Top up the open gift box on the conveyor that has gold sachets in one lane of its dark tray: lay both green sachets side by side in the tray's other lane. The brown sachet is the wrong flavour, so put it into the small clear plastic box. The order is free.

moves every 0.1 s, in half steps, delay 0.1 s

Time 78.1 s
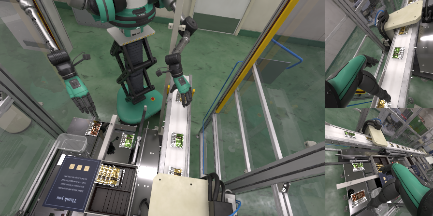C556 R423666365500600499561500421096t515488623i521606624m504606625r487607622l472604602e368572442 L539679387500600500438500579096t515512623i521394624m504394625r487393622l472396602e550634488

hold
E492490
E474465
E452434
E436411
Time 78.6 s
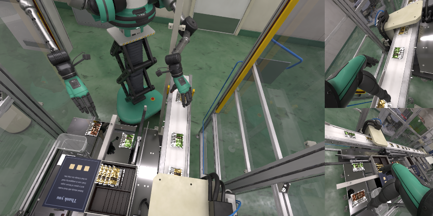C556 R423666365500600499561500421096t515488623i521606624m504606625r487607622l472604602e368572442 L539679387500600500438500579096t515512623i521394624m504394625r487393622l472396602e550634488

E435409
E450430
hold
hold
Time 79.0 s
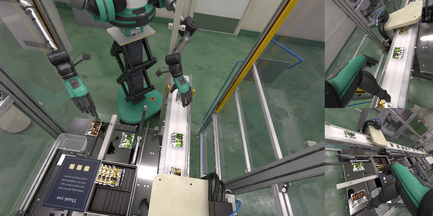C556 R423666365500600499561500421096t515488623i521606624m504606625r487607622l472604602e368572442 L539679387500600500438500579096t515512623i521394624m504394625r487393622l472396602e550634488

hold
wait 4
Rm500499500
Ri498500500m500485500r500492501l500499501
Ri496500500m500453485r500462496l502480507
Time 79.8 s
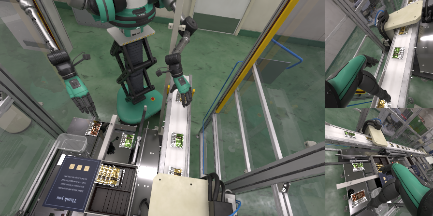C556 R423666365500600499561500421096t515488623i521606624m504606625r487607622l472604602e368572442 L539679387500600500438500579096t515512623i521394624m504394625r487393622l472396602e550634488

Ri495500500m501444465r502437471l505448499
Rm502456453r502445450l507437472
Ri498500500m502481463r502471450l505457452
Rr501494471
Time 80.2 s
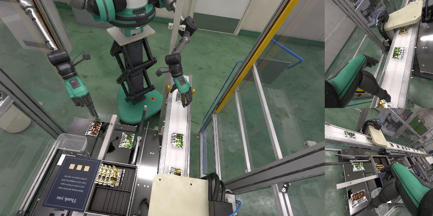C556 R423666365500600499561500421072t515488623i516604624m505546586r489541585l478544591e368572442 L539679387500600500438500579096t515512623i521394624m504394625r487393622l472396602e550634488

Rl501499483
Rr501501497l501500498
Rt500505501i499495501m500500499l501500497 L510498508
Rt500511501i499489501l500501497 L527494524
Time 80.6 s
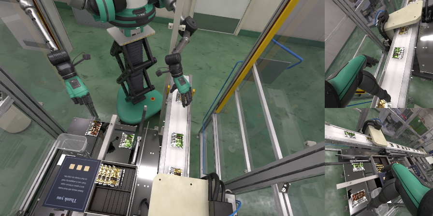C556 R423666365500600499561500421072t515488623i516605624m506544575r490540567l479538563e368572442 L539679387500600500438500579096t515512623i521394624m504394625r487393622l472396602e550634488

Rt500512501i500489501 L544492539
Rt500511499i500488496 L554490551
Rt500509496i500494499 L563486558
Ri500494495 L570484562e556496563
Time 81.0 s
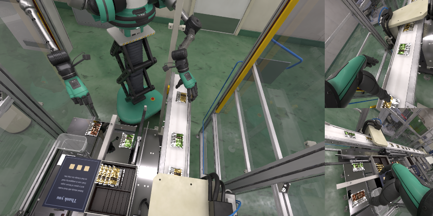C556 R423666365500600499561500421050t515502624i515590624m506544574r491541566l479539560e368572442 L549677397500600500438500579096t515512623i521394624m504394625r487393622l472396602e558636496

Rt500505498i500497500 L575486566e555492569
Rt500509503i501490500m500500498r500500498l500500498 L575486566
Rt500500499i500500498m500499500r499500500l500500499 L573486568
Rt500504498i500497499m500499500 L574486570
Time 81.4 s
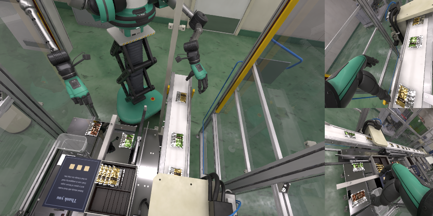C556 R423666365500600499561500421041t515509622i515585622m506544574r491541566l479539560e367572442 L563675409500600499438500579096t515512623i521394624m504394625r487393622l472396602e570635511

Rt500509496i500493499m500500498r500500498l500500498 L570486573
Rt500498499i500502500m500501500r500500501l500500501 L566484573
Rt500494499i500505499r500500501 L563484578e527476582
Rm500500502 L559486581
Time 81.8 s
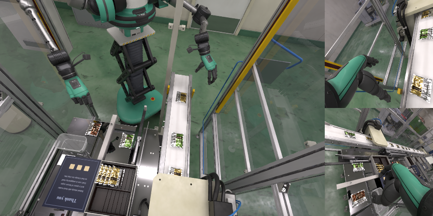C556 R423666365500600499561500421034t515513620i515581621m506544573r490540565l478539559e367572441 L580671427500600499438501579096t515512623i521394624m504394625r487393622l472396602e577633528

Rt499496499 L557486581
L555486581
L553488578502500502500
L550488572
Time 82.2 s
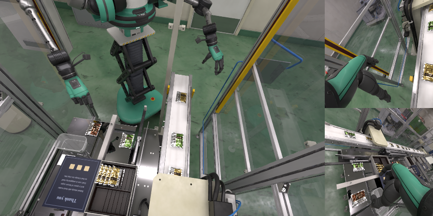C556 R423666365500600499561500421043t515507619i515586620m506543574r490540566l478539560e367572441 L592668445500600499438501579096t515512623i521394624m504394625r487393622l472396602e581627548

L546488565
L541490558
L536492552
L531492547
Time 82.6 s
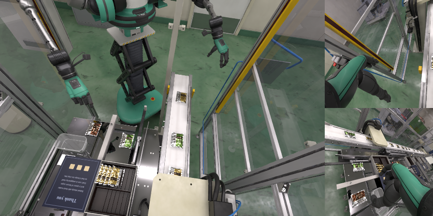C556 R423666365500600499561500421043t515507619i515586620m506543574r490540566l478539560e367572441 L601665459500600500438500579096t515512623i521394624m504394625r487393622l472396602e580621562

L522494533
L511496514
hold
hold
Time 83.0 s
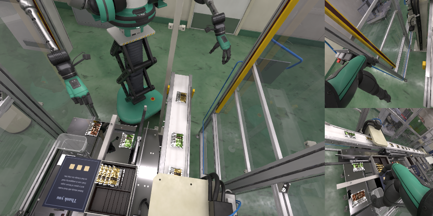C556 R423666365500600499561500421043t515507619i515586620m506543574r490540566l478539560e368572441 L605664465500600500438500579096t515512623i521394624m504394625r487393622l472396602e578617568

hold
R502498500500498500500
R510498500500494502500
R522498498501490504500
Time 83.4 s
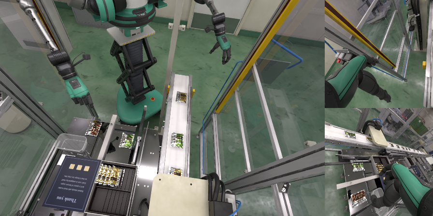C556 R423666365500600499562500422043t515507619i515586620m506543574r490540566l478539560e367572441 L605664465500600500438500579096t515512623i521394624m504394625r487393622l472396602e578618568

R531498494499484506500
R541496493499480506500e508516476
R550494495499476506500e509520472
R556490496499472508500e506530468
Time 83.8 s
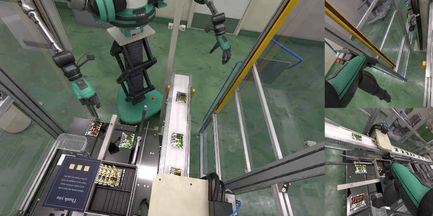C556 R431665364495600499572503430043t515507619i515586620m506543574r490540566l478539560e368575438 L605664465500600500438500579096t515512623i521394624m504394625r487393622l472396602e579618568

R560484493497468509500e506536466
R560482493497466507500e508542466
R558478494497466505500e506548468
R552474493496468503500e505556471
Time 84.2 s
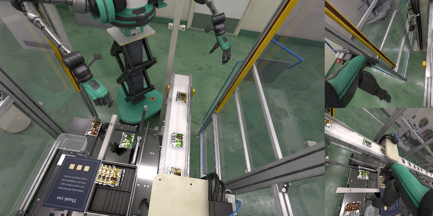C556 R444662362490599496586507450043t515507619i515586620m506543574r490540566l478539560e370583430 L605665465500600500438500579096t515512623i521394624m504394625r487393622l472396602e579618568

R541468491496470503500e504558475
R528466489496472501500
R514464487496474499500e500562488
R496464487498478498500e497564492
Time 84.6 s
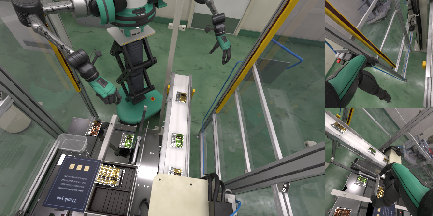C556 R452655360490599490595507470043t515507619i515586620m506543574r490540566l478539560e371595425 L605664465500600500438500579096t515512623i521394624m504394625r487393622l472396602e578617568

R477466486498482498500e495568497
R461468485499484496500e493564507
R445474486499488496500e494558511
R431482490502492498500e491552518
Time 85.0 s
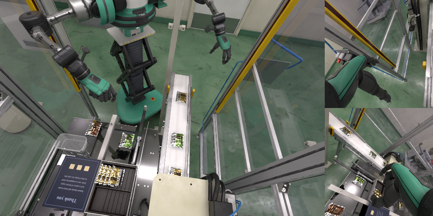C556 R446648357494599488599504484043t515507619i515586620m506543574r490540566l478539560e370610425 L605664465500600500438500579096t515512623i521394624m504394625r487393622l472396602e578618568

R422488496502494498500e490548522
R418492499502494498500e490538522
R419496502504496497500e490534524
R422500506e492530522
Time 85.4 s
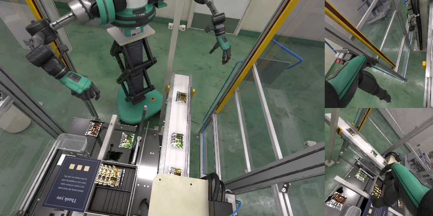C556 R429646356497599489599502489043t515507619i515586620m506543574r490540566l478539560e368621429 L605664465500600500438500579096t515512623i521394624m504394625r487393622l472396602e578618568

R428502509504500499500e492524522
R441504509e493518519
R455502508502500500500e495512515
R469502508502500500500
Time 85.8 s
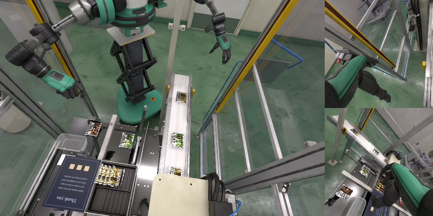C556 R415647358499600490599500489043t515507619i515586620m506543574r490540566l478539560e366628435 L605664465500600500438500579096t515512623i521394624m504394625r487393622l472396602e578618568

R483500505
hold
R500500500
hold
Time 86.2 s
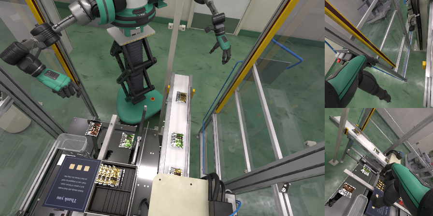C556 R411647359499600491599500489043t515507619i515586620m506543574r490540566l478539560e366629436 L605664465500600500438500579096t515512623i521394624m504394625r487393622l472396602e578618568

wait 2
R500504500 L500504500
R500512500e506522497 L500512500e500512500
R502522500e511538494 L500522500e502524500
R502528500e511548492 L500530500e502536500
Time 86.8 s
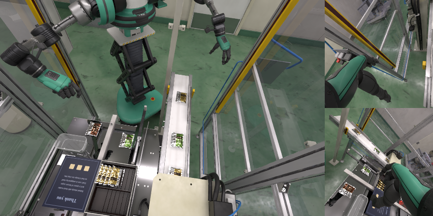C556 R411648359499600491599500489043t515507619i515586620m506543574r490540566l478539560e366631436 L605666465500600500438500579096t515512623i521394624m504394625r487393622l472396602e578618568

R500532498e511550492 L502534500e502540500
R500540498e511556494 L500542500500500502500e502546500
R500546500e511558496 L500546500e502546500
R500550500e511560496 L500552500e502546500
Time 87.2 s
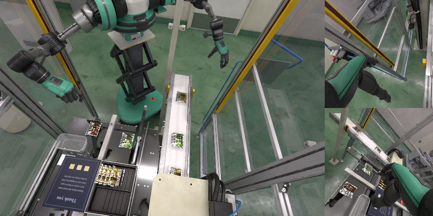C556 R411656358499600491599500489043t515507619i515586620m506543574r490540566l478539560e369642435 L605674465499600500438499579096t515512623i521394624m504394625r487393622l472396602e579627568

R500548500e511556496 L500548500e502544500
R500538500502500502500e509548494 L500538500e502538500
R500534500e507544495 L500534500e504536499
R500538500e508550497 L500540502e504538499
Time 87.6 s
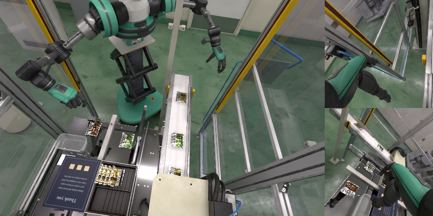C556 R411666358499600492599500489043t515507619i515586620m506543574r490540566l478539560e371654434 L605684465499600500438499579096t515512623i521394624m504394625r487393622l472396602e579636568

R500544500e508554497 L500544502e504540499
R502544500e509554496 L500542500e504540499
R502540500e509552496 L500540500e504538499
R500536500e507548495 L500536500e506534499
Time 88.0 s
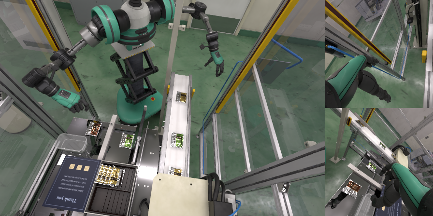C556 R412676358499600492599501489043t515507619i515586620m506543574r490540566l478539560e373666433 L605694465499600501438499579096t515512623i521394624m504394625r487393622l472396602e580645568

R498540500e507552495 L500542500e506538499
R500544500e509556494 L500546500e506540499
R502546500e509556494 L500546500e506538499
R500546500e509556494 L502546500502500502500e506538499
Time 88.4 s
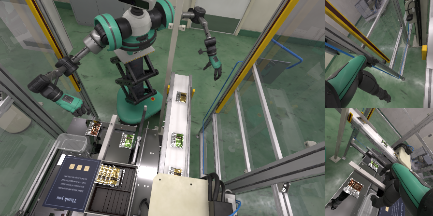C556 R411685358499600492599501489043t515507619i515586620m506543574r490540566l478539560e375677432 L605703465499600500438499579096t515512623i521394624m504394625r487393622l472396602e581653569

R500546500e511556494 L502546500e506536497
R500542500e509552494 L500542500500500500500e504532501
R500538500e509550492 L500538500e504528501
R500542500e509552492 L500542502e504528501
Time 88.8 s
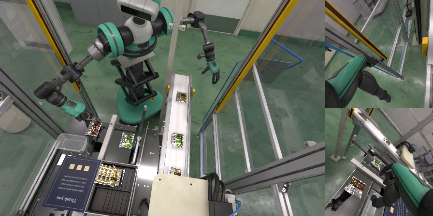C556 R412695358499600492599501489043t515507619i515586620m506543574r490540566l478539560e377689431 L605713464499600501438499579096t515512623i521394624m504394625r487393622l472396602e582661568

R500544500e509554494 L500544500e504530499
R500540500e509552492 L500540500e504526499
R500538500e508550490 L500538500e504522499
R500540500e509552492 L500538502e504522499
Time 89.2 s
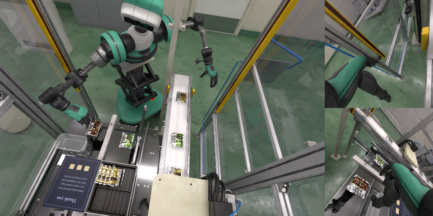C556 R412703358499600492599501489043t515507619i515586620m506543574r490540566l478539560e379701429 L605721465499600501439498579096t515512623i521394624m504394625r487393622l472396602e583667568

R500540500e508552490 L500540502e502520498
R500540500e510554490 L500540500e502518498
R498540500e510554490 L500540500e501514496
R498540500e510554490 L500540500e499512496
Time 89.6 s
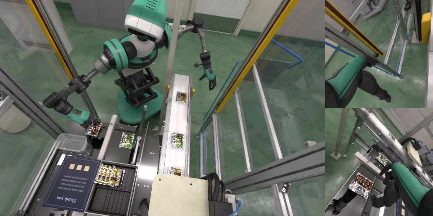C556 R412713358499600492599500489043t515507619i515586620m506543574r490540566l478539560e381713428 L605731465499600501438499579096t515512623i521394624m504394625r487393622l472396602e584671568

R500540502e510554490 L498540500e499512494
R500536502e510552488 L500534500e495510495
R500534500e508550486 L500532500e493508495
R500530500e507550484 L500530502e489508496
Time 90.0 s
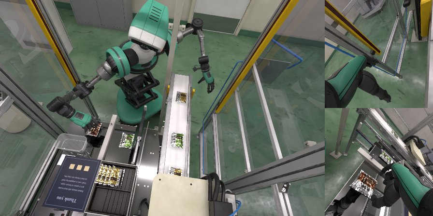C556 R412721358499600492599500489043t515507619i515586620m506543574r490540566l478539560e383724425 L605739465499600501439499579096t515512623i521394624m504394625r487393622l472396602e584674567

R500522500500502500500e506542487 L500524502e487506498
R498516502e501528494 L500514500498500500500e489504498
R498508502498500500500 L500506502
R498502502 L498502502
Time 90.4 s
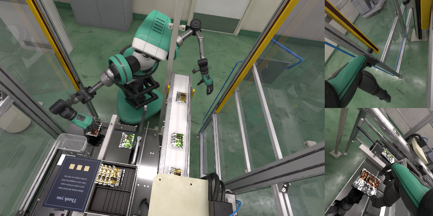C556 R412727358499600492599500488043t515507619i515586620m506543574r490540566l478539560e385733423 L605744464499600501439499579096t515512623i521394624m504394625r487393622l472396602e581675566

L500500502
L500504500500500500500
hold
hold
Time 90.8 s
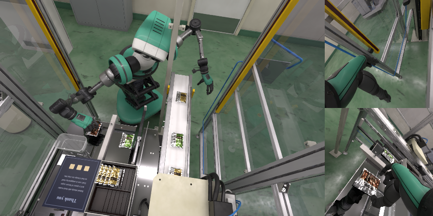C556 R411726359499600491599500488043t515507619i515586620m506543574r490540566l478539560e385734423 L605744465499600500438500579096t515512623i521394624m504394625r487393622l472396602e581675566

R500502500
R502506500
R502510500e492498512
R502512500e488494514
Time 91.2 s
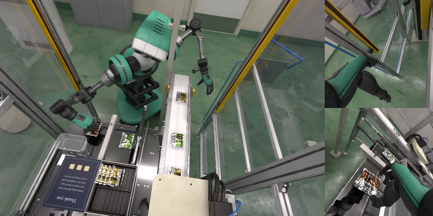C556 R412727358499600491599500488043t515507619i515586620m506543574r490540566l478539560e385734423 L605744465499600500438500579096t515512623i521394624m504394625r487393622l472396602e581675566

R502510500e492494512
R504508499e494494511
R504510501e492494514
R502512502e492496514
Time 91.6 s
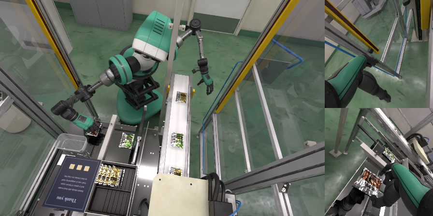C556 R412730358499600491599500488043t515507619i515586620m506543574r490540566l478539560e382732426 L605744465500600500439500579096t515512623i521394624m504394625r487393622l472396602e581675566

R502512500e494496511
R504510499502500498500e494494511
R502510500e494494511
R502510500e494494511
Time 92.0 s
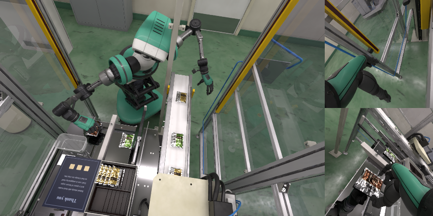C556 R413732358499600492599500488043t515507619i515586620m506543574r490540566l478539560e381731428 L605744465499600500439500579096t515512623i521394624m504394625r487393622l472396602e581675566

R502510500e492494514
R502510500e492494514
R500510502e494494511
R500510500e494494511
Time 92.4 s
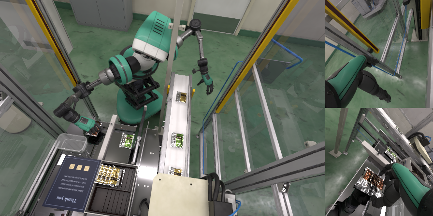C556 R413734358499600492599500488043t515507619i515586620m506543574r490540566l478539560e379730431 L605745465499600500438500579096t515512623i521394624m504394625r487393622l472396602e581675566

R500510500e494494511
R500510500
R500500500t501500500
hold
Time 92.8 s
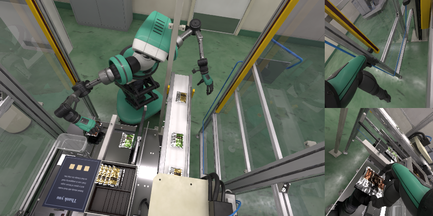C556 R413735358499600492599500488043t514507619i515587620m506543574r490540566l478539560e378728432 L605744465499600500438500579096t515512623i521394624m504394625r487393622l472396602e581675566

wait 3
Rt501501500
hold
R498504500
R498508500t500502497
R500510500t500505492
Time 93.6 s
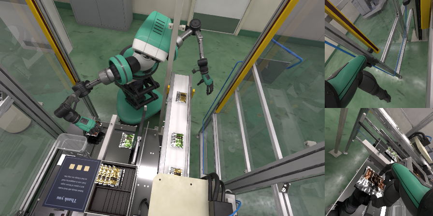C556 R413735358499600492599500488043t515508619i515587620m506543574r490540566l478539560e378728432 L605744465499600500438500579096t515512623i521394624m504394625r487393622l472396602e581675566

R500510500
R500510500t500505493
Rt500502502i500495500r500500499
Rt500506501i501490498m500500498r500500498l501500498
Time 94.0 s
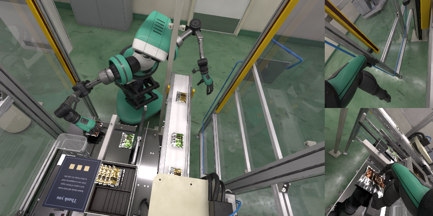C556 R413736358500600492599499488038t515512611i515588619m506543574r490540566l478539560e378729433 L605744465499600500439500579096t515512623i521394624m504394625r487393622l472396602e581675566

Rt500506501i501489497m500500497r500500497
R498502500t500508499i501489498m500500497r500500497l501500497
R498496500t500508498m500500497r500500497
R500486500t500508498i501489499m500500497r500500497l500500498
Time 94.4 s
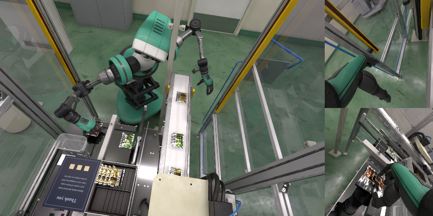C556 R413736359500600492599499488036t516513613i514585618m506544571r490540563l479539557e378729433 L605745465499600500438500579096t515512623i521394624m504394625r487393622l472396602e581675566

R500476500t500509498i502487499m500500497r500500497l500500498
R500464500e494478489
R500456500t500510498i502486498m500500497r500501497l501501498e488468492
R500470500t500511498i501485498m500500497l501501498
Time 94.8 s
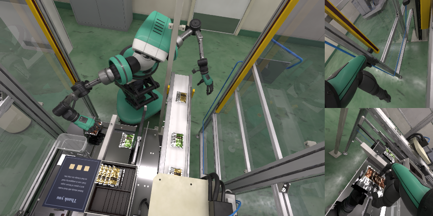C556 R413730358500600492599500488036t516513613i515585618m506544568r490540560l479539555e377727431 L605744465499600500439500579096t515512623i521394624m504394625r487393622l472396602e581675566

hold
Rm500500497r500501498l500501498
hold
R500496500498500500500
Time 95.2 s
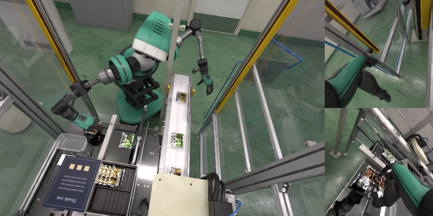C556 R413728358499600492599500488036t516513613i515585618m506544564r490541558l479541552e376724430 L605744465499600500439500579096t515512623i521394624m504394625r487393622l472396602e581675566

R498478500486500502500m500501499r500501498l500501499
R496460499474500505500
R493450497469500506500
R491450494467500506500
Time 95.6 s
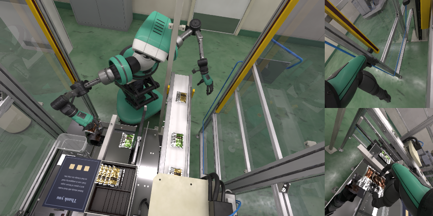C556 R413722358498598479599500488036t515513613i515585618m506544563r490542556l478542551e377725431 L605744465499600500439500579096t515512623i521394624m504394625r487393622l472396602e581675566

R488454488467498508500
R482458481467498508500
R474464470467500506500
R465472462467500506500
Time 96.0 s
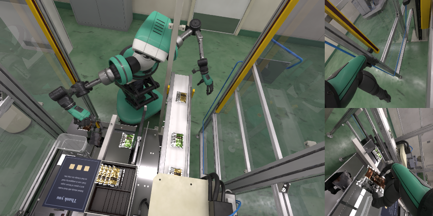C556 R409711353495589455599500489037t515513613i515585618m506545563r490542556l478542551e377726430 L605745465499600500438500579096t515512623i521394624m504394625r487393622l472396602e581675566

R459482453469498506500e500502502
R455492445472498505500
R456496447474500505500
R459496453476500504500
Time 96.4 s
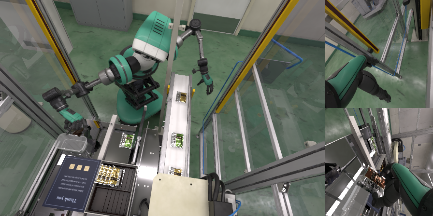C556 R401708341494577436599500490037t515513613i515585618m506545563r490542556l478542551e378727430 L605744465499600500439500579096t515512623i521394624m504394625r487393622l472396602e581675566

R466496459480500504500
R471496465482500503500
R474498470484500503500
R479498475488500502500
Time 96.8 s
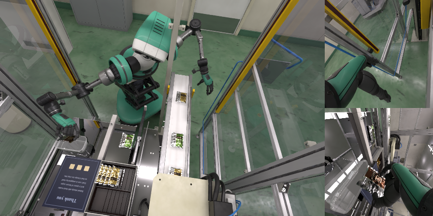C556 R394707331493567426599500490037t515513613i515585618m506545563r490542556l478542551e379727428 L605745465499600500439500579096t515512623i521394624m504394625r487393622l472396602e581675566

R490498488492500501500
R497498496
hold
hold
R498522502
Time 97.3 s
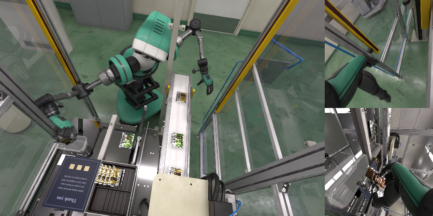C556 R392706328492563423600500490037t515513613i515585618m506545563r490542556l478542551e379727427 L605745465499600500438500579096t515512623i521394624m504394625r487393622l472396602e581675566

R495544505
R495554507
R499554508502500500500
R501550508e505520528
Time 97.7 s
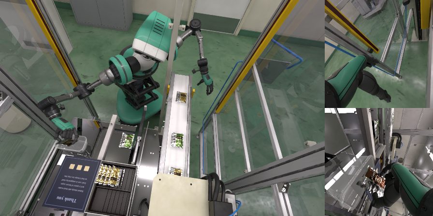C556 R392714329492563423600500490037t515513613i515585618m506545563r490542556l478542551e380732431 L605745465499600500439500579096t515512623i521394624m504394625r487393622l472396602e581675566

R501542508
R499532508
R501522506r499501500
R500512502t500508501i501489500m500500502r500500502l500499501
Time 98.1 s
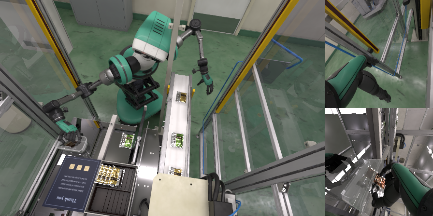C556 R392724331492564423599500490037t515513613i515585618m506545563r490542556l478542551e381736436 L605744465499600500439500579096t515512623i521394624m504394625r487393622l472396602e581675566

Rt500500506i501497503m500499507r500498506l501497503
Rt500495507i500503504m500499508r500498505l501498507
Rt500493506i500505503m500500506r500498508l501498506
Ri500505502m500500506
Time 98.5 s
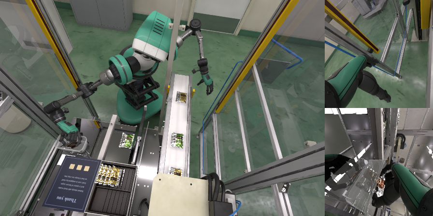C556 R392725331492564423599500490038t515511618i515584621m506543569r490541561l479539554e381737437 L605745465499600500439500579096t515512623i521394624m504394625r487393622l472396602e581675566

Ri500502501m500500504l500500502
hold
Ri500499500l500500501
hold
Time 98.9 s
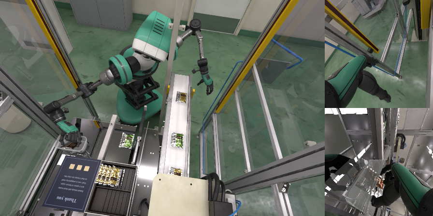C556 R392725331492564423599500490046t515505621i515589623m506544574r490540566l479539559e381737437 L605745465499600500439500579096t515512623i521394624m504394625r487393622l472396602e581675566

hold
Rt499500500
Rt500501500
R501492504t500502499i500499500
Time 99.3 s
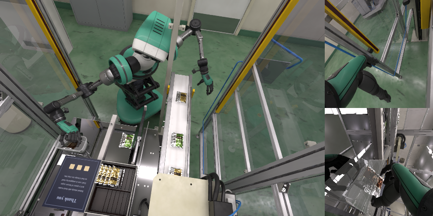C556 R392725331492564423599500490045t515505621i515588622m506544574r490540566l479539559e381737436 L605745465499600500439500579096t515512623i521394624m504394625r487393622l472396602e581675566

R502476510t500506499i500495500m500500499r500500499
R507460515t500502499i500499500m500500499r500501500
R513446518502500500500t500505499i500495500r500500499l500500499
R531448517508500499500t501507499i501493499m500500497r500500497l501500497
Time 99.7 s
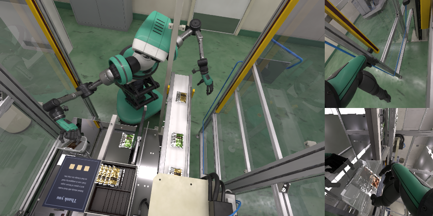C556 R392721333492564423599500490039t515510620i515585622m506544574r490540566l479539559e381736436 L605745465499600500439500579096t515512623i521394624m504394625r487393622l472396602e581675566

R561468513520500496500t501508499i501492499r500500497
R585486507528502495500m500500497r500500497
R596496503530502495500t497492499i499507498m500500503r500500502l500500502
R600500502531500494500t497491499r500500502
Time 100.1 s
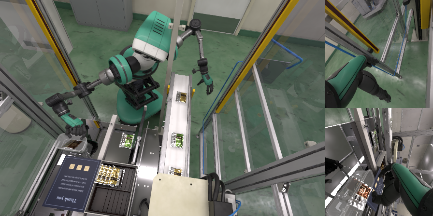C556 R404713337493573432599500489029t516517619i516578622m506544571r490540563l479539556e379730432 L605744465499600500438500579096t515512623i521394624m504394625r487393622l472396602e581675566

R600500502531500494500l500500503e491452463
R598502501531500492500t500497500r500500502
R598504501531500492500t502498501i500501500
R598508501530500495500
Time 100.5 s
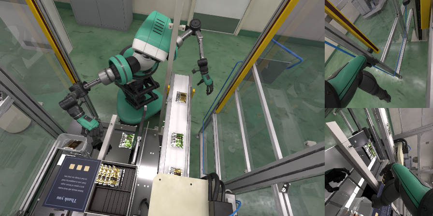C556 R426714339494587452599500489042t513508619i515586620m506544574r490540565l479539559e378720423 L605745465499600500439500579096t515512623i521394624m504394625r487393622l472396602e581675566

R596516501528500495500t499500500
R590522502525500493500t500500499
R580526502523502494500
R571528501519502494500
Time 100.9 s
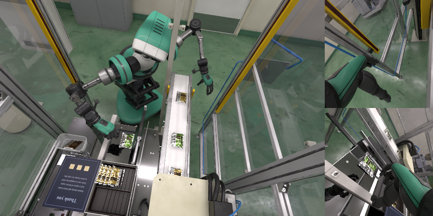C556 R447718342496596472599501488043t514507619i515586620m506544574r490540566l479539560e381710413 L605745465499600500438500579096t515512623i521394624m504394625r487393622l472396602e581675566

R563530501515500495500t501500500
R555530500513500496500
R545528500511500496500
R539524501508500497500
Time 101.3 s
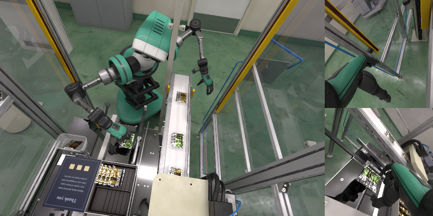C556 R461725343497599485599501487043t515507619i515586620m506544574r490540566l479539560e384704407 L605745465499600500438500579096t515512623i521394624m504394625r487393622l472396602e581675566

R533520502506500497500
R523514502506500497500
R510506500
hold
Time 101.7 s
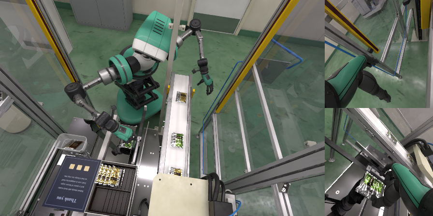C556 R468729344498600491599501487043t515507619i515586620m506544574r490540566l479539560e386701404 L605745465499600500438500579096t515512623i521394624m504394625r487393622l472396602e581675566

hold
hold
hold
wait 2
R498500500
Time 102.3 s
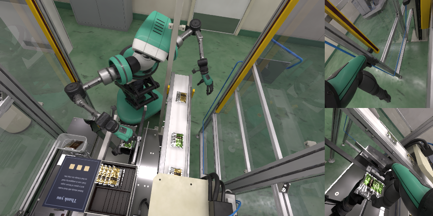C556 R468729344499600491599500487043t515507619i515586620m506544574r490540566l479539560e386701404 L605745465499600500438500579096t515512623i521394624m504394625r487393622l472396602e581675566

R498504500
R496508501
R494510501
R494510501
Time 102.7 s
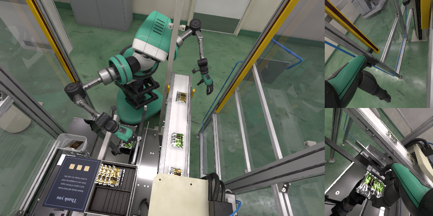C556 R468731344499600491599500487043t515507619i515586620m506544574r490540566l479539560e385701405 L605745465499600500438500579096t515512623i521394624m504394625r487393622l472396602e581675566

R494510501
R496510501498498500500
R498510500
R498510500
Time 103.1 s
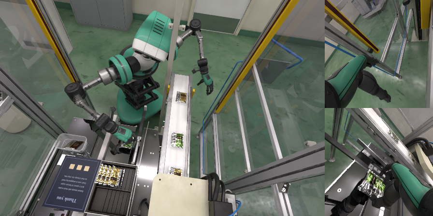C556 R467733344499600491599500488043t515507619i515586620m506544574r490540566l479539560e385702406 L605745465499600500439500579096t515512623i521394624m504394625r487393622l472396602e581675566

R498510500
R498510500
R500510500
R500510500
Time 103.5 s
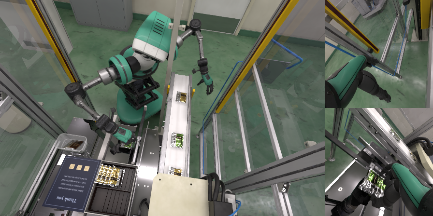C556 R467735344499600490599500488043t515507619i515586620m506544574r490540566l479539560e384703406 L605745465499600500439500579096t515512623i521394624m504394625r487393622l472396602e581675566

R500500500
hold
hold
hold
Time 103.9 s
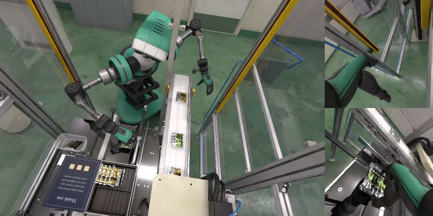C556 R467735344499600490599500488043t515507619i515587620m506544574r490540566l479539560e385703406 L605745465499600500438500579096t515512623i521394624m504394625r487393622l472396602e581675566

hold
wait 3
R498504500i501499500
R498508500t500502497
R500510502t500505493i500499500
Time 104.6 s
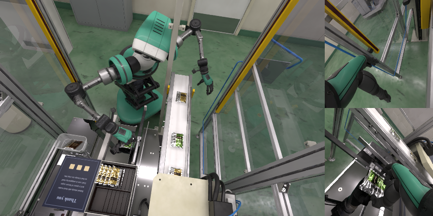C556 R467735344499600490599500488043t515507619i515587620m506544574r490540566l479539560e384703406 L605745465499600500438500579096t515512623i521394624m504394625r487393622l472396602e581675566

R500510502t500505492i500499500
R500508500t501505492
Rt501505494
Rt500504502i500491500m500500499r500500499l500500499
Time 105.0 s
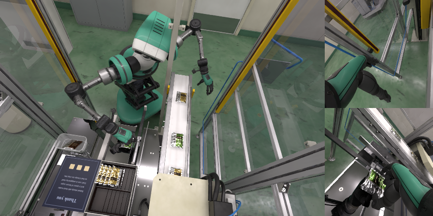C556 R467737344499600491599500488040t515511611i515589620m506544574r490540566l479539560e384703406 L605745465499600500438500579096t515512623i521394624m504394625r487393622l472396602e581675566

Rt500504504i501490500m500500497r500500497l500500498
R498494500t500502504i501492500l500500497
R498490500t500503499i501493498m500500497r500500497
R498484500i500497498m500500497r500501498l500501498
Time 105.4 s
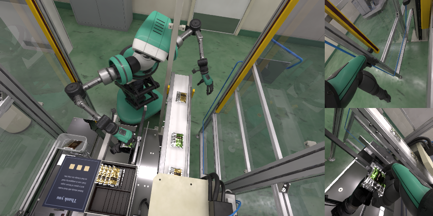C556 R467736344499600490599500488033t516515613i515583620m506544572r490540564l479539558e384703406 L605745465499600500438500579096t515512623i521394624m504394625r487393622l472396602e581675566

R498476500t500503498i500496498
R500462500t500504499i500498500m500500498r499501498l500501498
R500456500i500497500m500500498
R500470502t500505499i500496500m500500498r500501498l500501498
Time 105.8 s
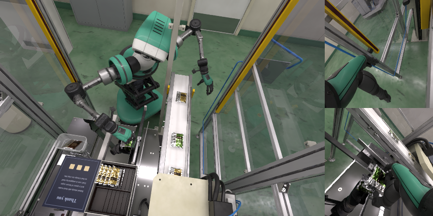C556 R466731344499600491599500488031t516516611i516581618m506544569r490541562l479540556e385702406 L605745465499600500439500579096t515512623i521394624m504394625r487393622l472396602e581675566

Rt500506499i500495500m500500498r500501498
R502498500t500507499i500495500m500500498r500501498l500501498
Ri500494499m500501498r500501498
Rt501508498i501493499m500501498r500501498
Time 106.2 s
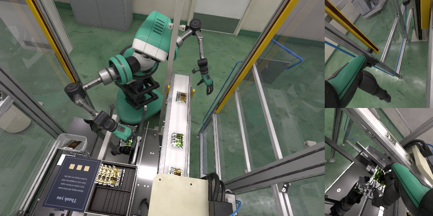C556 R467727344499600490599500488030t516517611i515580618m506544567r490542559l478541554e385701405 L605745465499600500438500579096t515512623i521394624m504394625r487393622l472396602e581675566

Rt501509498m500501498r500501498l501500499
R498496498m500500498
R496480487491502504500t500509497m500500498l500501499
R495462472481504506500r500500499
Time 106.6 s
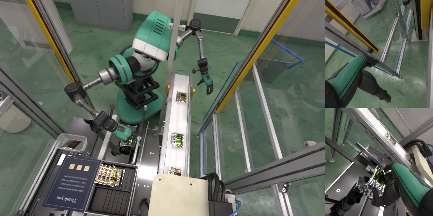C556 R467727344499600491599500488029t516517611i516578618m506545565r490543557l479541552e385701405 L605745465499600500438500579096t515512623i521394624m504394625r487393622l472396602e581675566

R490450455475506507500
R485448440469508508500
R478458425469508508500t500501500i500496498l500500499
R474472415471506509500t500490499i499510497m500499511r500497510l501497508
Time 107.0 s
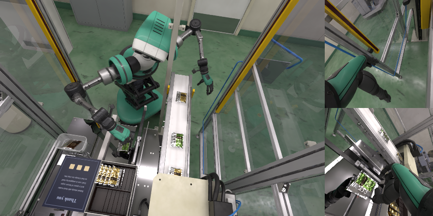C556 R465717334495596473599501484019t516525608i516573617m506545563r490543556l478542551e387698403 L605744465499600500438500579096t515512623i521394624m504394625r487393622l472396602e581675566

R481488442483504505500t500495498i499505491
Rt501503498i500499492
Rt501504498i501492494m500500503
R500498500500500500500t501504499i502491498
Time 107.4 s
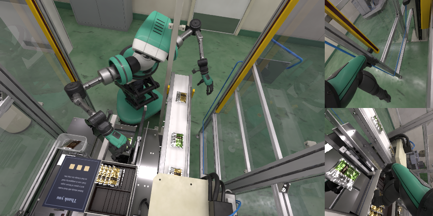C556 R462714321491592461598502480024t516521607i516576609m506544574r490540566l479539559e389695401 L605745465499600500439500579096t515512623i521394624m504394625r487393622l472396602e581675566

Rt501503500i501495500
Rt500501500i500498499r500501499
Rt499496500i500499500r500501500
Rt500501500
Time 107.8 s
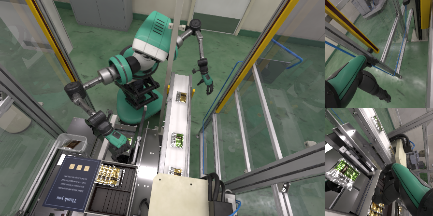C556 R462714321491592461598502480016t517525606i517568608m506544574r490540566l479539559e389694401 L605745465499600500439500579096t515512623i521394624m504394625r487393622l472396602e581675566

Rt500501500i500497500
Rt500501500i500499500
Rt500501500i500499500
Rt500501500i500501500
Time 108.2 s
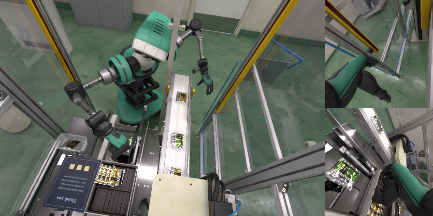C556 R462714321491592461598502480015t517525606i517567607m506543574r490541566l479539559e389694401 L605745465499600500438500579096t515512623i521394624m504394625r487393622l472396602e581675566

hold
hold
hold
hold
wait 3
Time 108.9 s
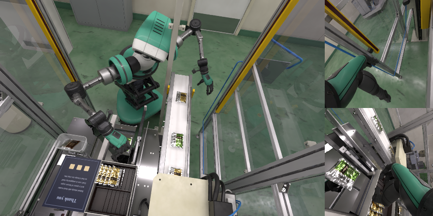C556 R462714321491592461598502480014t517526606i517567607m506543574r490541566l479539559e389694401 L605745465499600500438500579096t515512623i521394624m504394625r487393622l472396602e581675566

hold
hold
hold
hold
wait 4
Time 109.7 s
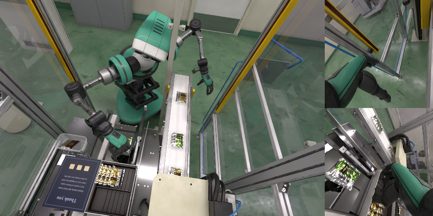C556 R462714321491592461598502480014t517526606i517567607m506543574r490541566l479539559e389694401 L605745465499600500438500579096t515512623i521394624m504394625r487393622l472396602e581675566

hold
hold
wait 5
R502516520509498496500t499495500i499505500
R505534538519496494500t498491501i498510500
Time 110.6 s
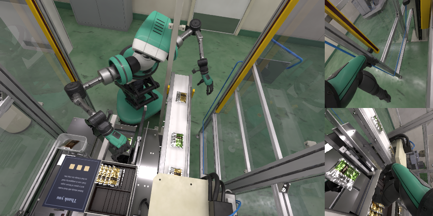C556 R462714321491592461598502480014t517526606i517567607m506543574r490541566l479539559e389694401 L605745465499600500438500579096t515512623i521394624m504394625r487393622l472396602e581675566

R506544546525494493500t498486507i498515508
R508546545527494493500t498486512i498515512
R507542541525494493500
R505536538521494494500i500504505
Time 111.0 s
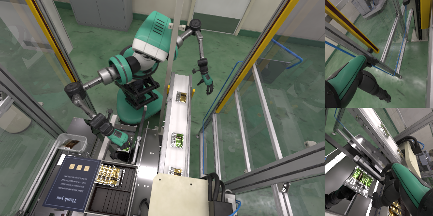C556 R463724332496598479599501485038t515511615i515585617m506543574r490541566l479539559e387698403 L605745465499600500439500579096t515512623i521394624m504394625r487393622l472396602e581675566

R504530532517496495500
R502524524513498496500t500499501
R503512514508498499500t501499500
hold
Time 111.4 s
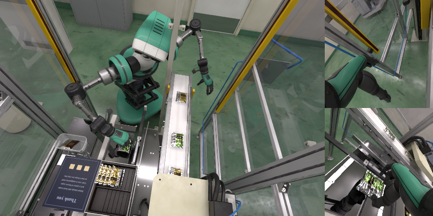C556 R464730339499600491599500488042t514508619i515587620m506543574r490541566l479539559e386701404 L605745465499600500439500579096t515512623i521394624m504394625r487393622l472396602e581675566

hold
hold
R500502500
R500506500
R500510500
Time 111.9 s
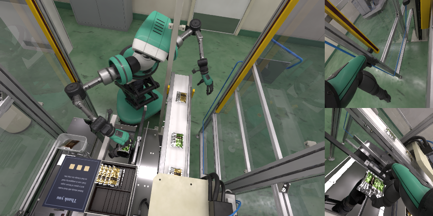C556 R464730339499600491599500488043t515507619i515587620m506543574r490541566l479539559e386700404 L605745465499600500438500579096t515512623i521394624m504394625r487393622l472396602e581675566

R498512500500500498500
R498510500
R500510500
R500510500
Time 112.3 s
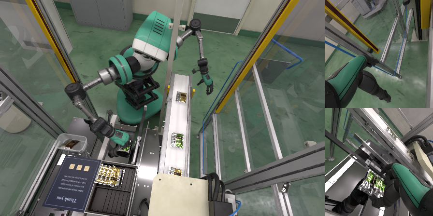C556 R464733339499600491599500488043t515507619i515587620m506543574r490541566l479539559e386701404 L605745465499600500439500579096t515512623i521394624m504394625r487393622l472396602e581675566

R500510500
R500510500
R500510500
R500512500
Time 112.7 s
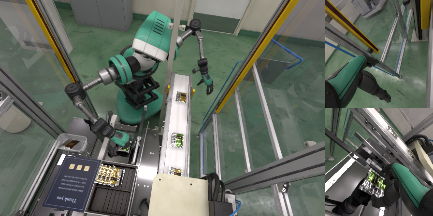C556 R464735339499600491599500488043t515507619i515587620m506543574r490541566l479539559e386702405 L605745465499600500439500579096t515512623i521394624m504394625r487393622l472396602e581675566

R500498500
Ri500499500
Rt500500501
hold
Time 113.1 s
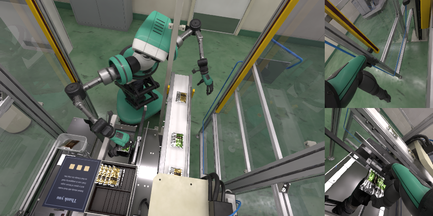C556 R464735339499600491599500488043t515507618i515587620m506543574r490541566l479539559e386702405 L605745465499600500438500579096t515512623i521394624m504394625r487393622l472396602e581675566

hold
hold
R498506500
R498508500t500502497i500497496
R500510500t500503495i500495492
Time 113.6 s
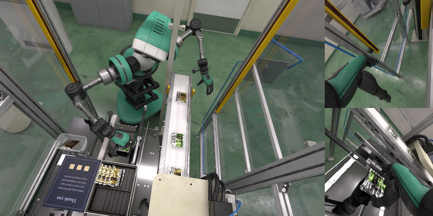C556 R464735339499600491599500488043t515507619i515587620m506543574r490541566l479539559e386702405 L605745465499600500438500579096t515512623i521394624m504394625r487393622l472396602e581675566

R500510500t500503500i500496501
R500508500t501506502i501494504m500500498r500500498l500500499
Ri501494505m500500497r500500497l500500497
Rt501508497i501493498m500500497
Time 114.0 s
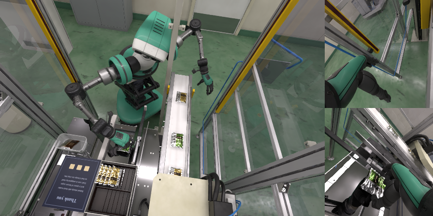C556 R464736339500600491599499488042t515508617i514585616m506543574r490541566l479539559e385702405 L605745465499600500439500579096t515512623i521394624m504394625r487393622l472396602e581675566

R498510498502500502500m500500497r500500497
R498506498
R498498500t500506499i501492498m500500497r500501498l500501498
R500488500
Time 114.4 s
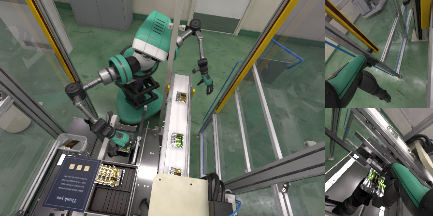C556 R464736339499600491599500488036t515513616i515584617m506544570r490541562l479539557e386702405 L605745465499600500438500579096t515512623i521394624m504394625r487393622l472396602e581675566

R500476500t500506499i501490498m500500497r500501498
R500462500t500509499r500501497l500501498
R500456502t501511499i501491499m500501498
R500470502
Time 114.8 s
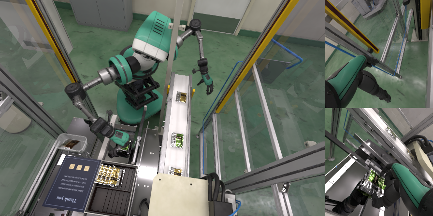C556 R464731339499600491599500488037t515511616i515582616m506544567r490542560l478540554e386701404 L605744465499600500439500579096t515512623i521394624m504394625r487393622l472396602e581675566

R500488500t501512498i501489498m500501498r499500498l501500498
hold
hold
R496480491490500502500i501488498m500500498r500501499l500501499
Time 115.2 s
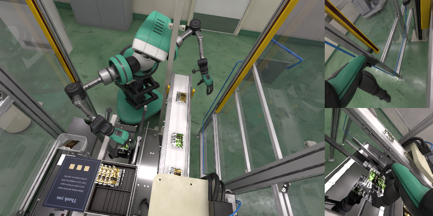C556 R464727339499600491599500488036t516512616i515583616m506545565r490542557l479541552e386700403 L605745465499600500438500579096t515512623i521394624m504394625r487393622l472396602e581675566

R494458481480500504500
R492448467472500505500
R487448452469500506500
R482458434469500506500
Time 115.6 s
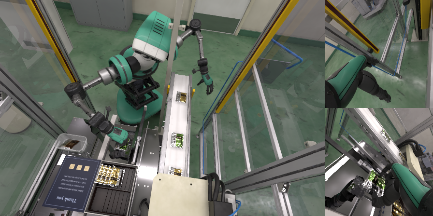C556 R463720334498598479599500488036t516512615i515583616m506545563r490543557l478542551e387699403 L605744465499600500439500579096t515512623i521394624m504394625r487393622l472396602e581675566

R477470419470500505500
R474484411474500505500
R471494408478500504500
R471500408480500504500
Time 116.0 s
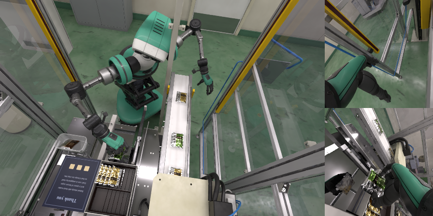C556 R459713316495591458599500488036t516512615i514583616m506545563r490543557l478542551e390693400 L605745465499600500438500579096t515512623i521394624m504394625r487393622l472396602e581675566

R473500409480500504500
R475500417480500504500
R476500423480500504500t499511498i502487498r500500499
R477500429482500503500
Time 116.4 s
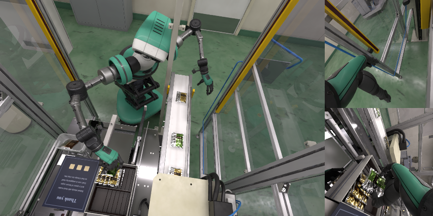C556 R455712298494585448599500489036t516512615i514583616m506545563r490543557l478542551e397686395 L605745465499600500438500579096t515512623i521394624m504394625r487393622l472396602e581675566

R480500436484500503500
R484500446486500501500
R485500452488500500500
R487500460490500502500
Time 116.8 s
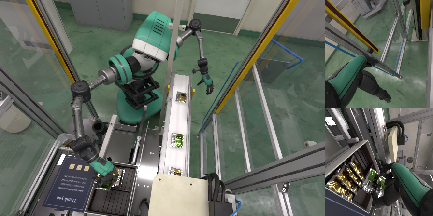C556 R451712281493577437599500489036t515512615i515582616m506545563r490543556l478542551e404683390 L605745465499600500438500579096t515512623i521394624m504394625r487393622l472396602e581675566

R490500467492502501500
R495500483
R499498494498500500500
R500498500
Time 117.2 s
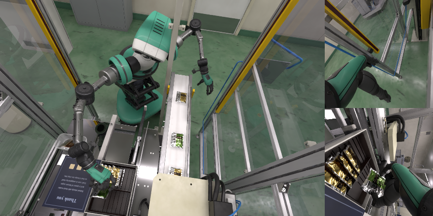C556 R449712274492574433599500488036t515512615i515582616m506545563r490543556l478542551e410682387 L605745465499600500438500579096t515512623i521394624m504394625r487393622l472396602e581675566

hold
R498502500
R494516489
R490530479
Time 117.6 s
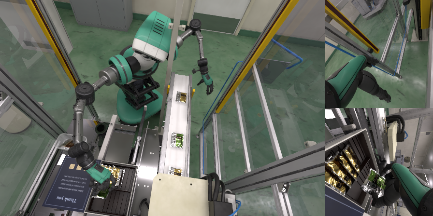C556 R449712274492574433599500488036t515512615i515582616m506545563r490543556l478542551e410683387 L605745465499600500438500579096t515512623i521394624m504394625r487393622l472396602e581675566

R492542477
R494544481
R496540487
R497534492
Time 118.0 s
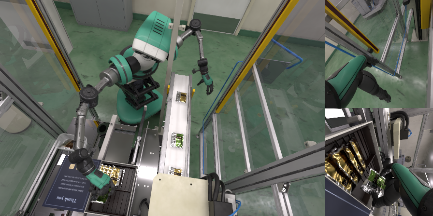C556 R448719270492574433599500488036t515512615i515582616m506545563r490543556l478542551e416686384 L605745465499600500438500579096t515512623i521394624m504394625r487393622l472396602e581675566

R497528494
R499520496t501511499
R500510500t501508501i501491500m500500502r500499502l500499501
Rt500501504i500499504m500499507r500499504l501498505
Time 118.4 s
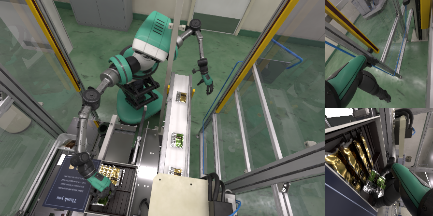C556 R447726268492574433599500488036t515512615i515582616m506545563r490543556l478542551e418689383 L605745465499600500439500579096t515512623i521394624m504394625r487393622l472396602e581675566

R500498500500502500500t500496505i500505506m500500508r500498508
Rt500493505i500506505m500500506l501498507
R500500500t499493503i500506503m500500505
Rt500497501i500502501m500499504r500500502l500499502
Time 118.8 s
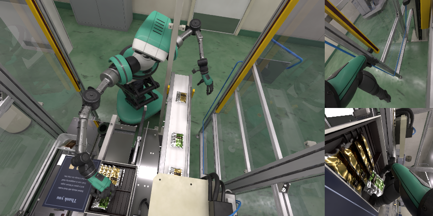C556 R447727268492574433599500488042t515509620i515586622m506544571r490541563l479539556e417689383 L605745465499600500438500579096t515512623i521394624m504394625r487393622l472396602e581675566

Rr500500502l500500501
Ri500499499
hold
Rt499500500
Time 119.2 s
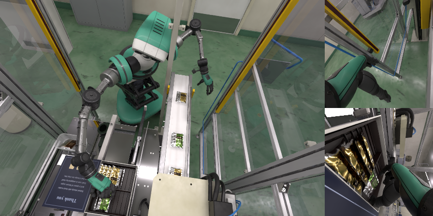C556 R447727268492574433599500488045t515506621i515588622m506543574r490540566l479539559e417689383 L605745465499600500439500579096t515512623i521394624m504394625r487393622l472396602e581675566

R500496502t500501498i500499498
R501480506t500504499i500496500m500500499
R502462514t501501498i500499499m500501500
R513450528502500500500t500500499i500500499
R526448542506500499500
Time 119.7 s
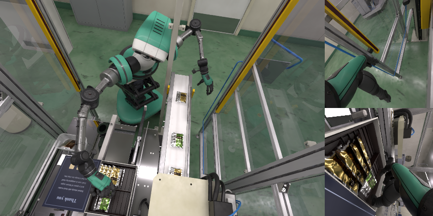C556 R448723269492574433599500488041t515508620i515585621m506543574r490540566l479539559e415687384 L605745465499600500439500579096t515512623i521394624m504394625r487393622l472396602e581675566

R545456557512498498500
R562470570516498497500m500499500
R567478577518500497500
R567478579520500496500e477498516
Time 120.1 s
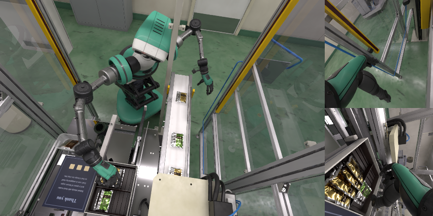C556 R456714282493578438599500488043t515507619i515586620m506544574r490540566l479539559e406682389 L605745465499600500438500579096t515512623i521394624m504394625r487393622l472396602e581675566

R569478579520500496500e484498513
R569478579520500496500
R569478579520500496500
R569478579520500496500
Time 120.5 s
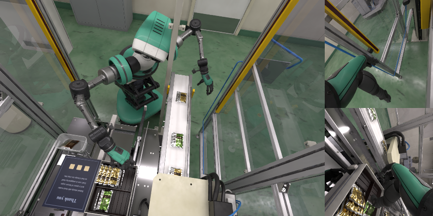C556 R470710300494586450599500488043t515507619i515586620m506543574r490540566l479539559e402681392 L605745465499600500439500579096t515512623i521394624m504394625r487393622l472396602e581675566

R571480577520498496500
R574482574520498496500
R582486569520500496500
R586490562520500496500
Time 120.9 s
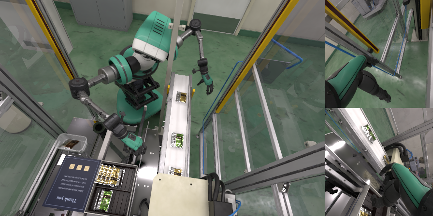C556 R485706319496593462599500488043t515507619i515586620m506543574r490541566l479539559e403677393 L605745465499600500439500579096t515512623i521394624m504394625r487393622l472396602e581675566

R591496555520498496500
R594500548520498496500
R595504544520500496500
R597504539517500495500
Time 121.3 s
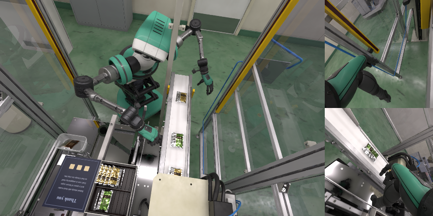C556 R504705332497597476599501489043t515507619i515586620m506543574r490541566l479539559e413670391 L605745465499600500438500579096t515512623i521394624m504394625r487393622l472396602e581675566

R595508530515500495500
R589512522514500498500
R579516512510500498500
R572518505506500497500
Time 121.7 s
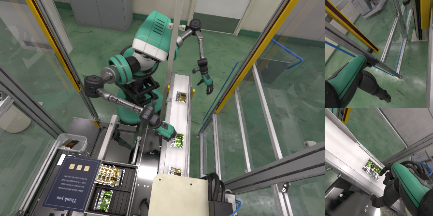C556 R524707341498599488599501489043t515507619i515586620m506543574r490540566l479539559e428665388 L605745465499600500438500579096t515512623i521394624m504394625r487393622l472396602e581675566

R563518501
R552516497
R544514494500500498500
R533512494e531516490
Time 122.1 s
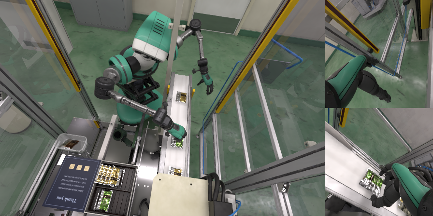C556 R538711342498600491599501489043t515507619i515586620m506543574r490540566l479539559e441665386 L605745465499600500438500579096t515512623i521394624m504394625r487393622l472396602e581675566

R518506497e513514494
hold
R500498500
hold
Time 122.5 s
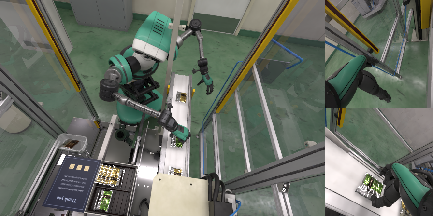C556 R543713342499600491599500489043t515507619i515586620m506543574r490541566l479539559e445668385 L605745465499600500438500579096t515512623i521394624m504394625r487393622l472396602e581675566

hold
R498504500
R494508501
R494510501
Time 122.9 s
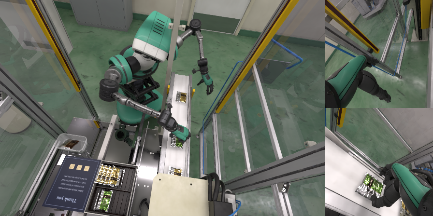C556 R543713342499600491599500489043t515507619i515586620m506543574r490540566l479539559e445668385 L605745465499600500438500579096t515512623i521394624m504394625r487393622l472396602e581675566

R494508501
R494508501
R496508501
R496508501
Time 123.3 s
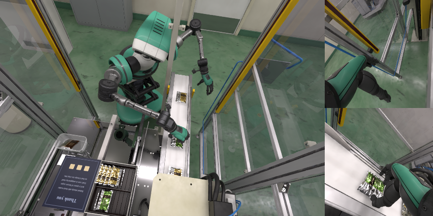C556 R542716342499600491599500489043t515507619i515586620m506543574r490540566l479539559e444668385 L605745465499600500439500579096t515512623i521394624m504394625r487393622l472396602e581675566

R496510501
R496510501
R498510500
R500508500
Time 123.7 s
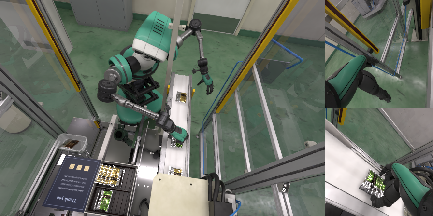C556 R541718342499600491599500489043t515507619i515586620m506543574r490541566l479539559e443669384 L605745465499600500439500579096t515512623i521394624m504394625r487393622l472396602e581675566

R500508502
R500510502
R500510500
R500512500
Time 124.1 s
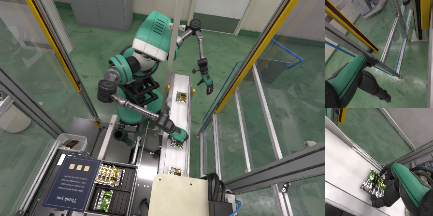C556 R541720342499600491599500489043t515507619i515587620m506543574r490541566l479539559e443669384 L605744465499600500438500579096t515512623i521394624m504394625r487393622l472396602e581675566

R500498500
hold
Rt501500499
hold
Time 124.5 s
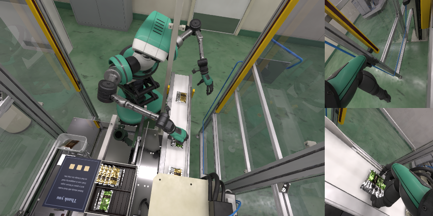C556 R541720342499600491599500489043t515507619i515587620m506543574r490540566l479539559e443670384 L605745465499600500438500579096t515512623i521394624m504394625r487393622l472396602e581675566

hold
hold
R498504500
R498508500t499502498i500497496
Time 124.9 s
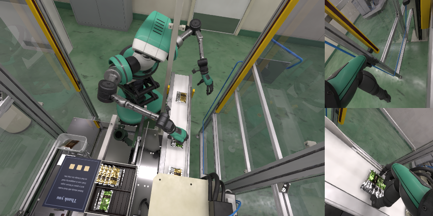C556 R541720342499600491599500489043t516507618i515587620m506543574r490540566l479539559e443670384 L605745465499600500439500579096t515512623i521394624m504394625r487393622l472396602e581675566

R498510500t499505493i500495492
R500510500t499501500i500494493
Ri501495495
R498504500t501505500i501493500m500500499r500500499
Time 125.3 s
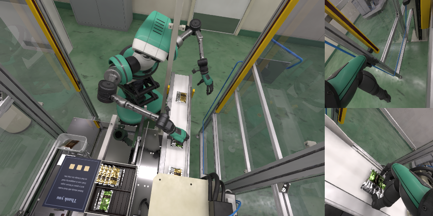C556 R541721342499600491599500489040t515509615i515584613m506543574r490540566l479539559e443670384 L605745465499600500438500579096t515512623i521394624m504394625r487393622l472396602e581675566

Rt501513496i501489500m500500497r500500497l501501498
Rt502517495i502486499
R498500500t501514497m500500497r500500497l501500497
R500494500m500500497r500500497l500500497
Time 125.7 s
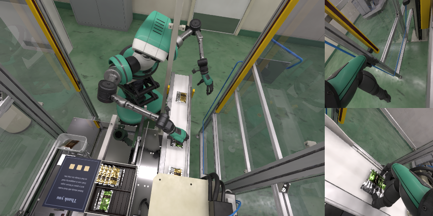C556 R541721342499600491599500489037t515511614i515584614m506543572r490541563l479540558e443670384 L605745465499600500439500579096t515512623i521394624m504394625r487393622l472396602e581675566

R498484502i501485497m500500497
R496472503m500500497r500500497l500500498
R491460506m500500497r500500497l500501498
R487456508
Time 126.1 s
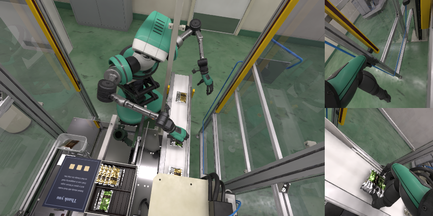C556 R540717342499600491599500489037t515511614i515583614m506543568r490540560l479539555e442669384 L605745465499600500439500579096t515512623i521394624m504394625r487393622l472396602e581675566

R491472508m500500497r500501497l500501498
R496490503
hold
R500500500m500501498r500501499l500501498
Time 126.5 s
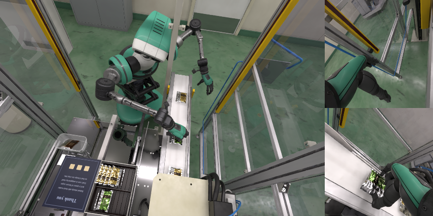C556 R539712343499600491599500489037t515511614i515583613m506543565r490541557l478541552e440667385 L605745465499600500438500579096t515512623i521394624m504394625r487393622l472396602e581675566

R496498501
R477490498498500500500
R456482494494500501500m500501499r499501499
R437476491490500502500
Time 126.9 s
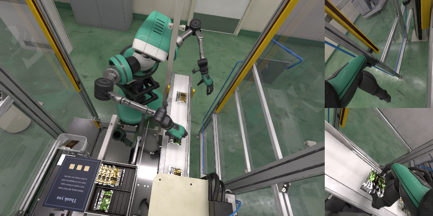C556 R536711342499599490599500489038t515511614i515583613m506544563r490542556l478542551e439667385 L605745465499600500439500579096t515512623i521394624m504394625r487393622l472396602e581675566

R425476487488500502500
R413478481486500502500
R406482476484500503500
R406488472483500505500
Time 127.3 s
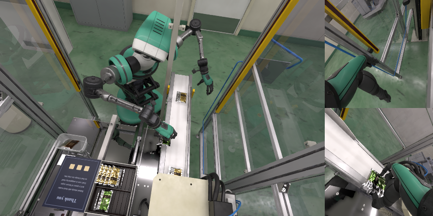C556 R519706338498598480599500489038t515511614i515583613m506545563r490543556l478542551e425667388 L605745465499600500439500579096t515512623i521394624m504394625r487393622l472396602e581675566

R407494468481500506500
R408496462480500504500
R411500455482500503500
R419504446483502505500
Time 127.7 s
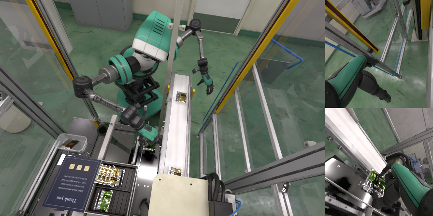C556 R499705328497594466599499489038t515511614i515583613m506545563r490543556l478542551e410672391 L605745465499600500439500579096t515512623i521394624m504394625r487393622l472396602e581675566

R427508436481502506500
R438512426481500506500
R445516419482500503500
R452516415482500503500
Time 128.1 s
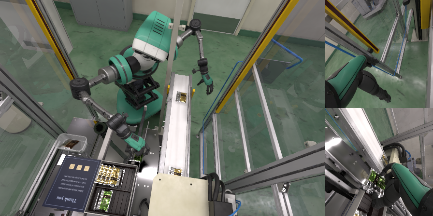C556 R485707312494588454599500488038t515511614i515583613m506545563r490543556l478542551e404677392 L605744465499600500438500579096t515512623i521394624m504394625r487393622l472396602e581675566

R456516416482500503500
R461514422482500503500
R464514427484500503500
R468512435486500503500
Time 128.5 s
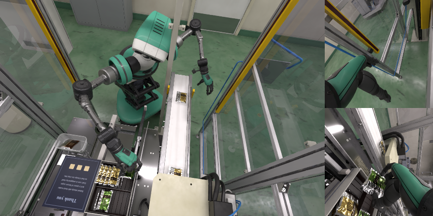C556 R476710293493582443599500488037t515511614i515583613m506545563r490543556l478542551e408678390 L605745465499600500439500579096t515512623i521394624m504394625r487393622l472396602e581675566

R469512441488502502500
R474510448488502502500
R478510455490500502500
R481506463492500499500
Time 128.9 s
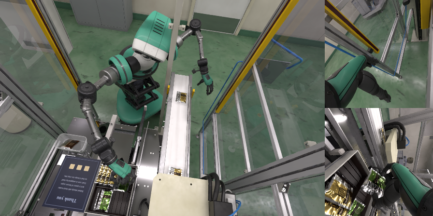C556 R471713280492577436599501488037t515511614i515582613m506545563r490543556l478542551e414680386 L605745465499600500438500579096t515512623i521394624m504394625r487393622l472396602e581675566

R484504470492500499500
R491502483
hold
hold
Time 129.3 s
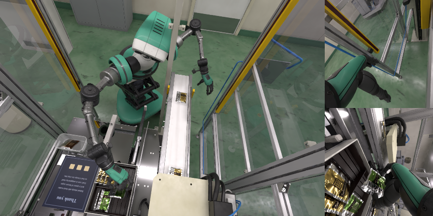C556 R468714274492574433599500488037t515511614i515582613m506545563r490543556l478542551e418682384 L605745465499600500438500579096t515512623i521394624m504394625r487393622l472396602e581675566

hold
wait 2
R495508485
R492520469
R494534467
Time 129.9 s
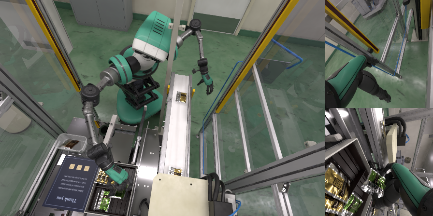C556 R468714273492574433599500488037t515511614i515582613m506545563r490543556l478542551e419682384 L605744465499600500439500579096t515512623i521394624m504394625r487393622l472396602e581675566

R495538470498500500500
R495536483
R497532492
R497526494
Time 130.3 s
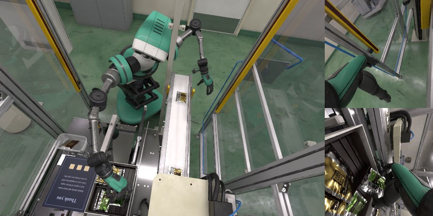C556 R467722267492574433599500488037t515511614i515582613m506545563r490543556l478542551e428687381 L605745465499600500439500579096t515512623i521394624m504394625r487393622l472396602e581675566

R499520496i502487498
R500512498t501509501i501491501m500499503r500499502l500499501
Rt501501506i501498506m500498507r500498507l501499503
Rt501496507i500505508m500499507r500498506l501498507
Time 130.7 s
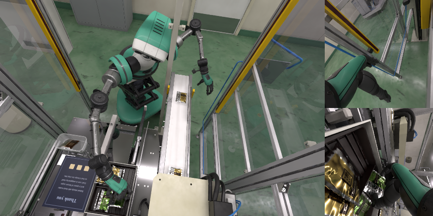C556 R467727266492574433599500488037t515511614i515582614m506545563r490542556l478541551e429690380 L605745465499600500439500579096t515512623i521394624m504394625r487393622l472396602e581675566

Rt500495505m500500506l501499505
Rt498496502i500507504m500500506r500500502
Rt500498500i500502501r500500502l500500502
Rt500499500
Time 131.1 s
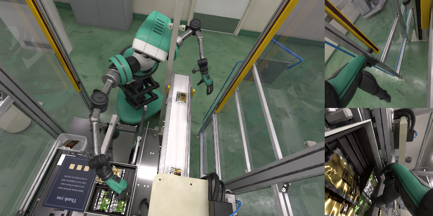C556 R467726266492574433599500488043t515507621i515588622m506544572r490540562l479540557e429690380 L605745465499600500438500579096t515512623i521394624m504394625r487393622l472396602e581675566

Rt501498500r500500502l500500502
Rr500500502
hold
R500496502t500501498i500498497l501499501
R501480506t500505499i500496500m500500499
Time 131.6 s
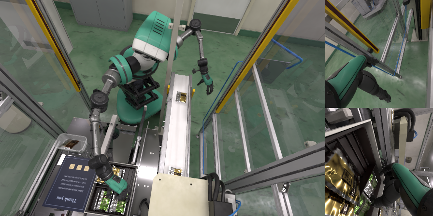C556 R467726266492574433599500488045t515505621i515588622m506543574r490540565l478540559e429690380 L605745465499600500438500579096t515512623i521394624m504394625r487393622l472396602e581675566

R503460514t500501498i500499498m499500500
R505446528t500500499m499500500
R506444546m500500501
R510448567
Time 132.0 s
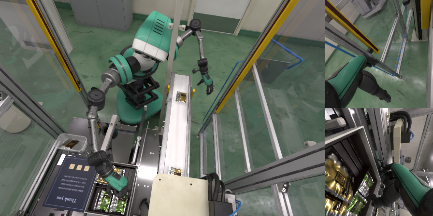C556 R467719269492573433599500488042t515508619i515586620m506543574r490540566l479539560e423685382 L605745465499600500439500579096t515512623i521394624m504394625r487393622l472396602e581675566

R515456585m501500500
R518464588
R517468584
R514470577502500502500
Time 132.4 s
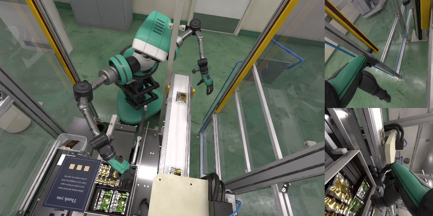C556 R469710286492573432599500488043t515507619i515586620m506543575r490540566l479539560e406681390 L605745465499600500439500579096t515512623i521394624m504394625r487393622l472396602e581675566

R512472569
R511474559
R509480551
R508484543
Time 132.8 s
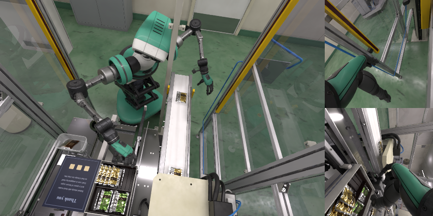C556 R472704301492573433599500488043t515507619i515586620m507543574r490540566l479539560e397683396 L605745465499600500439500579096t515512623i521394624m504394625r487393622l472396602e581675566

R506486533
R504490520
hold
hold
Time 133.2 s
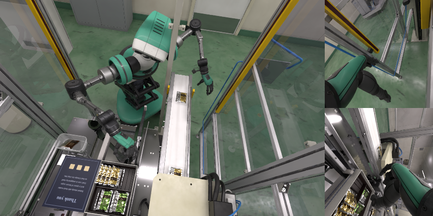C556 R473701309492574433599500488043t515507619i515586620m507543574r490540566l479539560e394686397 L605745465499600500439500579096t515512623i521394624m504394625r487393622l472396602e581675566

hold
hold
hold
hold
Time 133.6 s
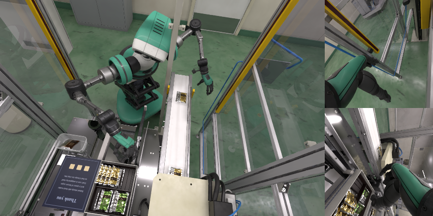C556 R473701309492574433599500488043t515507619i515586620m507543574r490540566l479539560e394685397 L605745465499600500439500579096t515512623i521394624m504394625r487393622l472396602e581675566

hold
hold
hold
hold
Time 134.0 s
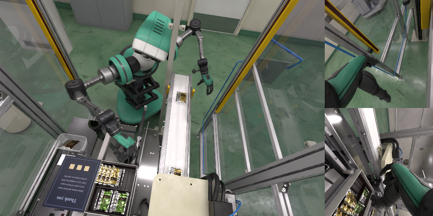C556 R473701309492574433599500488043t515507619i515586620m507543574r490540566l479539560e394685397 L605745465499600500439500579096t515512623i521394624m504394625r487393622l472396602e581675566

done
